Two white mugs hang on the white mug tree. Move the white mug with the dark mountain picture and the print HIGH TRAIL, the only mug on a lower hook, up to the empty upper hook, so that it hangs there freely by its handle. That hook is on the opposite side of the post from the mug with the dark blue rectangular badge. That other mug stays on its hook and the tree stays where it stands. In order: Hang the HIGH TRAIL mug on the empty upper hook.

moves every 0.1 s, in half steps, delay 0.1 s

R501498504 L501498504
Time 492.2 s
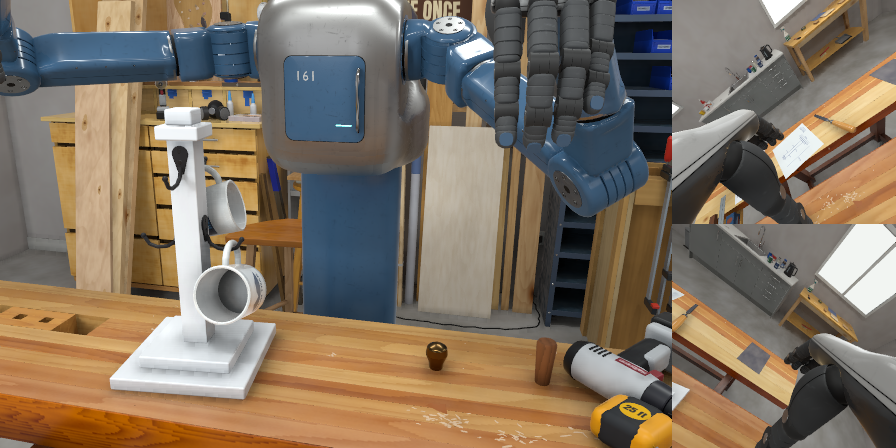C517 R376504437500600500477500403136t521485675i530648677m506649678r482650673l460647646e334501550 L549514396500600500523500597136t521515675i530352677m506351678r482350673l460353646e607541468

L496502507499500502500t500499500i500501500m500501500r500501500e507502504
L487508514498500507500t500499500i500501500e522502510
L481516522498500509500t500497501i500502501m500502500r500502500l500501501e532506518
L477522529497500513500i500502501m500503500r500503500l500503501e536510523
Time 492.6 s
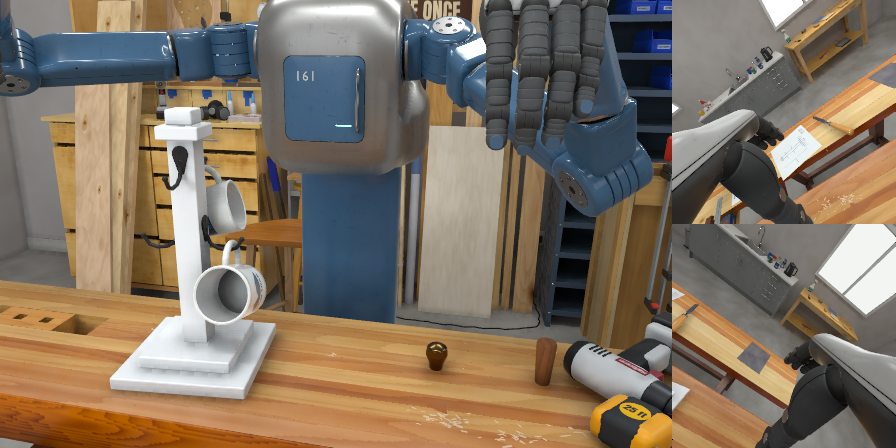C517 R376505437500600500477500403136t521485675i530648677m506649678r482650673l460647646e334501550 L546516399497600499523502597136t521514676i530353677m506352678r482351673l460353646e612542470

L470526533496500516500t500499500i500501500m500501500r500501500l500501501e542514530
L466530535497502518500i500501500m500501500r500501500e551510533
L461536538497502519500e541522536
L456538544496500522500t500500501i500497499m500501500r500501500l500501501e517544537
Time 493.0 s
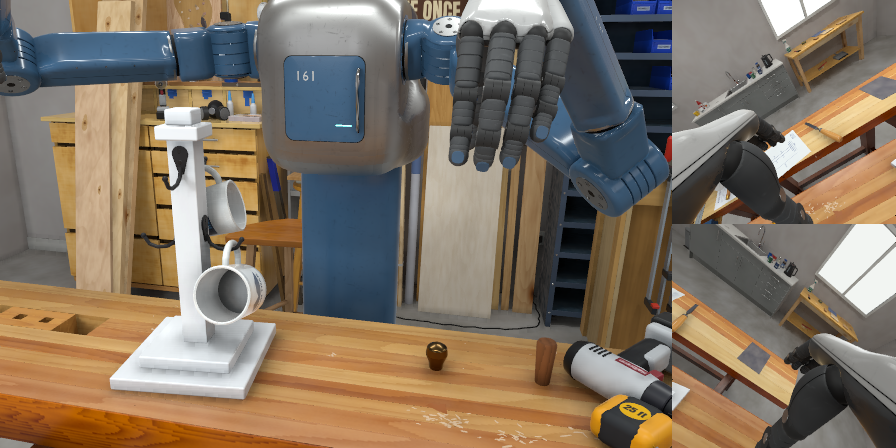C517 R376504437500600500477500403136t521485675i530648677m506649678r482650673l460647646e334501550 L538523406486599496523507597135t521513676i530360679m506354678r482353673l460354647e622544477

L451540547496500524500
R501498502 L451542547496502524500t500499501m500501500r500501500
L452544549496502524500m500501500
L450546552496502524500t500499500i500495498l500499500
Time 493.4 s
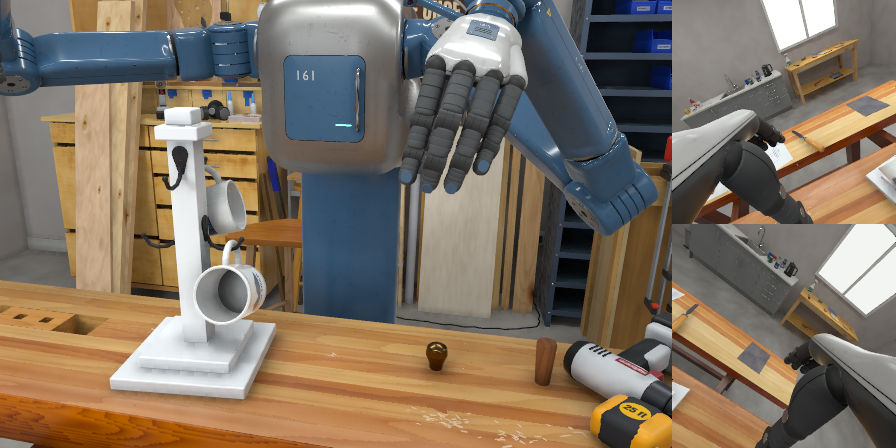C517 R376505437500600500477500403136t521485675i530648677m506649678r482650673l460647646e334501550 L526532415469595493522515596134t521512676i530359679m506355678r482354673l460357648e622558487

L448546552494500523500t500499500i500497499m500502500r500501500
L448544550494500523500t500496501r500502500l500501500
L449542548496502524500t500499500i500495498l500499499
L451544547496502524500t500498500i500493498r500502500l500500501
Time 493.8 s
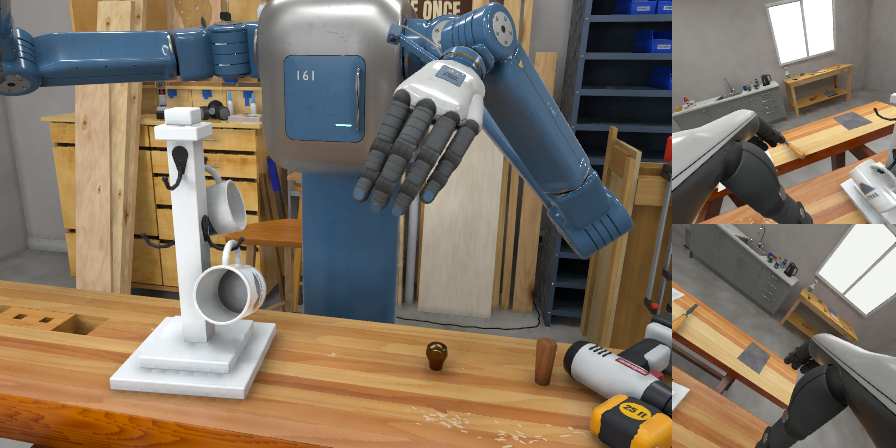C517 R376504437500600500477500403136t521485675i530648677m506649678r482650673l460647646e334501550 L514541426453588489519522596130t522509677i529360680m506356678r482356673l460357648e620573499

L450544545496502522500t500495501i500496499m500502500r500501500
L450542545496500522500t499500500i501495499r500501500l500498499
L454540542495500520500t500501500i500502500r500501500l500501500
L459540539495502520500t500502499m500501500l500501501
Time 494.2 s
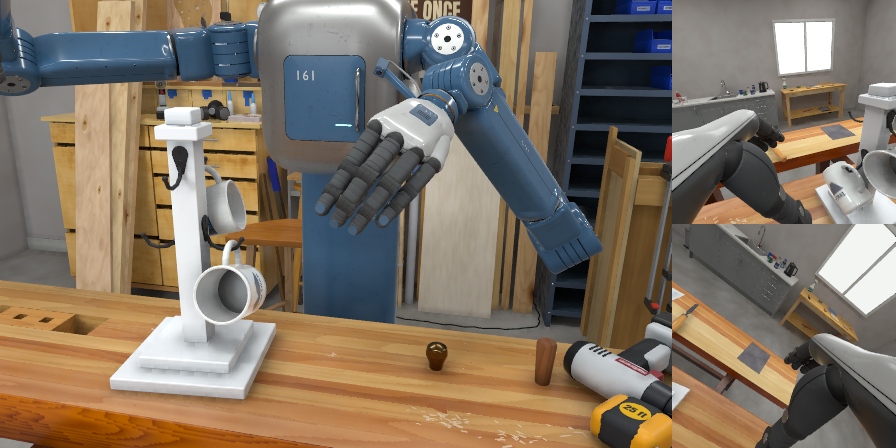C517 R376505437500600500477500403136t521485675i530648677m506649678r482650673l460647646e334501550 L503550435440579486516528595129t521508677i530358679m506358678r482357673l461357648e615587515

L464534535497502518500i500500499r500501500
L468530534498500515500t500499500m500501500r500501500l500499500
L473526529497500513500m500501500r500501500
L479522522497500511500t500498500i501490497r500501500
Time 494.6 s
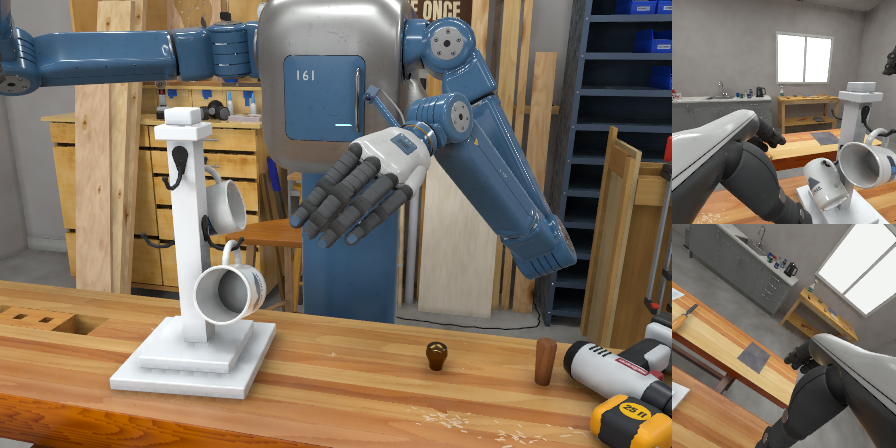C517 R376504437500600500477500403136t521485675i530648677m506649678r482650673l460647646e334501550 L495556441432572485513532594125t522508677i529364680m506359678r482358672l461359649e611595528

L488512516498500509500t500492501i500493498m500502500
L496504509t499500500i500491498m500501500
Lt500502500i500497498
hold
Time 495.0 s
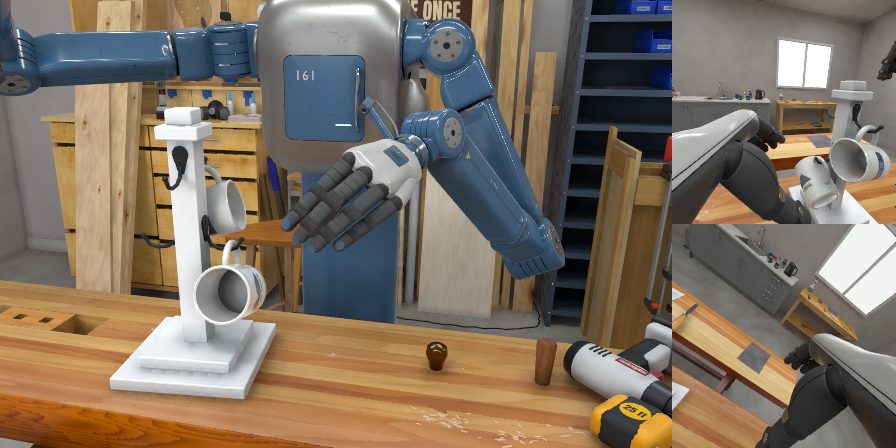C517 R375505437500600500477500403136t521485675i530648677m506649678r482650673l460647646e334501550 L493558443429569484512533594126t521506677i529357679m506360678r482359672l461361650e610597533

Li500503499
hold
hold
L505498503
hold
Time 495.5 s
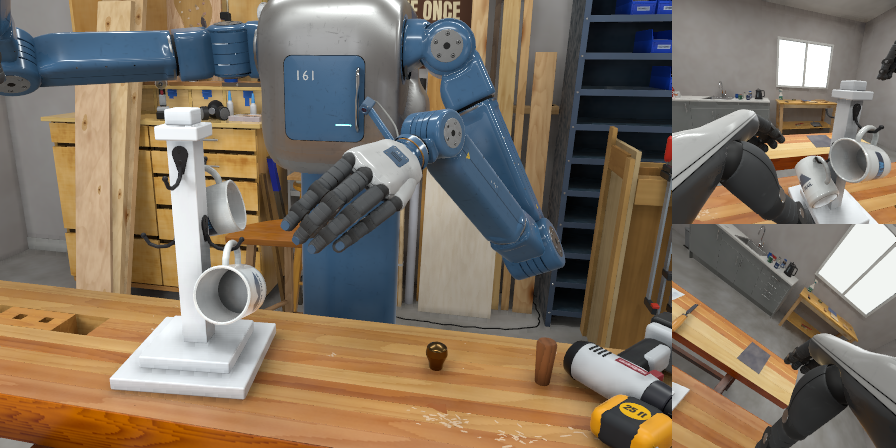C517 R375505437500600500477500403136t521485675i530648677m506649678r482650673l460647646e334501550 L493558443429569484512533594125t521507677i529360678m506360678r482359672l461361650e610597533

L503498503
hold
hold
L496500499
L489504499
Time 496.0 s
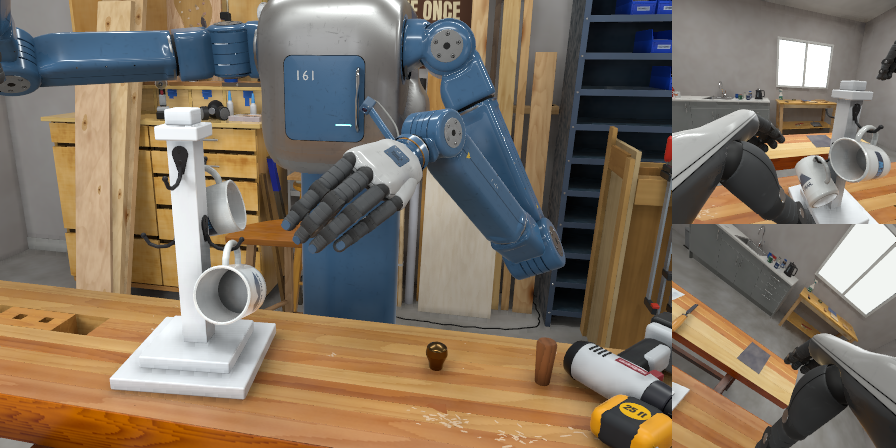C517 R376505437500600500477500403136t521485675i530648677m506649678r482650673l460647646e334501550 L493558443429569485512533594125t521507677i529360678m506360678r482359672l461361650e610598533

L483506499
L481506499
L479510498
L475512499
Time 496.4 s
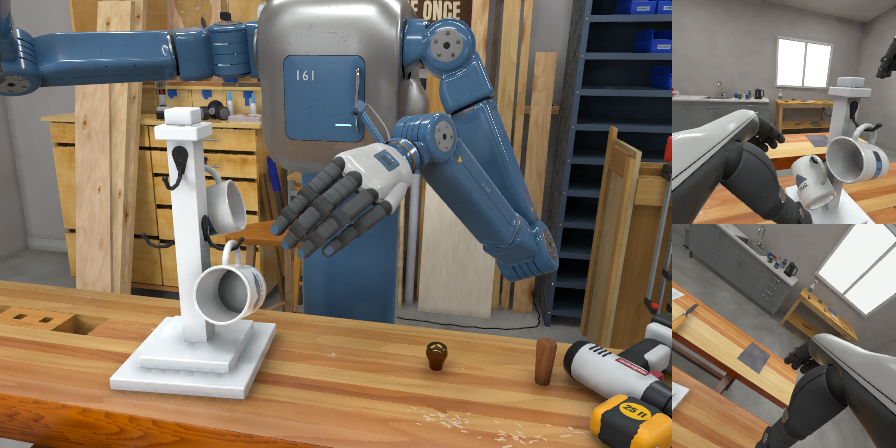C517 R375505437500600500477500403136t521485675i530648677m506649678r482650673l460647646e334501550 L488560443429569485512533594125t521507677i529360678m506360678r482359672l461361650e606599533

L473512499500500500500
L472514497
L472516497
L472516497
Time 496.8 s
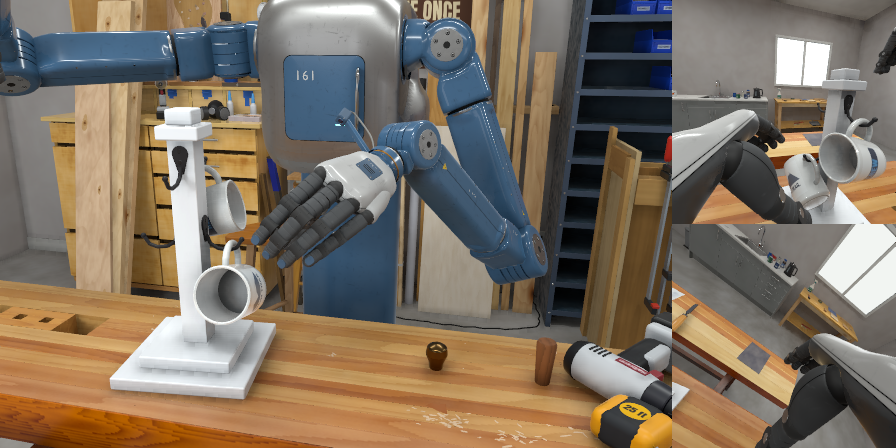C517 R375505437500600500477500403136t521485675i530648677m506649678r482650673l460647646e334501550 L481563442429569485512533594125t521507677i529360678m506360678r482359672l461361650e600601532

L472518497
L472520496
L476520494
L476520496
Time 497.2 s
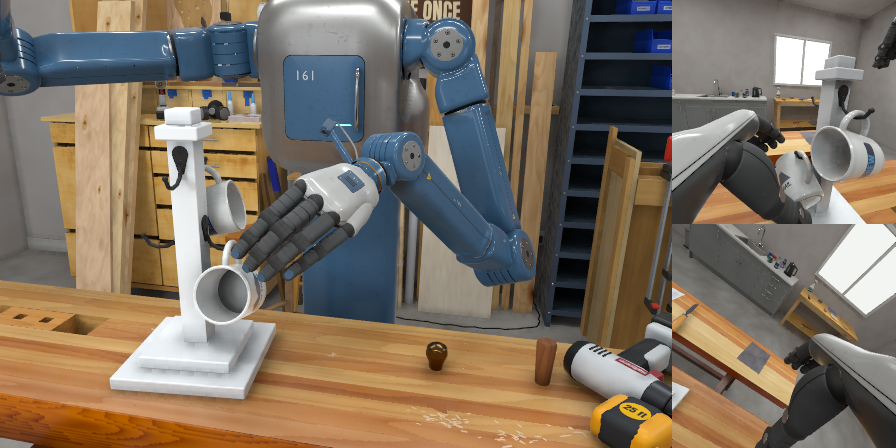C517 R375505437500600500477500403136t521485675i530648677m506649678r482650673l460647646e334501550 L475568441429569485512533594125t521507677i529360678m506360678r482359672l461361650e594603533

L479518498500500500500
L481518497
L485516498
L487516497
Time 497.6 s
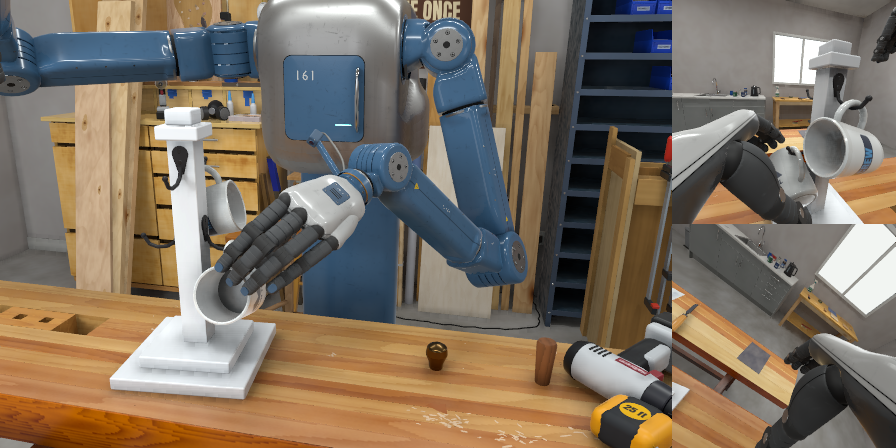C517 R375505437500600500477500403136t521485675i530648677m506649678r482650673l460647646e334501550 L470572440430569485513533594125t521507677i529360678m506360678r482359672l461361650e590604534

L489512499
L492508500
hold
hold
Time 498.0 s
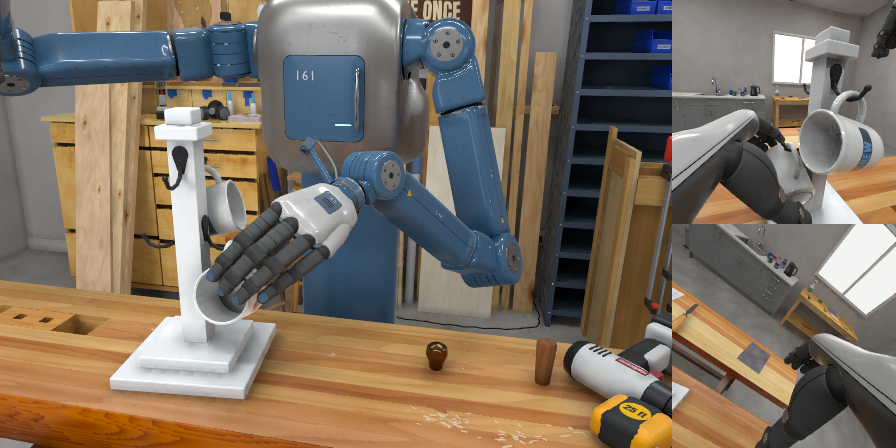C517 R375505437500600500477500403136t521485675i530648677m506649678r482650673l460647646e334501550 L468575439430569485513533594125t521507677i529360678m506360678r482359672l461361650e589605535

L502498501
hold
Lt500499500i500503500m500502500r500502500l500502501
Lt500496500i500506500m500505500r500506500l500505502
Li500506500m500505500
Lt500496499i500506500m500505500r500506500
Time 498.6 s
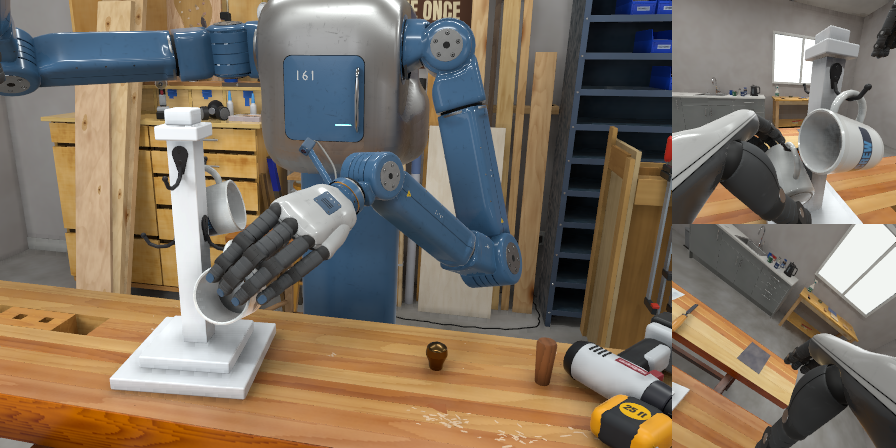C517 R375505437500600500477500403136t521485675i530648677m506649678r482650673l460647646e334501550 L468575439430569485512533594117t522504677i529366678m506365678r483364672l461366652e589605535

Lt500497499i500506500m500505500r500506500l500501501
Lt500496500i500506500m500505500r500506500l500504502
Lt500494500i500506500m500505500r500506500l500507503
Lt500493500i501506500m500505500r500506500l500501500
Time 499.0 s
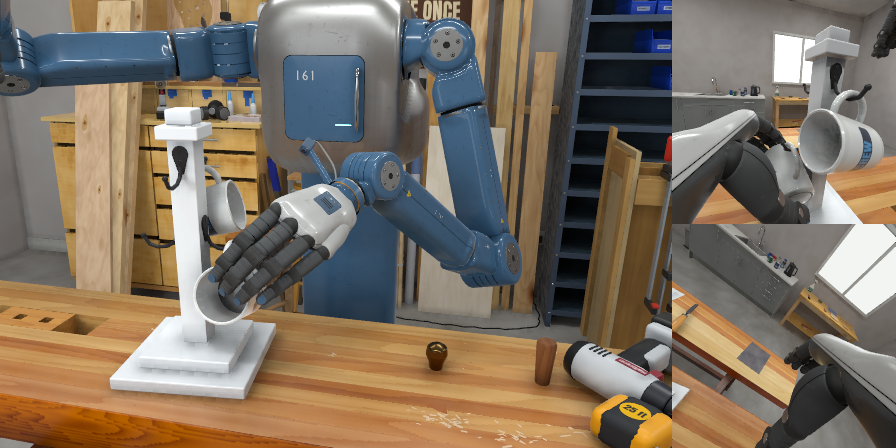C517 R375505437500600500477500403136t521485675i530648677m506649678r482650673l460647646e334501550 L468575439430569485512533594105t522499676i529374678m506370678r483371672l461369654e589605535

Li501506500m500505500r500506500l500501500
Lt500494500i500506500m500505500r500505500l500502501
Lt500494500i500502500m500505500r500505500l499503500
Lt500494500m500505500r500505500
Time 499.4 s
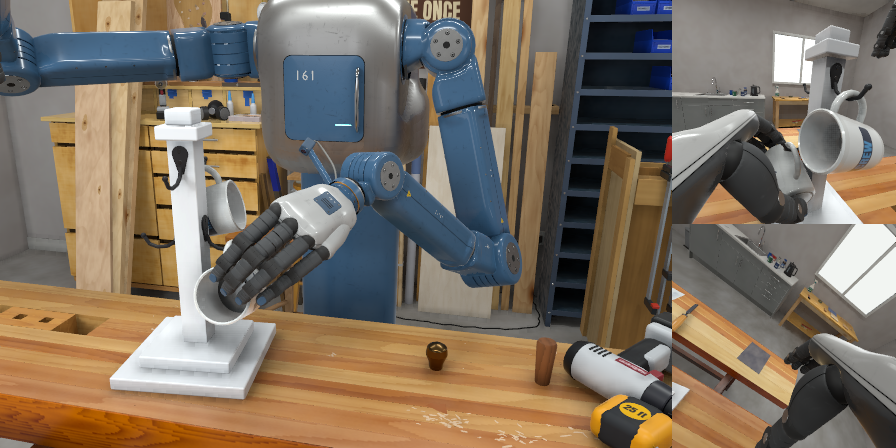C517 R375505437500600500477500403136t521485675i530648677m506649678r482650673l460647646e334501550 L468575439430569485512533594092t522491676i530379678m506377678r483378672l461375655e589605535

Lt500499500m500505500r500505500l500503500
Lm500505500r499500500l500505500
Lm500505500r500499500
Lm500505500l500504500
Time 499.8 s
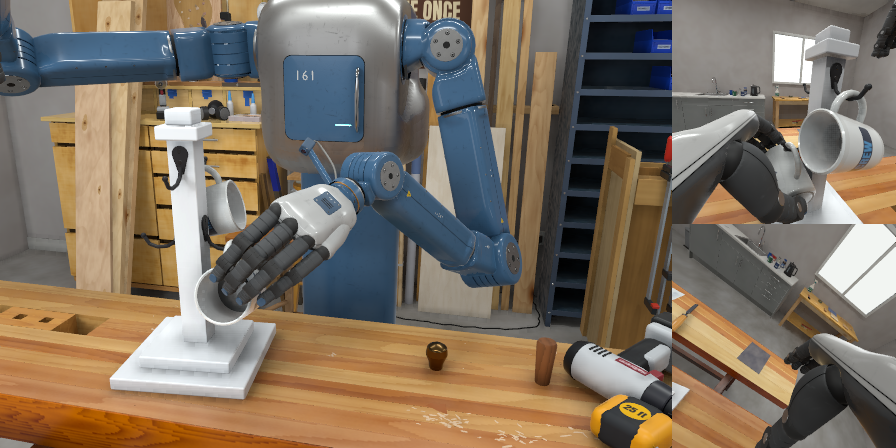C517 R375505437500600500477500403136t521485675i530648677m506649678r482650673l460647646e334501550 L468575439430569485512533594089t522491676i530379678m506383678r482379672l461381655e589605535

Lm500505500l500504500
Lm500505500l500504500
Lm500505500l500504500
Lm500505500l500504500
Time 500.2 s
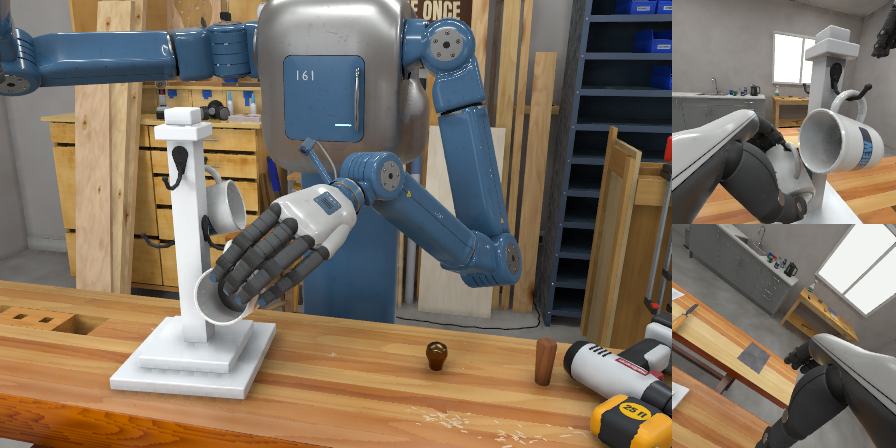C517 R375505437500600500477500403136t521485675i530648677m506649678r482650673l460647646e334501550 L468575439430569485512533594086t522491676i530379678m506390678r483378672l461386655e589605535

Lm500505500l500504500
Lm500505500l500504500
Lm500505500l500504500
Lm500505500l500504500
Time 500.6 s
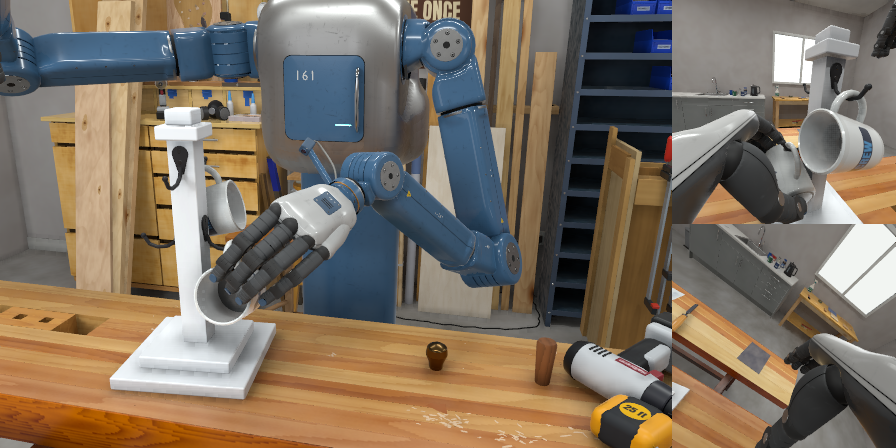C517 R375505437500600500477500403136t521485675i530648677m506649678r482650673l460647646e334501550 L468575439430569485512533594082t522491676i530379678m506396678r483378672l461391655e589605535

Lt500493501i500504501m500501500r500501500l500499500
Lt500480499i500510500m500502499r500502500
Lt501469497i500515499m500505498r500504500
Lt502467497i500517499m500508498
Lt502467496i500518499m500509498r500505500
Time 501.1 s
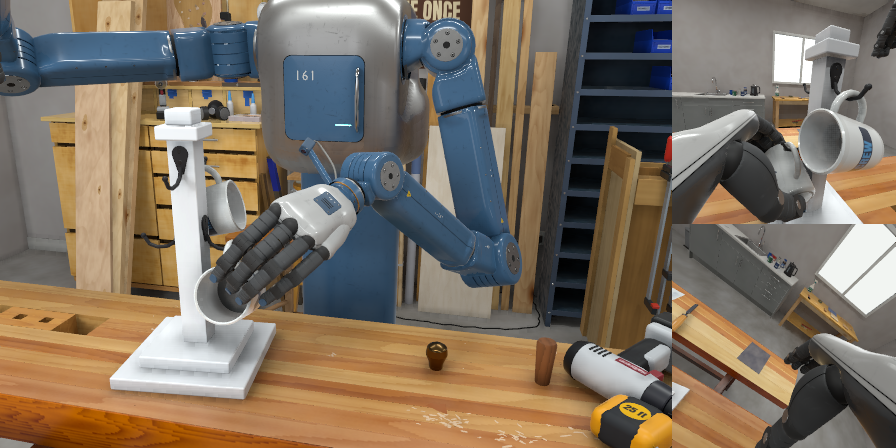C517 R375505437500600500477500403136t521485675i530648677m506649678r482650673l460647646e334501550 L468575439430569485512533594077t521487677i530381678m506397677r483379672l461390655e589605535

Ll500502500
Lt502467496r500505500
hold
hold
hold
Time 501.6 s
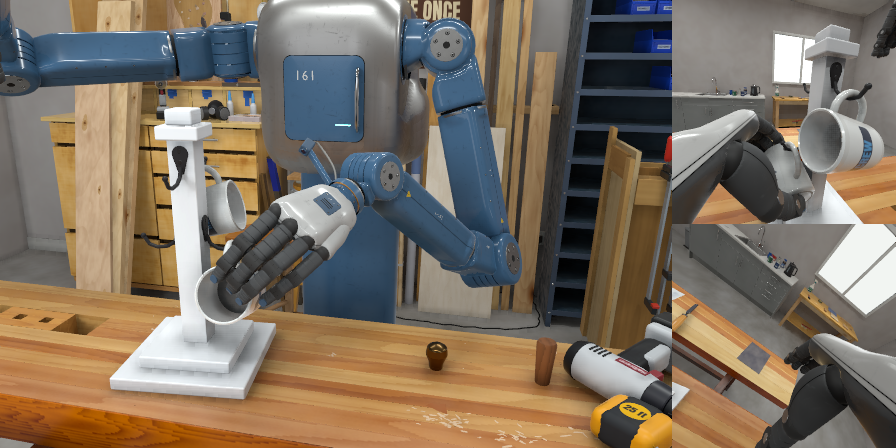C517 R375505437500600500477500403136t521485675i530648677m506649678r482650673l460647646e334501550 L468575439430569485512533594076t521487677i529382678m506398677r483381673l461392655e589605535

hold
L504494501
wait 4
L502494501499500496500
L504490501498500494500
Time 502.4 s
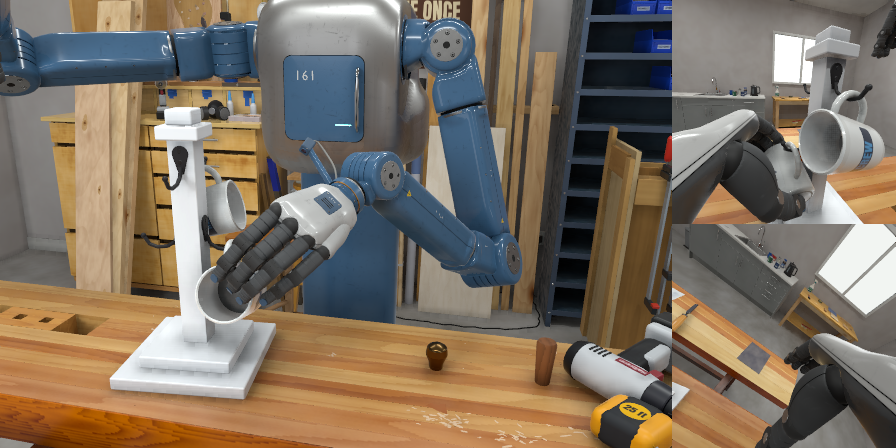C517 R375505437500600500477500403136t521485675i530648677m506649678r482650673l460647646e334501550 L468575439430570485512533594076t521487677i529382678m506398677r483381673l461392655e588605534

L504488499498500492500
L504488499499500490500
L504486499499500490500
L506486500499500490500
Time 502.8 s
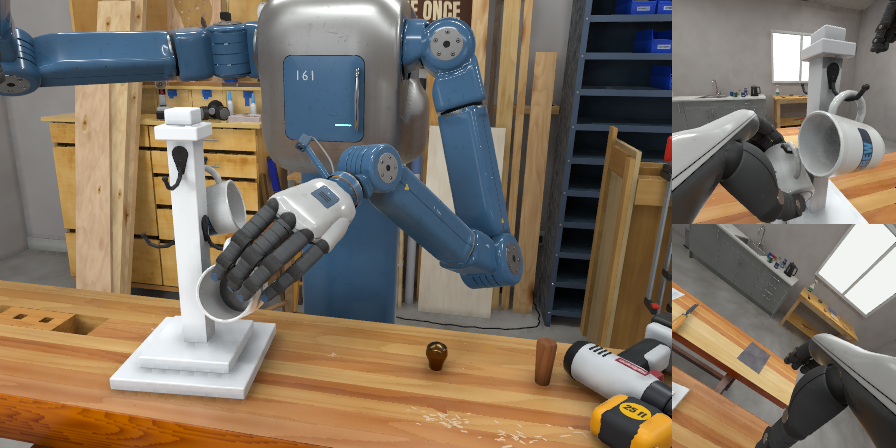C517 R375505437500600500477500403136t521485675i530648677m506649678r482650673l460647646e334501550 L468573438434574484514533593076t521487677i529382678m506398677r483381673l461392655e587604530

L506486500499502488500
L506488500499502488500t503467496m500506500r499504500
L506490500499500488500
L504492501499500488500
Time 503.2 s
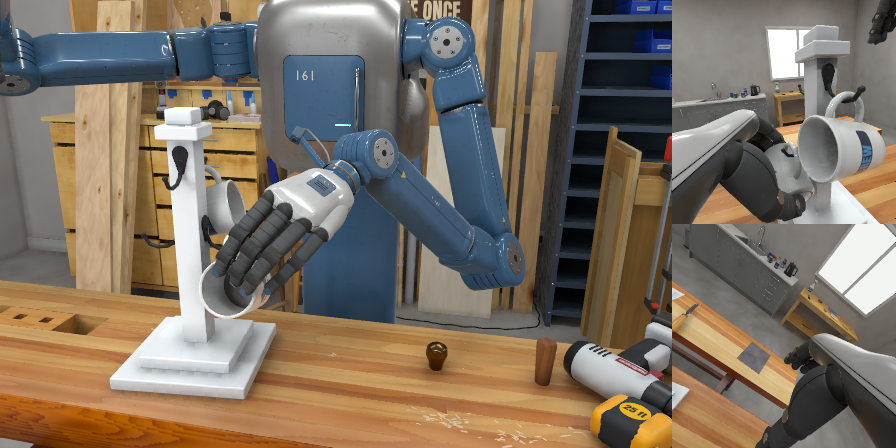C517 R375505437500600500477500403136t521485675i530648677m506649678r482650673l460647646e334501550 L469572438441579484518532593076t521487677i529382678m506398678r482381673l461392655e586602524

L504492501499500490500
L504492499500500492500
L504492501498500494500
L504494501498502494500
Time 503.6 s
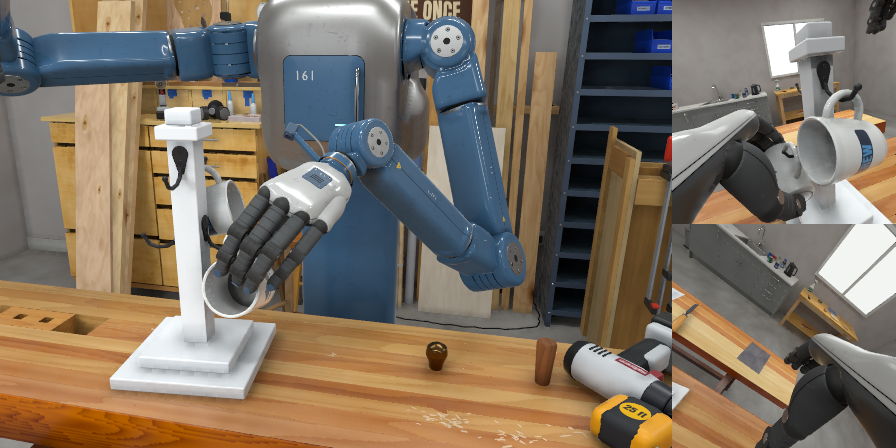C517 R375505437500600500477500403136t521485675i530648677m506649678r482650673l460647646e334501550 L470571437447583483519532593076t522487677i529382678m506398678r482381673l461392655e585600520

hold
L502496501500500500500
hold
hold
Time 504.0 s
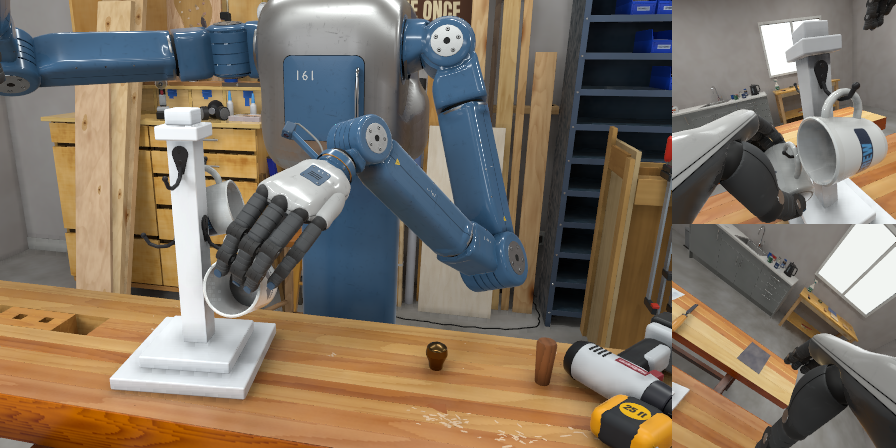C517 R376505437500600500477500403136t521485675i530648677m506649678r482650673l460647646e334501550 L470571437448584483521532593076t522487677i529382678m506398678r482381673l461392655e585600520

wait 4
L505496503499500498500
L505494503499500496500
L504492501499500496500
L504492501500500494500
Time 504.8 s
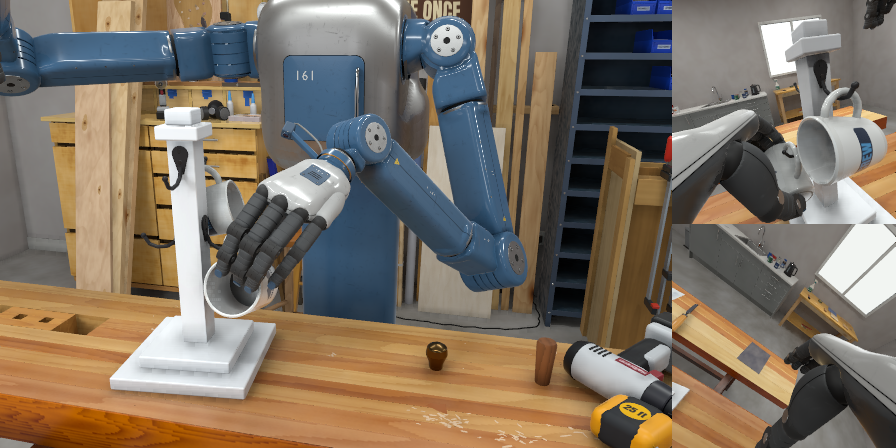C517 R375505437500600500477500403136t521485675i530648677m506649678r482650673l460647646e334501550 L471571438450585482521532592076t522487677i529382678m506398678r482381673l461392655e585599519

L504494501500500494500
L506492500498500494500
L506492500498500494500
L507492502500500494500
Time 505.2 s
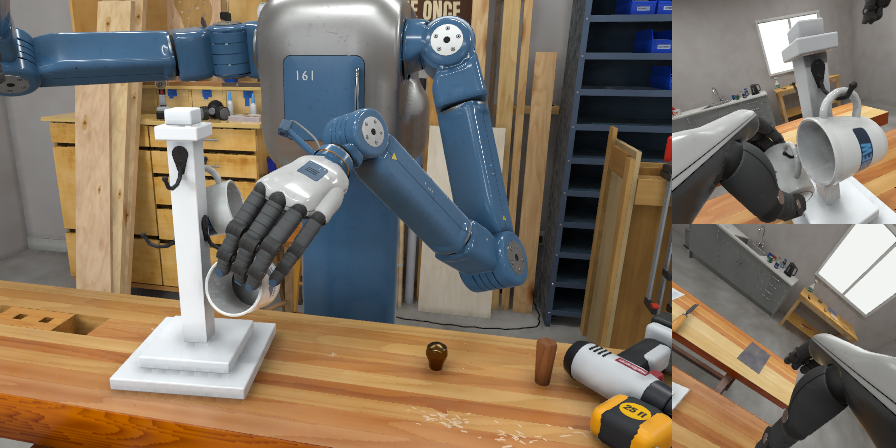C517 R375505437500600500477500403136t521485675i530648677m506649678r482650673l460647646e334501550 L471570437453587482522531592076t522487677i529382678m506398678r482381673l461392655e584598516

L505492503500500494500
L503492503498500492500
L503492503498500492500
L503492503500500494500
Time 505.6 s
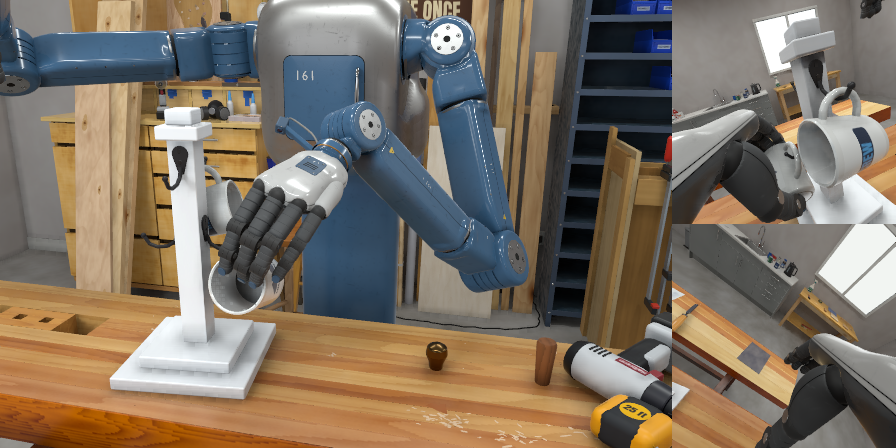C517 R375505437500600500477500403136t521485675i530648677m506649678r482650673l460647646e334501550 L472570437458589481524531592076t522487677i529382678m506398678r482381673l461392655e583597513

L506492500500500494500
L508492500500502494500
L511490501500502494500
L511488501499500496500
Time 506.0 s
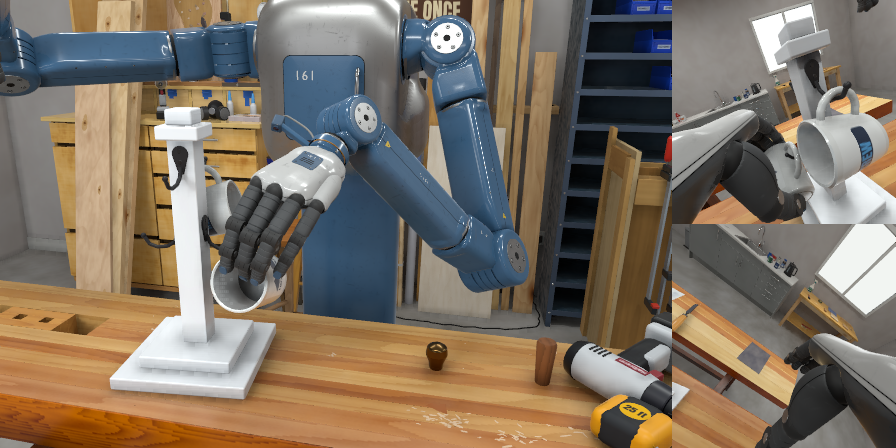C517 R375505437500600500477500403136t521485675i530648677m506649678r482650673l460647646e334501550 L473569437462591482526529592076t522487677i529382678m506398678r482381673l461392655e583595510

L511486501499500496500t501467496m500506498
L511488501
L511488501499500498500
L513490501
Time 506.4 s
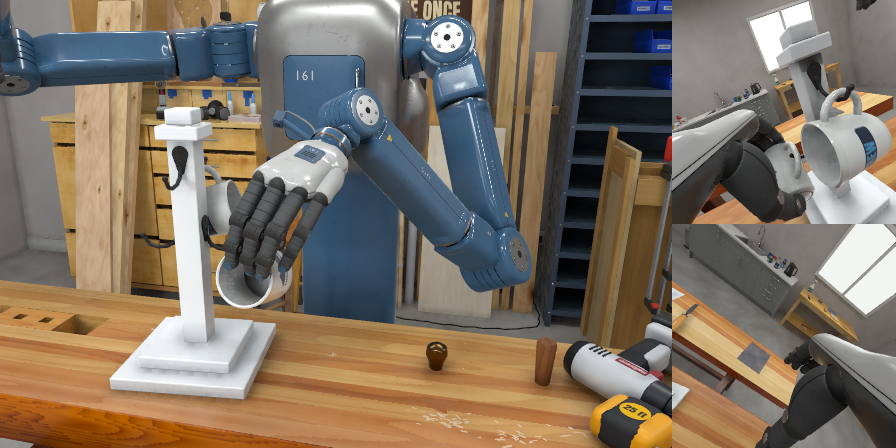C517 R375505437500600500477500403136t521485675i530648677m506649678r482650673l460647646e334501550 L475567437464592481526529592076t522487677i529382678m506399677r482381673l461392655e583594508

L513488501
L513488501
L515490500
L515492500
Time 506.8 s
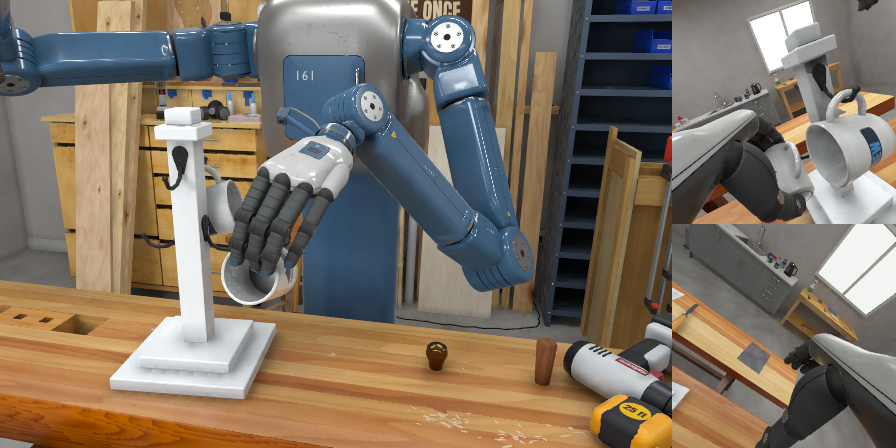C517 R375505437500600500477500403136t521485675i530648677m506649678r482650673l460647646e334501550 L477566437465592481526529592076t522487677i529382678m506399677r482381673l461392655e585594508

L513492503
L513490501e510494491
L513490501
L514492498
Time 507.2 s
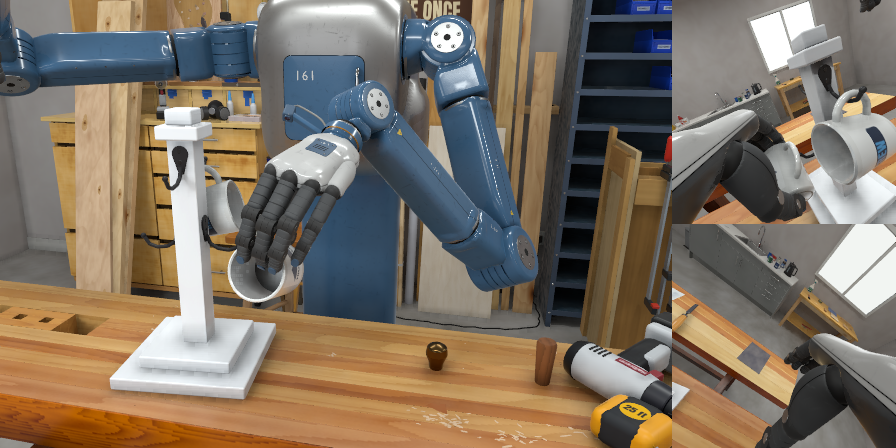C517 R375505437500600500477500403136t521485675i530648677m506649678r482650673l460647646e334501550 L479564436465592481526529592076t522487677i529382678m506399677r482381673l461392655e587593507

L515492500
L513492501
hold
hold
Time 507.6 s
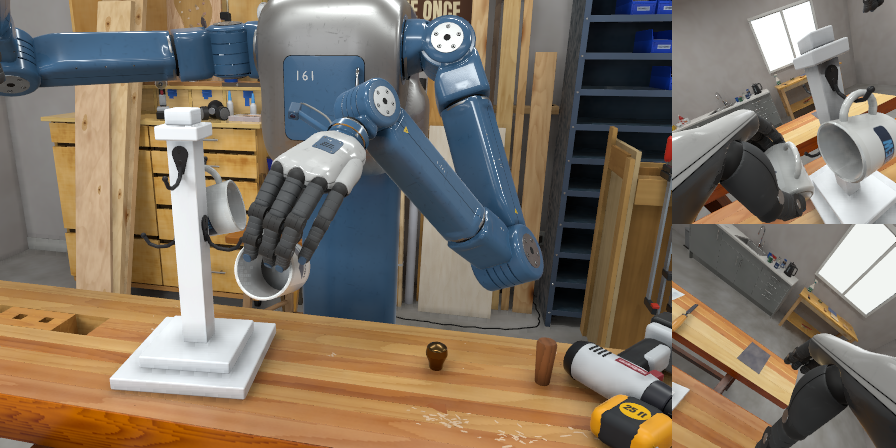C517 R376505437500600500477500403136t521485675i530648677m506649678r482650673l460647646e334501550 L481564436465592481526529592076t522487677i529382678m506399677r482381673l461392655e588593507

hold
L503492497500504500500
L504490493500508500500
L505486488500510500500
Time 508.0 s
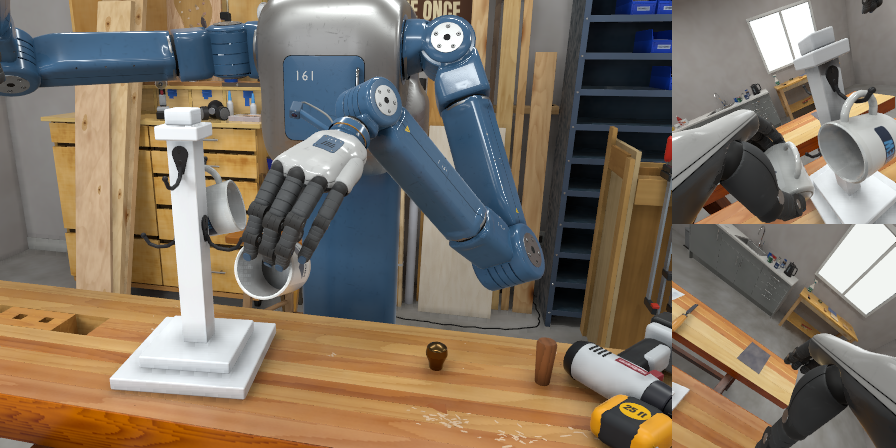C517 R375505437500600500477500403136t521485675i530648677m506649678r482650673l460647646e334501550 L481563435464592482529529591076t522487677i529382678m506399677r482381673l461392655e589592506

L504486486500512500500
L504482484500514500500
L503480482498516501500t500467496m500505500r500504500
L503478481498518501500
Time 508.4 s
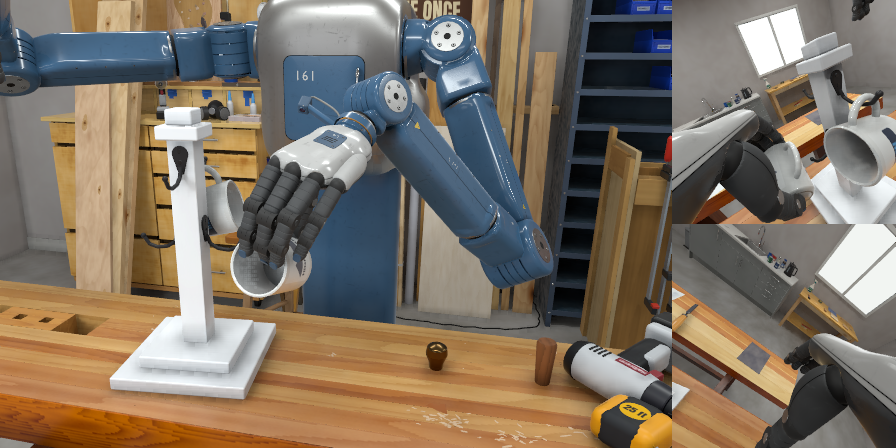C517 R375505437500600500477500403136t521485675i530648677m506649678r482650673l460647646e334501550 L481560431463592486539529588076t522487677i529382678m506399678r482381673l461392655e592588501

L502478479501520502500
L504476476501522502500
L503476474501522502500
L499474473499524502500
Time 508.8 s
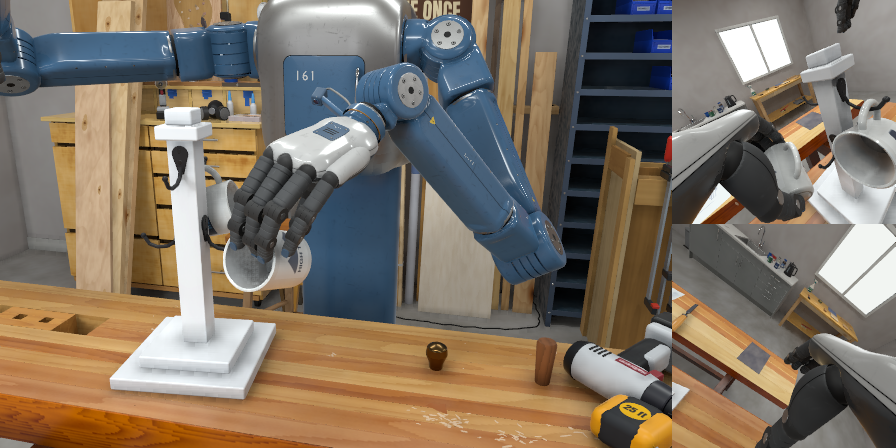C517 R376505437500600500477500403136t521485675i530648677m506649678r482650673l460647646e334501550 L481556426462592493552528580076t521487677i529382678m506398678r482381673l461392655e595582495

L496474470499524502500
L493474469499526502500
L489474470501526502500
L487474470501526502500
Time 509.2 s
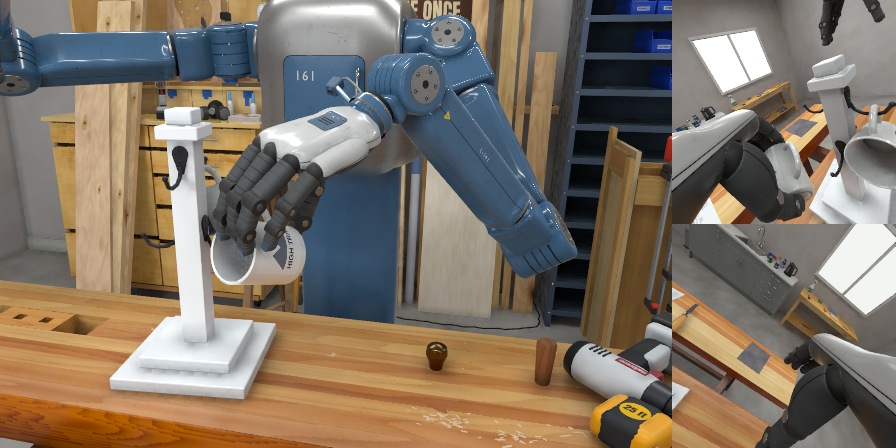C517 R375505437500600500477500403136t521485675i530648677m506649678r482650673l460647646e334501550 L478552420461592500567528568076t520487677i529382678m506398678r482381673l461392655e594575487

L484474471499528502500
L480474472499528502500
L478472473500528500500
L476474475500528500500t503467496m500506498
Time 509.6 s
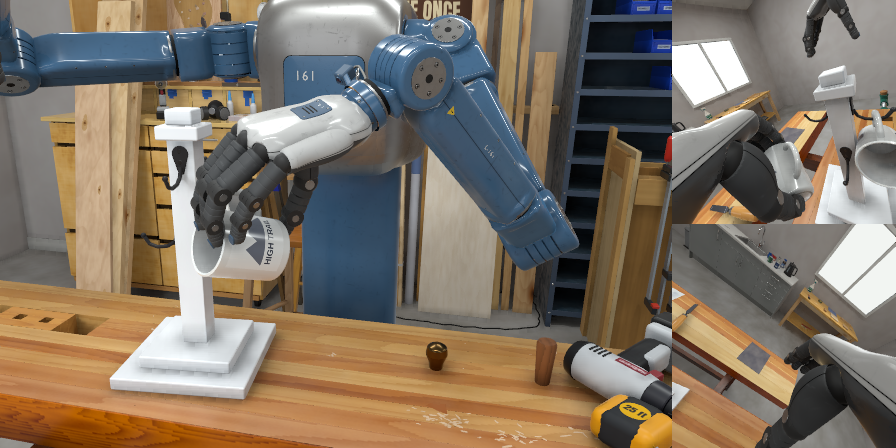C517 R375505437500600500477500403136t521485675i530648677m506649678r482650673l460647646e334501550 L474547414462592509580528552076t520487677i529382678m506398678r482381673l461392655e589568478

L473474479499528502500
L472478481499528502500
L472478483499528502500
L471478487501528502500
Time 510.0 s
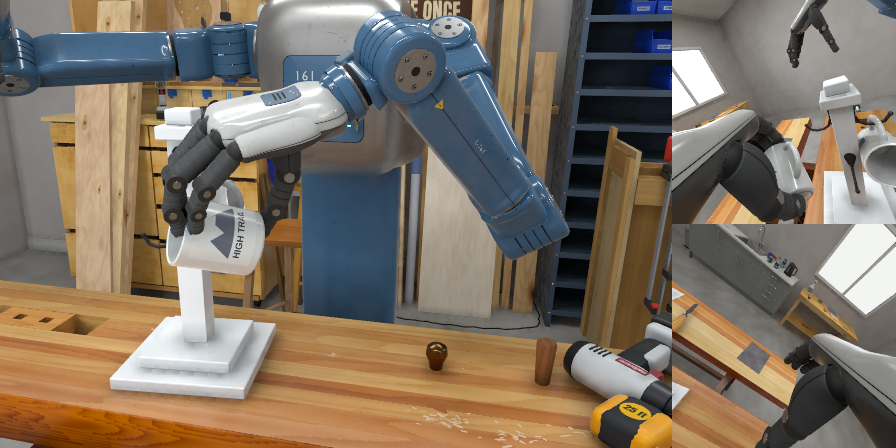C517 R375505437500600500477500403136t521485675i530648677m506649678r482650673l460647646e334501550 L467543410464592517590529533075t521487677i529382678m506399678r482381673l461392655e580560471

L470480490500526500500
L469482492498526501500
L469484494498526501500
L470486498500526500500
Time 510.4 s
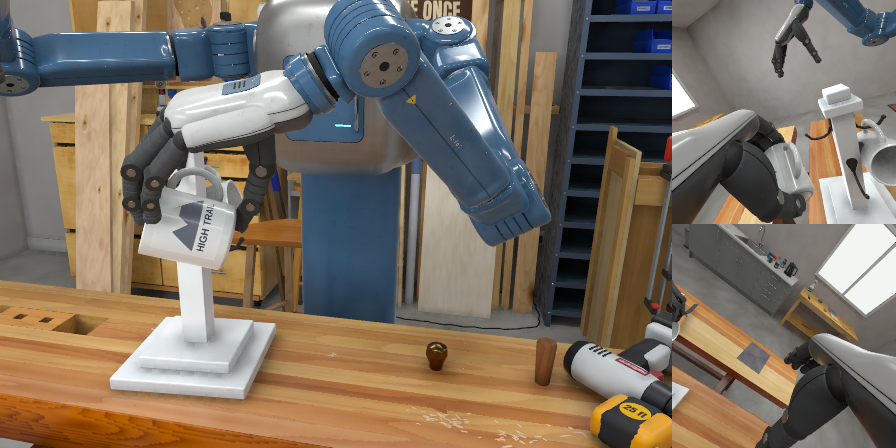C517 R375505437500600500477500403136t521485675i530648677m506649678r482650673l460647646e334501550 L460541408468592525595529514075t521487677i529382678m506399678r482381673l461392655e569551465

L471486500500524500500
L471488502498522501500
L474488503498522501500e461454480
L477492507498522501500e471450479
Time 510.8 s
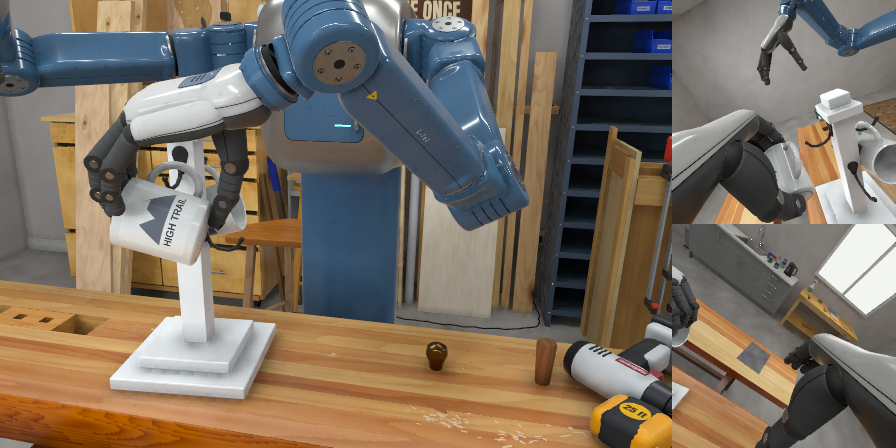C517 R375505437500600500477500403136t521485675i530648677m506649678r482650673l460647646e334501550 L454539409473592530596529496075t521487677i529382678m506399678r482381673l461392655e560543461

L480492504498520501500e468454482
L483494505500516500500e461464488
L483492505500516500500e458464491
L485492506500514500500e464464491
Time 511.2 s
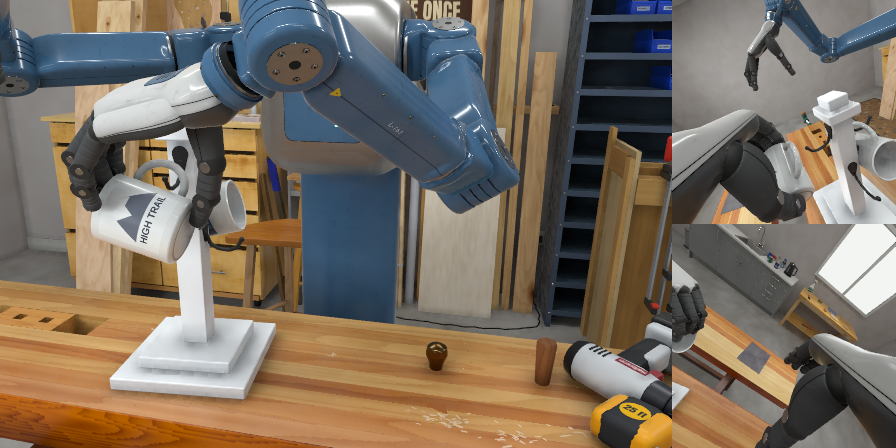C517 R375504437500600500477500403136t521485675i530648677m506649678r482650673l460647646e334501550 L449539409478592533594529483075t521487677i529382678m506399678r482381673l461392655e553536458

L488494508500512500500e471466492
L490494507498510501500m500504500e479468491
L493494506498508501500e481470491
Le484478494
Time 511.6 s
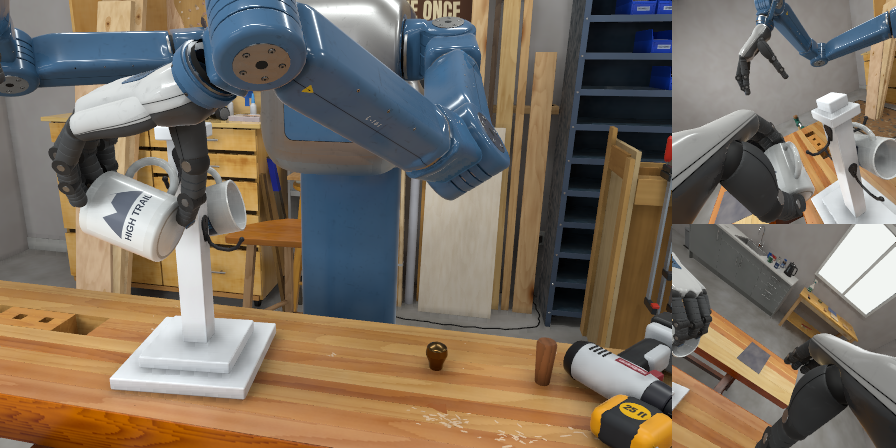C517 R375505437500600500477500403136t521485675i530648677m506649678r482650673l460647646e334501550 L446538410481592535592529475076t521487677i529382678m506398678r482381673l461392655e550530456

L502496501500502500500
hold
hold
L504494505
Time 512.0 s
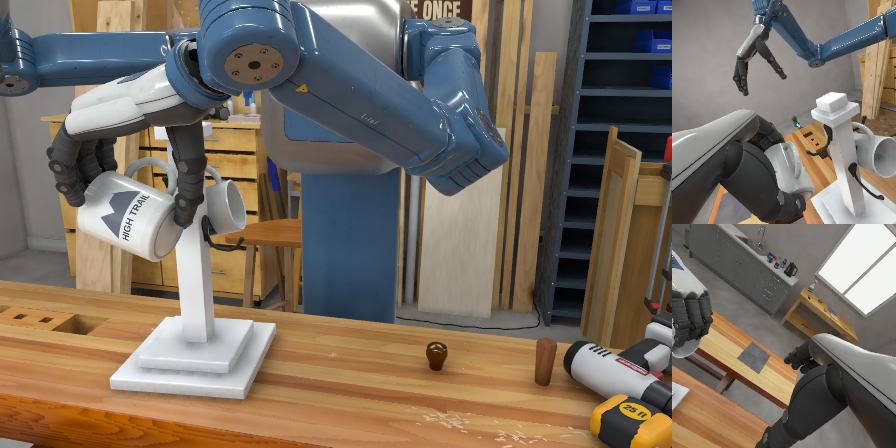C517 R375505437500600500477500403136t521485675i530648677m506649678r482650673l460647646e334501550 L446538410481592535592529474076t521487677i529382678m506398678r482381673l461392655e550530456

L504496507
L505498511
L506500513
L506500513
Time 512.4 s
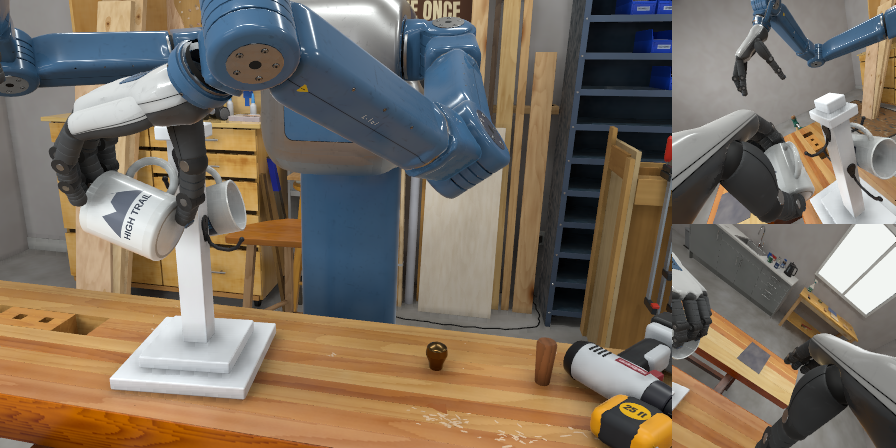C517 R375505437500600500477500403136t521485675i530648677m506649678r482650673l460647646e334501550 L446539412481592535592529474076t521487677i529382678m506398678r482381673l461392655e551531457

L506500513
L506500513499500498500
L506500513
L504500513
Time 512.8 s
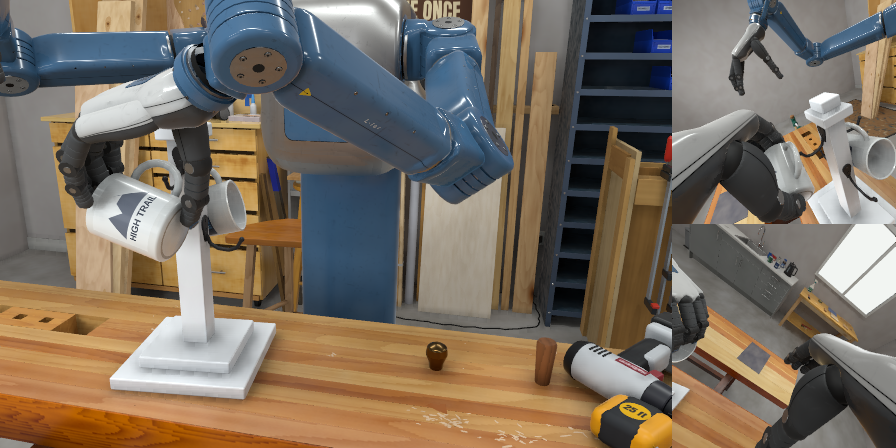C517 R375505437500600500477500403136t521485675i530648677m506649678r482650673l460647646e334501550 L447540414482592535592528474076t521487677i529382678m506398678r482381673l461392655e552533457

L504500513
L504500513
L505500511
L505500511
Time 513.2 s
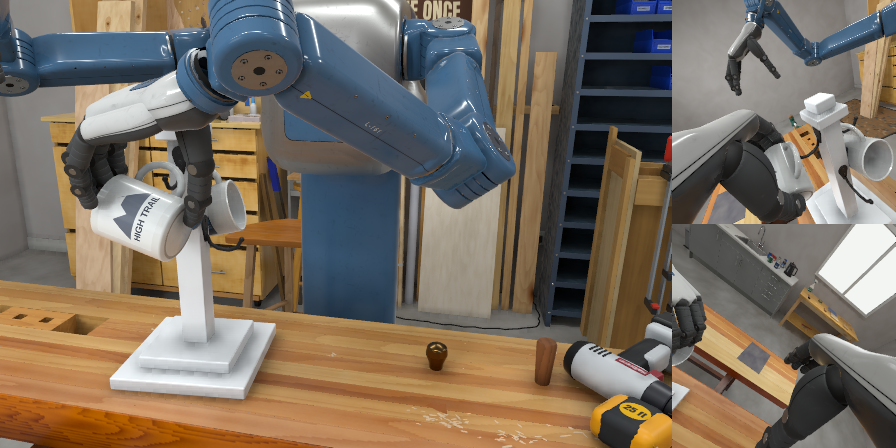C517 R375505437500600500477500403136t521485675i530648677m506649678r482650673l460647646e334501550 L447541416482592535592528474076t521487677i529382678m506398678r482381673l461392655e554536458

L506500513
L506502513502500501500
L505504511504500501500
L503504510
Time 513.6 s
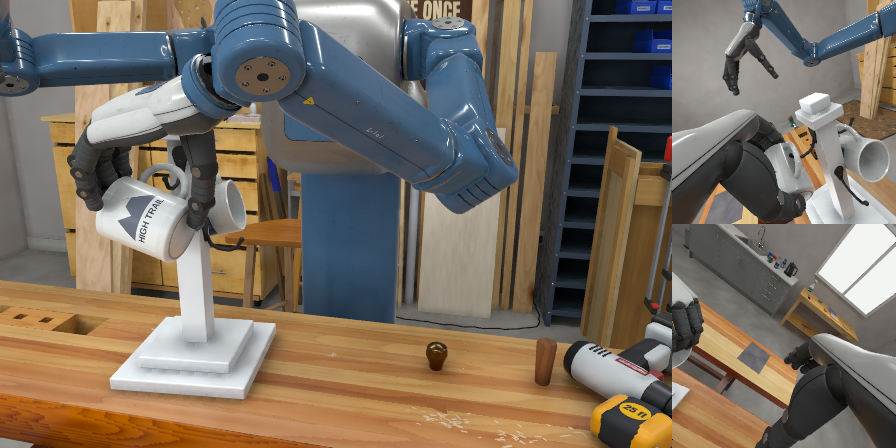C517 R375505437500600500477500403136t521485675i530648677m506649678r482650673l460647646e334501550 L448542419482592536592529474076t521487677i529382678m506398678r482381673l461392655e555538459

L503504510504500499500
L502504508506500498500
L504502507506500500500
L504500507506500500500e497490497
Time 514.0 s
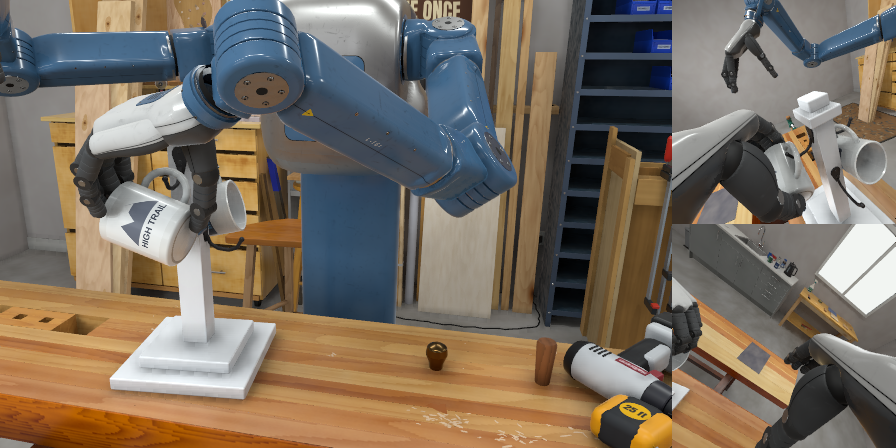C517 R375505437500600500477500403136t521485675i530648677m506649678r482650673l460647646e334501550 L448544420482590539592529475076t521487677i529382678m506398678r482381673l461392655e554539459

L504500505506500498500e500484494
L503498503506500498500e498480492
L503500503508500500500e496484495
L504498505508500500500
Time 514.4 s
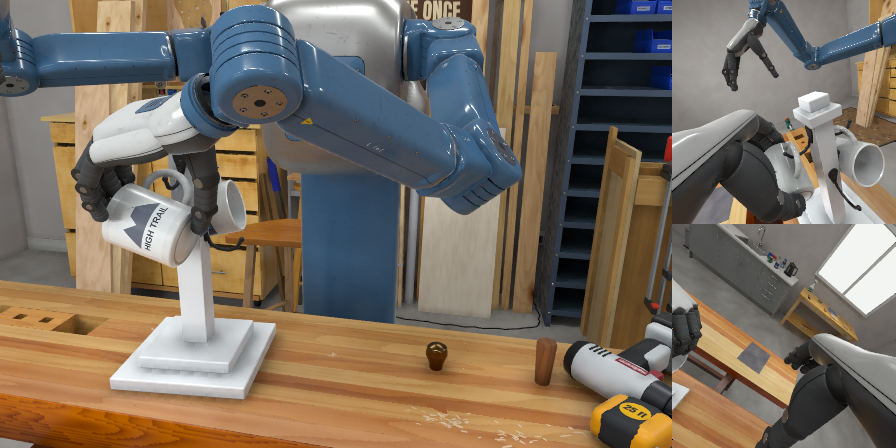C517 R375504437500600500477500403136t521485675i530648677m506649678r482650673l460647646e334501550 L448544421483588544593529477076t521487677i529382678m506398678r482381673l461392655e556537458

L504500505506500500500
L504498505506500500500
L504500505506500500500
L504500505506500500500
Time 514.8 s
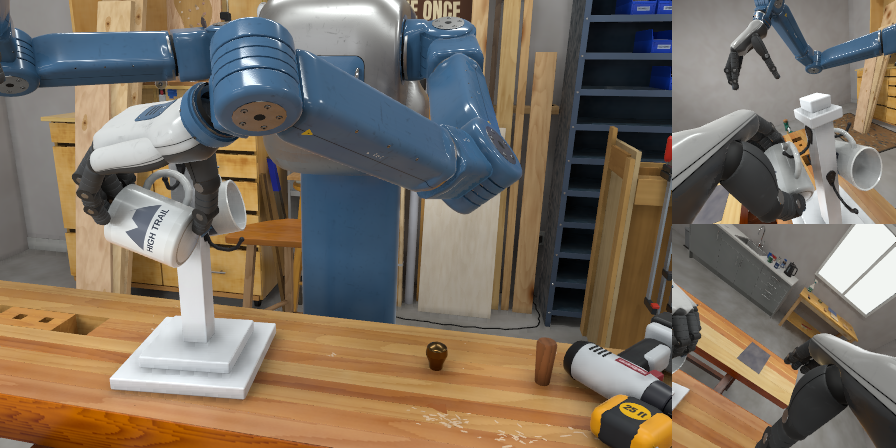C517 R375505437500600500477500403136t521485675i530648677m506649678r482650673l460647646e334501550 L448545422483586548593530478076t521487677i529382678m506398678r482381673l461392655e555537458

L505500505506500498500
L505500505506500498500
L505500503506500500500
L505500503508500500500
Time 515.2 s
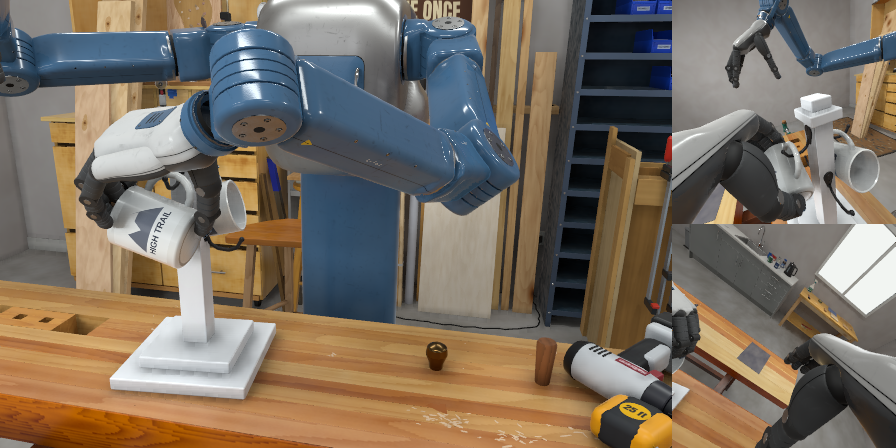C517 R375505437500600500477500403136t521485675i530648677m506649678r482650673l460647646e334501550 L448546422484584553593531479076t521487677i529382678m506398678r482381673l461392655e555538459

L505498505508500498500
L504498505506500498500
L504500505506500500500
L505500505506500500500
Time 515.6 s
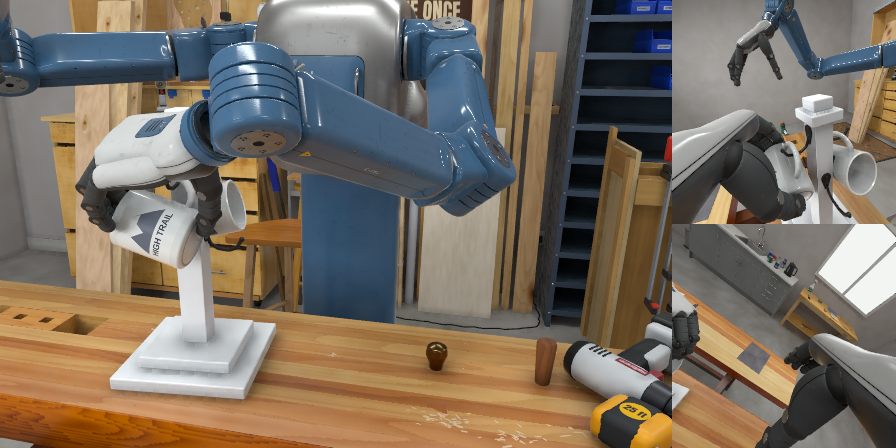C517 R375505437500600500477500403136t521485675i530648677m506649678r482650673l460647646e334501550 L448547423485581557593531481076t521487677i529382678m506398678r482381673l461392655e554539459

L505500503506500500500
L505500503506500498500
L505500503506500498500
L505500503506500500500
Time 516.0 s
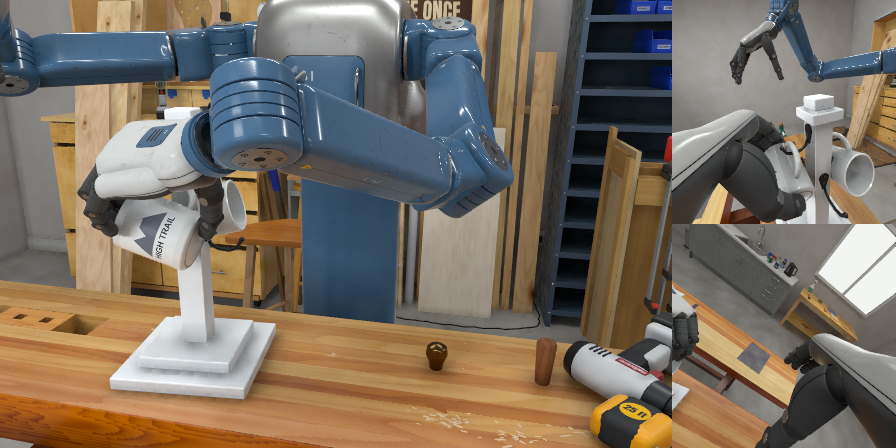C517 R375505437500600500477500403136t521485675i530648677m506649678r482650673l460647646e334501550 L449547424485578561593531483076t521487677i529382678m506398678r482381673l461392655e553539459

L505500503508500500500
L504500505508500498500
L503500503506500498500
hold
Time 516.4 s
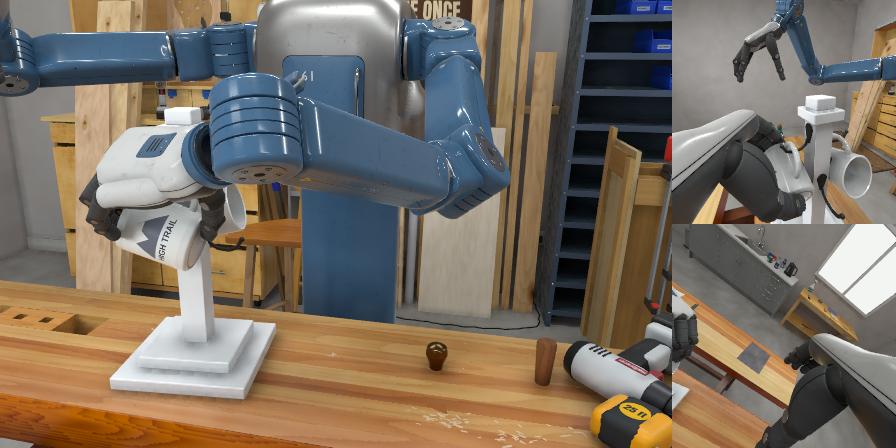C517 R375505437500600500477500403136t521485675i530648677m506649678r482650673l460647646e334501550 L449548424486575565594531484076t521487677i529382678m506398678r482381673l461392655e552540460

hold
hold
L503496503
L503498503502500501500e495488497
Le500482494
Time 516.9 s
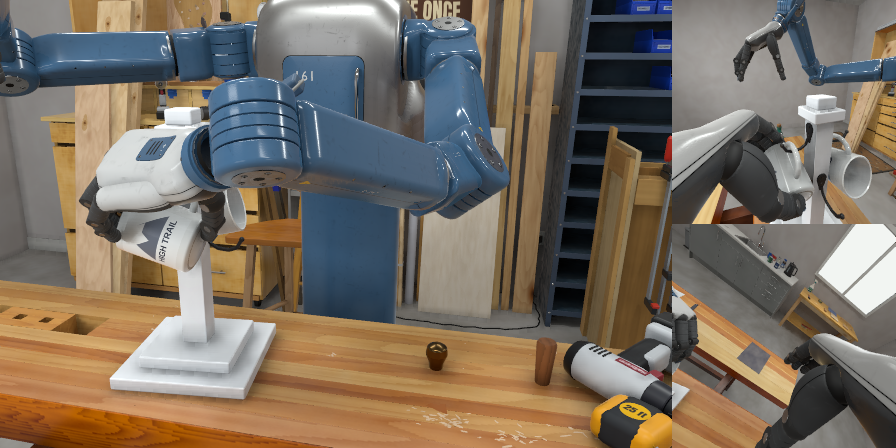C517 R375505437500600500477500403136t521485675i530648677m506649678r482650673l460647646e334501550 L449549424486574566594532485076t521487677i529382678m506398678r482381673l461392655e552540460

L504498501
L503498503
L503500503502498499500
L503500503
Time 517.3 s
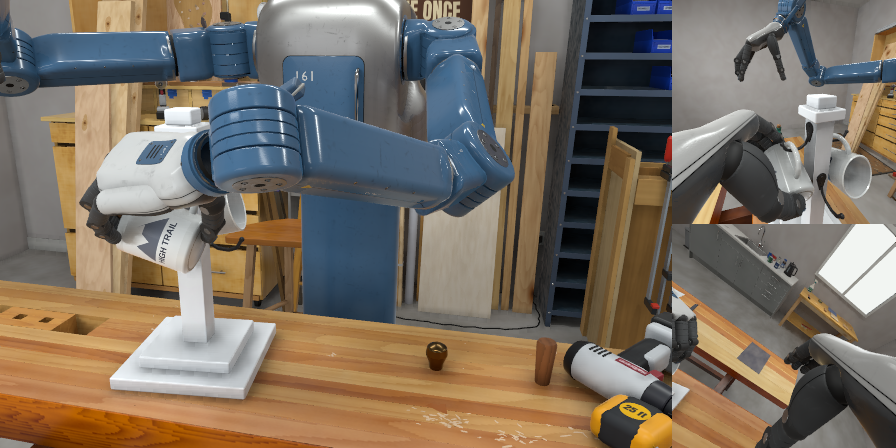C517 R375505437500600500477500403136t521485675i530648677m506649678r482650673l460647646e334501550 L449549424486573566594532485076t521487677i529382678m506398678r482381673l461392655e553539459

L503500503502500499500t501467495i501516499m500506498r499504499
Le489488497
L503500503502500501500
hold
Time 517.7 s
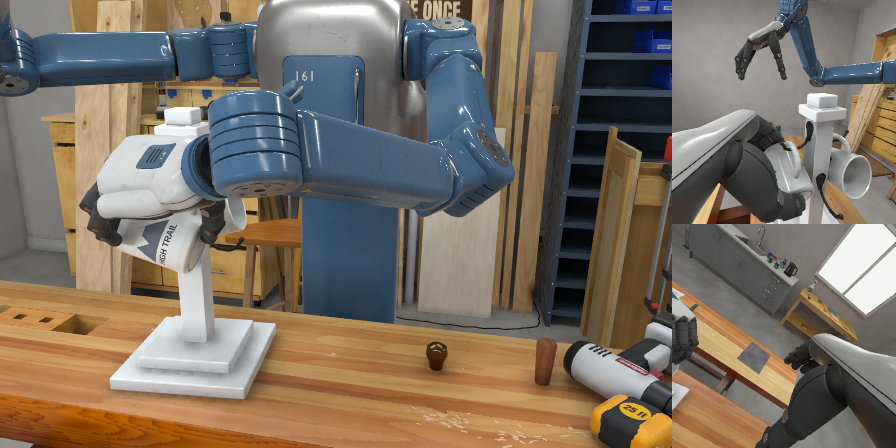C517 R375505437500600500477500403136t521485675i530648677m506649678r482650673l460647646e334501550 L449550425486572567594532486074t521487677i530383678m506399677r482381672l461392655e554539459

hold
L502494501t502470496r499505500
hold
hold
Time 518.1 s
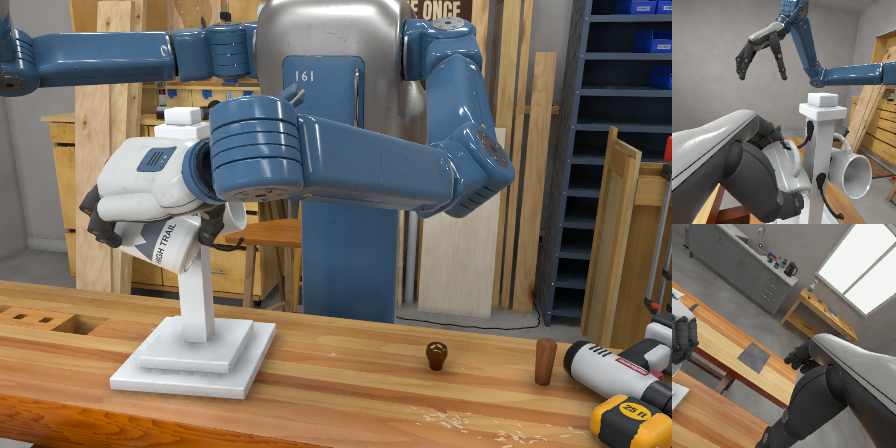C517 R375505437500600500477500403136t521485675i530648677m506649678r482650673l460647646e334501550 L449550424485572568594532486071t520484676i530384678m506401677r482382672l461392655e553539459

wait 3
L504498501t502483499i500508500m500502500r500503500
Lt500498500i500501500m500501500r500501500
Lt500501500i500499500m500499500r500499500l500499500
hold
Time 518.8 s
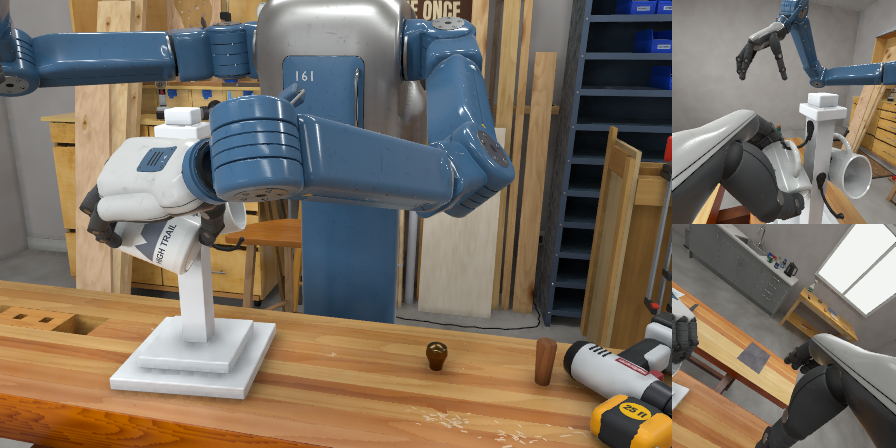C517 R375505437500600500477500403136t521485675i530648677m506649678r482650673l460647646e334501550 L449550424485572568594532486075t520487676i529383678m506400677r482382672l461391655e553539459

L503496503t500499500i500499500m500498500r500498500l500498500
Lt500499500i500499500r500498500l500498500
Lt500503500i501496500m500495500r500494500l500495500
Lt501506500i501491500m500488500r500490500l501493500
Lt501509500i501487500m500482500r500489500l500485500
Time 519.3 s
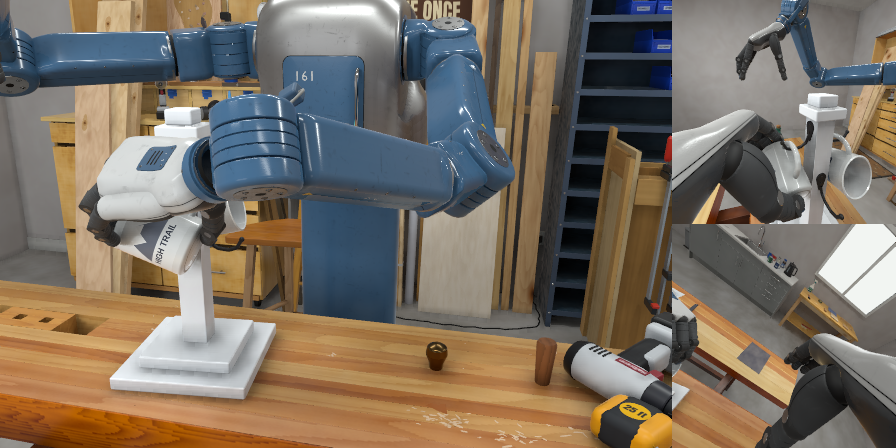C517 R375505437500600500477500403136t521485675i530648677m506649678r482650673l460647646e334501550 L449550424485572568594532486080t520489676i530380678m506396677r482377672l461387655e553539459

Lt501508500i500489500m500479500r500490500l501489500
Lt501508500i500491500m500482500r500491500l501491498
Lt501509500i500492500m500486500r500491500l500489496
Lt500510500i500493500m500488500r500490500l499487495
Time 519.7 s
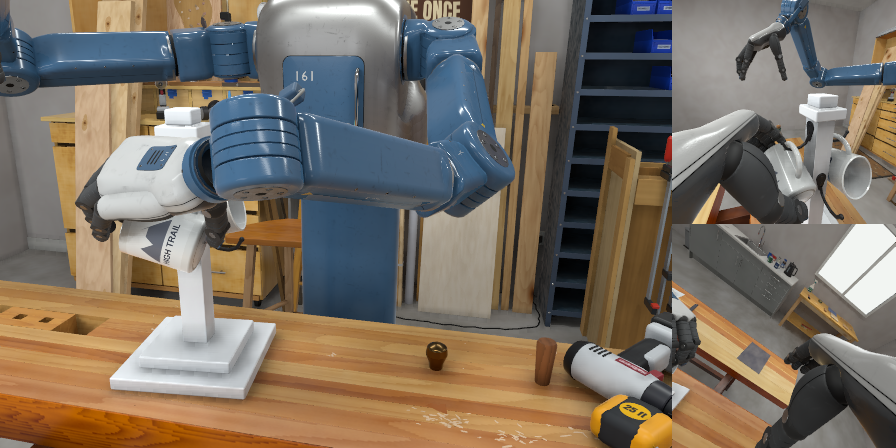C517 R375505437500600500477500403136t521485675i530648677m506649678r482650673l460647646e334501550 L449550424485572568594532486110t521499676i530365678m506371678r482364672l462373655e553539459

Lt500510500i500490500m500489500r500489500l499489495
Lt500510499i499494500m500489500l499491496
Lt500508499i500496500m500490501r500495500l499491496
Li500497499m500492500l499491496
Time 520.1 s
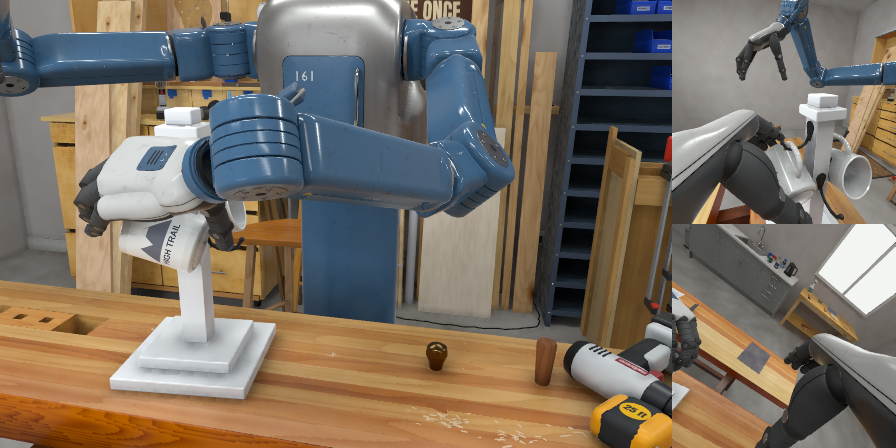C517 R375505437500600500477500403136t521485675i530648677m506649678r482650673l460647646e334501550 L449550424485572568594532486136t521513676i530355678m505357678r482352672l461361650e553539459

Ll500494497
hold
hold
hold
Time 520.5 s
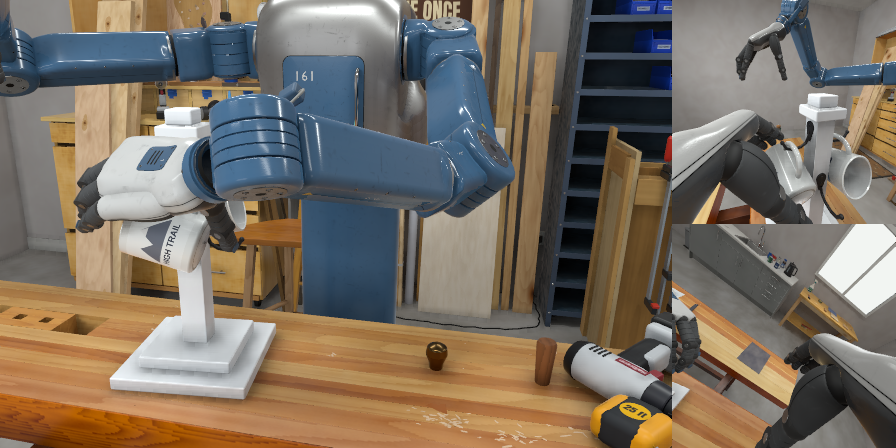C517 R375505437500600500477500403136t521485675i530648677m506649678r482650673l460647646e334501550 L449550424485572568594532486136t521516675i530351677m505351678r482350672l460353646e553539459

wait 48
L505490496
L505482488
L507476481
L509476479
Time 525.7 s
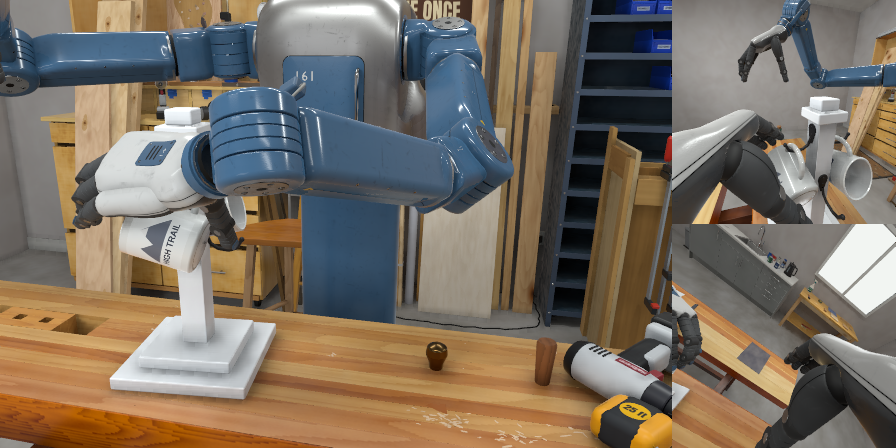C517 R375505437500600500477500403136t521485675i530648677m506649678r482650673l460647646e334501550 L450547422485572568594532486136t521516675i530351677m505351678r482350672l460353646e552536458

L510470476
L512464476
L517460479498502499500
L522456481
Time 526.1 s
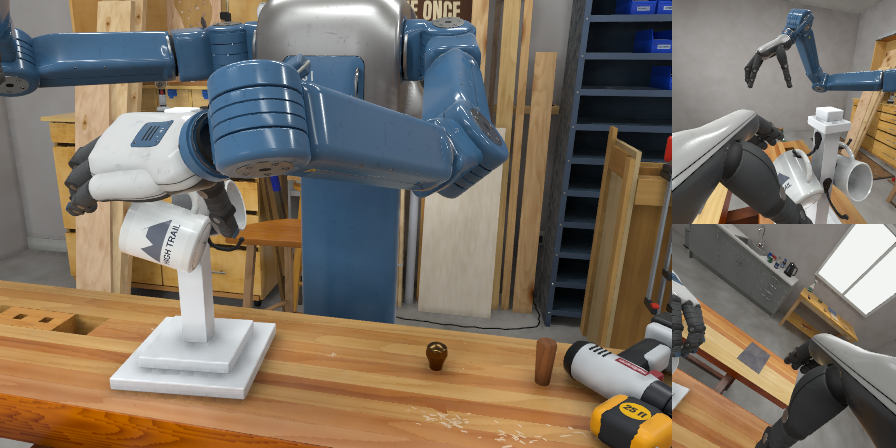C517 R375505437500600500477500403136t521485675i530648677m506649678r482650673l460647646e334501550 L452540416486572568594532486136t521516675i530351677m505351678r482350672l460353646e549528456

L529452484
L535450486
L540450489e513452488
L545452491500498500500e525454485
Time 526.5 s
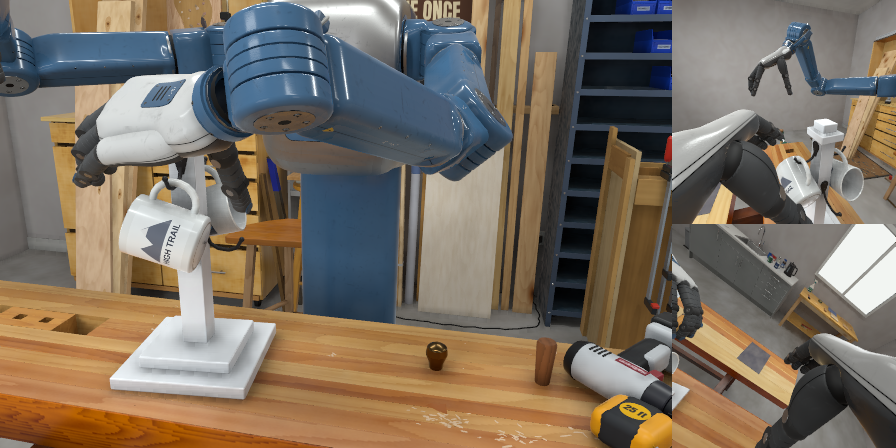C517 R375505437500600500477500403136t521485675i530648677m506649678r482650673l460647646e334501550 L458531412486573567594532485136t521516675i530351677m505351678r482350672l460353646e552521454

L549454490500496500500
L550458492500492500500
L548460493500490500500
L548464493502488499500
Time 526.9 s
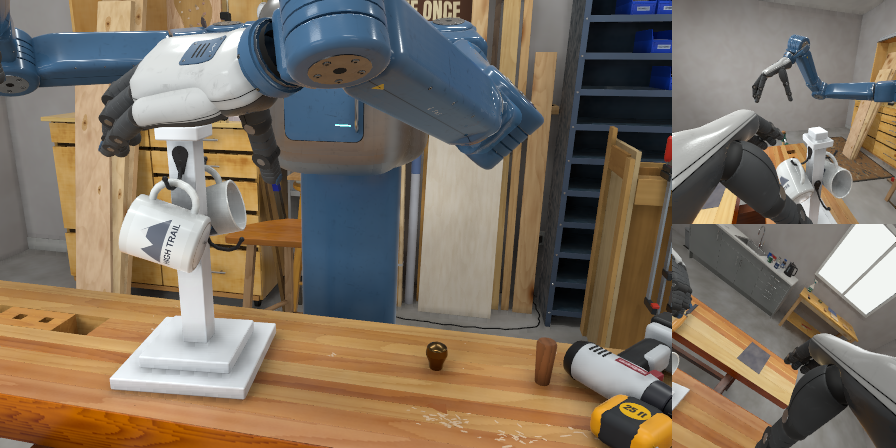C517 R376505437500600500477500403136t521485675i530648677m506649678r482650673l460647646e334501550 L468522410483573566594531490136t521516675i530351677m505351678r482350672l460353646e562519452

L550470494502484501500
L553474495501480502500
L555476495501480502500e564510507
L555478497501478502500
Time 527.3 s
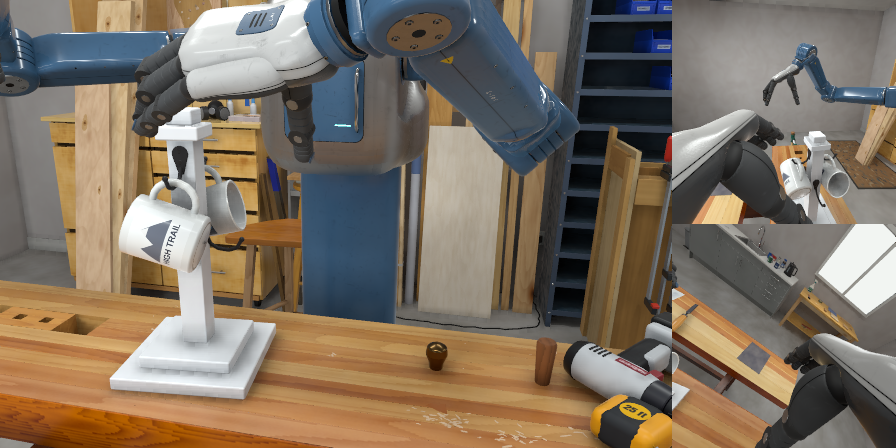C517 R376505437500600500477500403136t521485675i530648677m506649678r482650673l460647646e334501550 L477516407474573563595532503136t521516675i530351677m505351678r482350672l460353646e576521454

L555482497502476499500
L553486497502476499500e557526519
L552486500501476502500
L548490501501476502500
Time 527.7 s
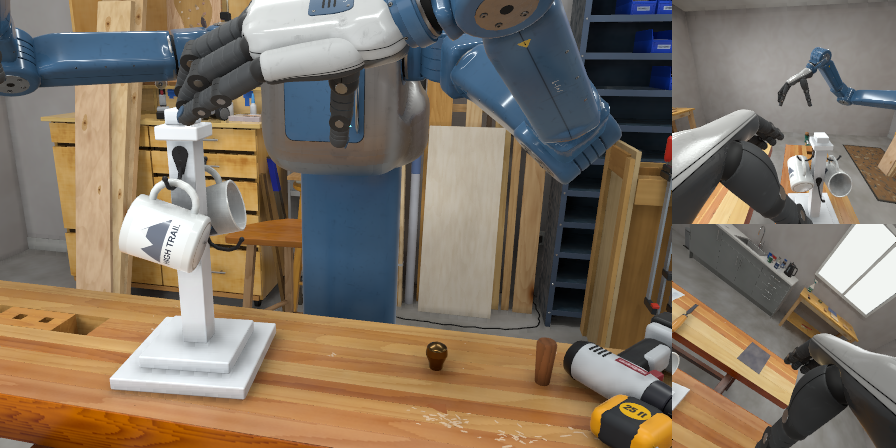C517 R376504437500600500477500403136t521485675i530648677m506649678r482650673l460647646e334501550 L488513406463573558593531520136t521516675i530351677m505351678r482350672l460353646e592526458

L546490501501476502500
L542492503501476502500
L540494501501478502500
L537494500501480502500
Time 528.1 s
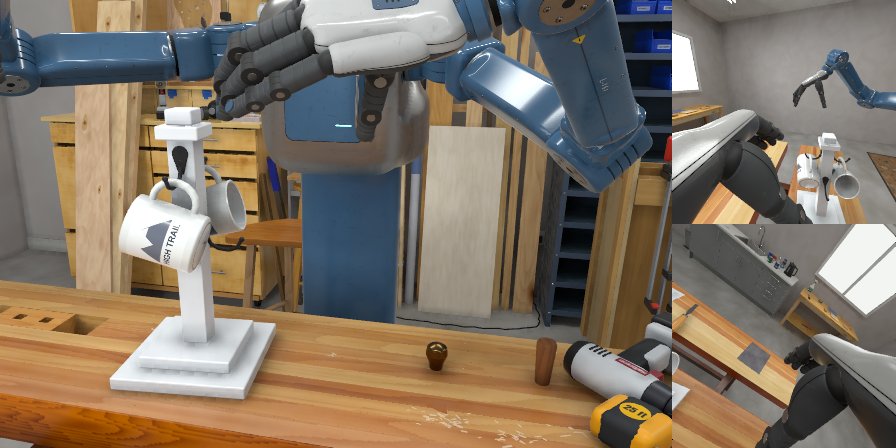C517 R376504437500600500477500403136t521485675i530648677m506649678r482650673l460647646e334501550 L496511405453573550588532536136t521516675i530351677m505351678r482350672l460353646e606530463

L534496501502482499500
L530498502500484500500
L523496502500486500500
L519496503500488500500
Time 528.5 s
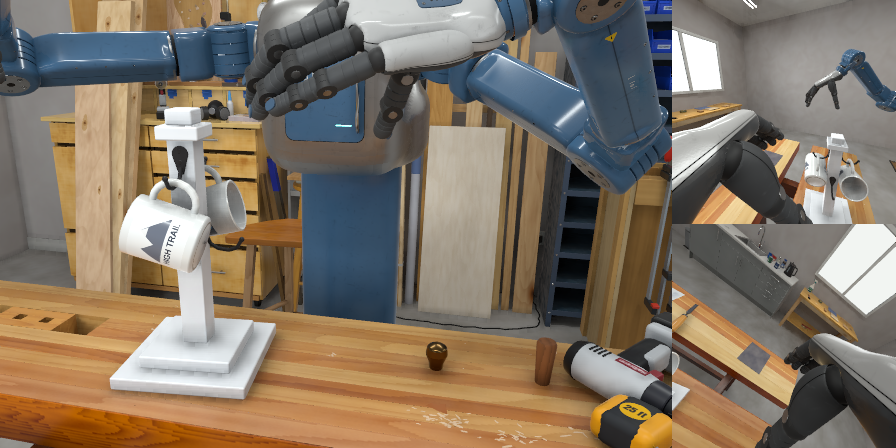C517 R376504437500600500477500403136t521485675i530648677m506649678r482650673l460647646e334501550 L502511405447573544582532547136t521516675i530351677m505351678r482350672l460353646e615532468

L511496503
hold
hold
L501498502
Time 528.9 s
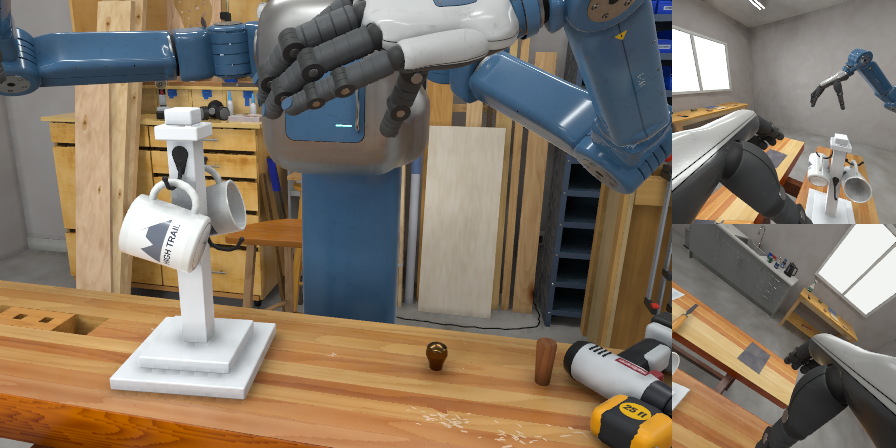C517 R376504437500600500477500403136t521485675i530648677m506649678r482650673l460647646e334501550 L503511405446573542581532549136t521516675i530351677m505351678r482350672l460353646e617532469

hold
hold
hold
hold
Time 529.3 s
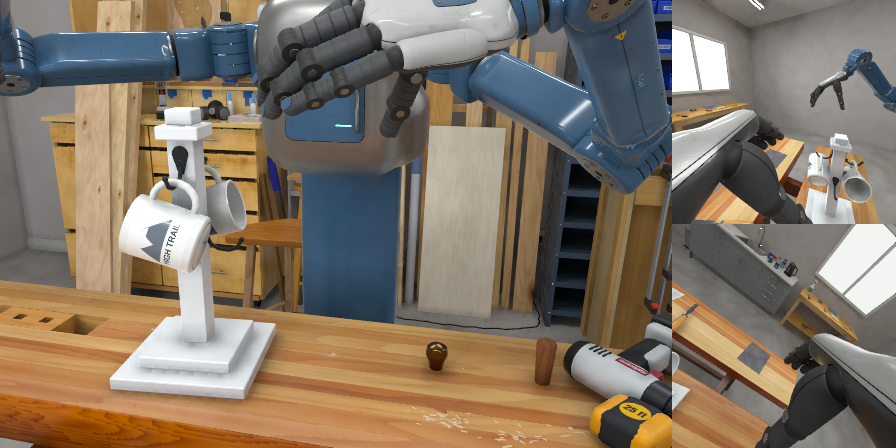C517 R376504437500600500477500403136t521485675i530648677m506649678r482650673l460647646e334501550 L503511405446573542581532549136t521516675i530351677m505351678r482350672l460353646e617532469

hold
hold
hold
hold
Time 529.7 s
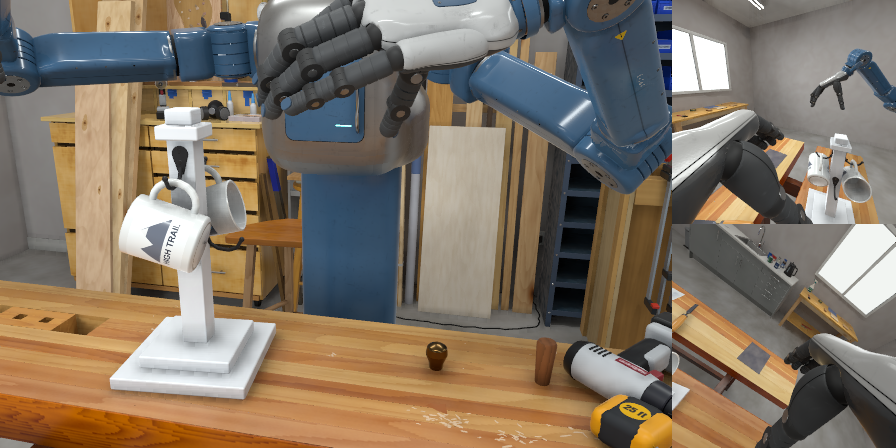C517 R376504437500600500477500403136t521485675i530648677m506649678r482650673l460647646e334501550 L503511405446573542581532549136t521516675i530351677m505351678r482350672l460353646e617532469

hold
hold
hold
hold
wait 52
done
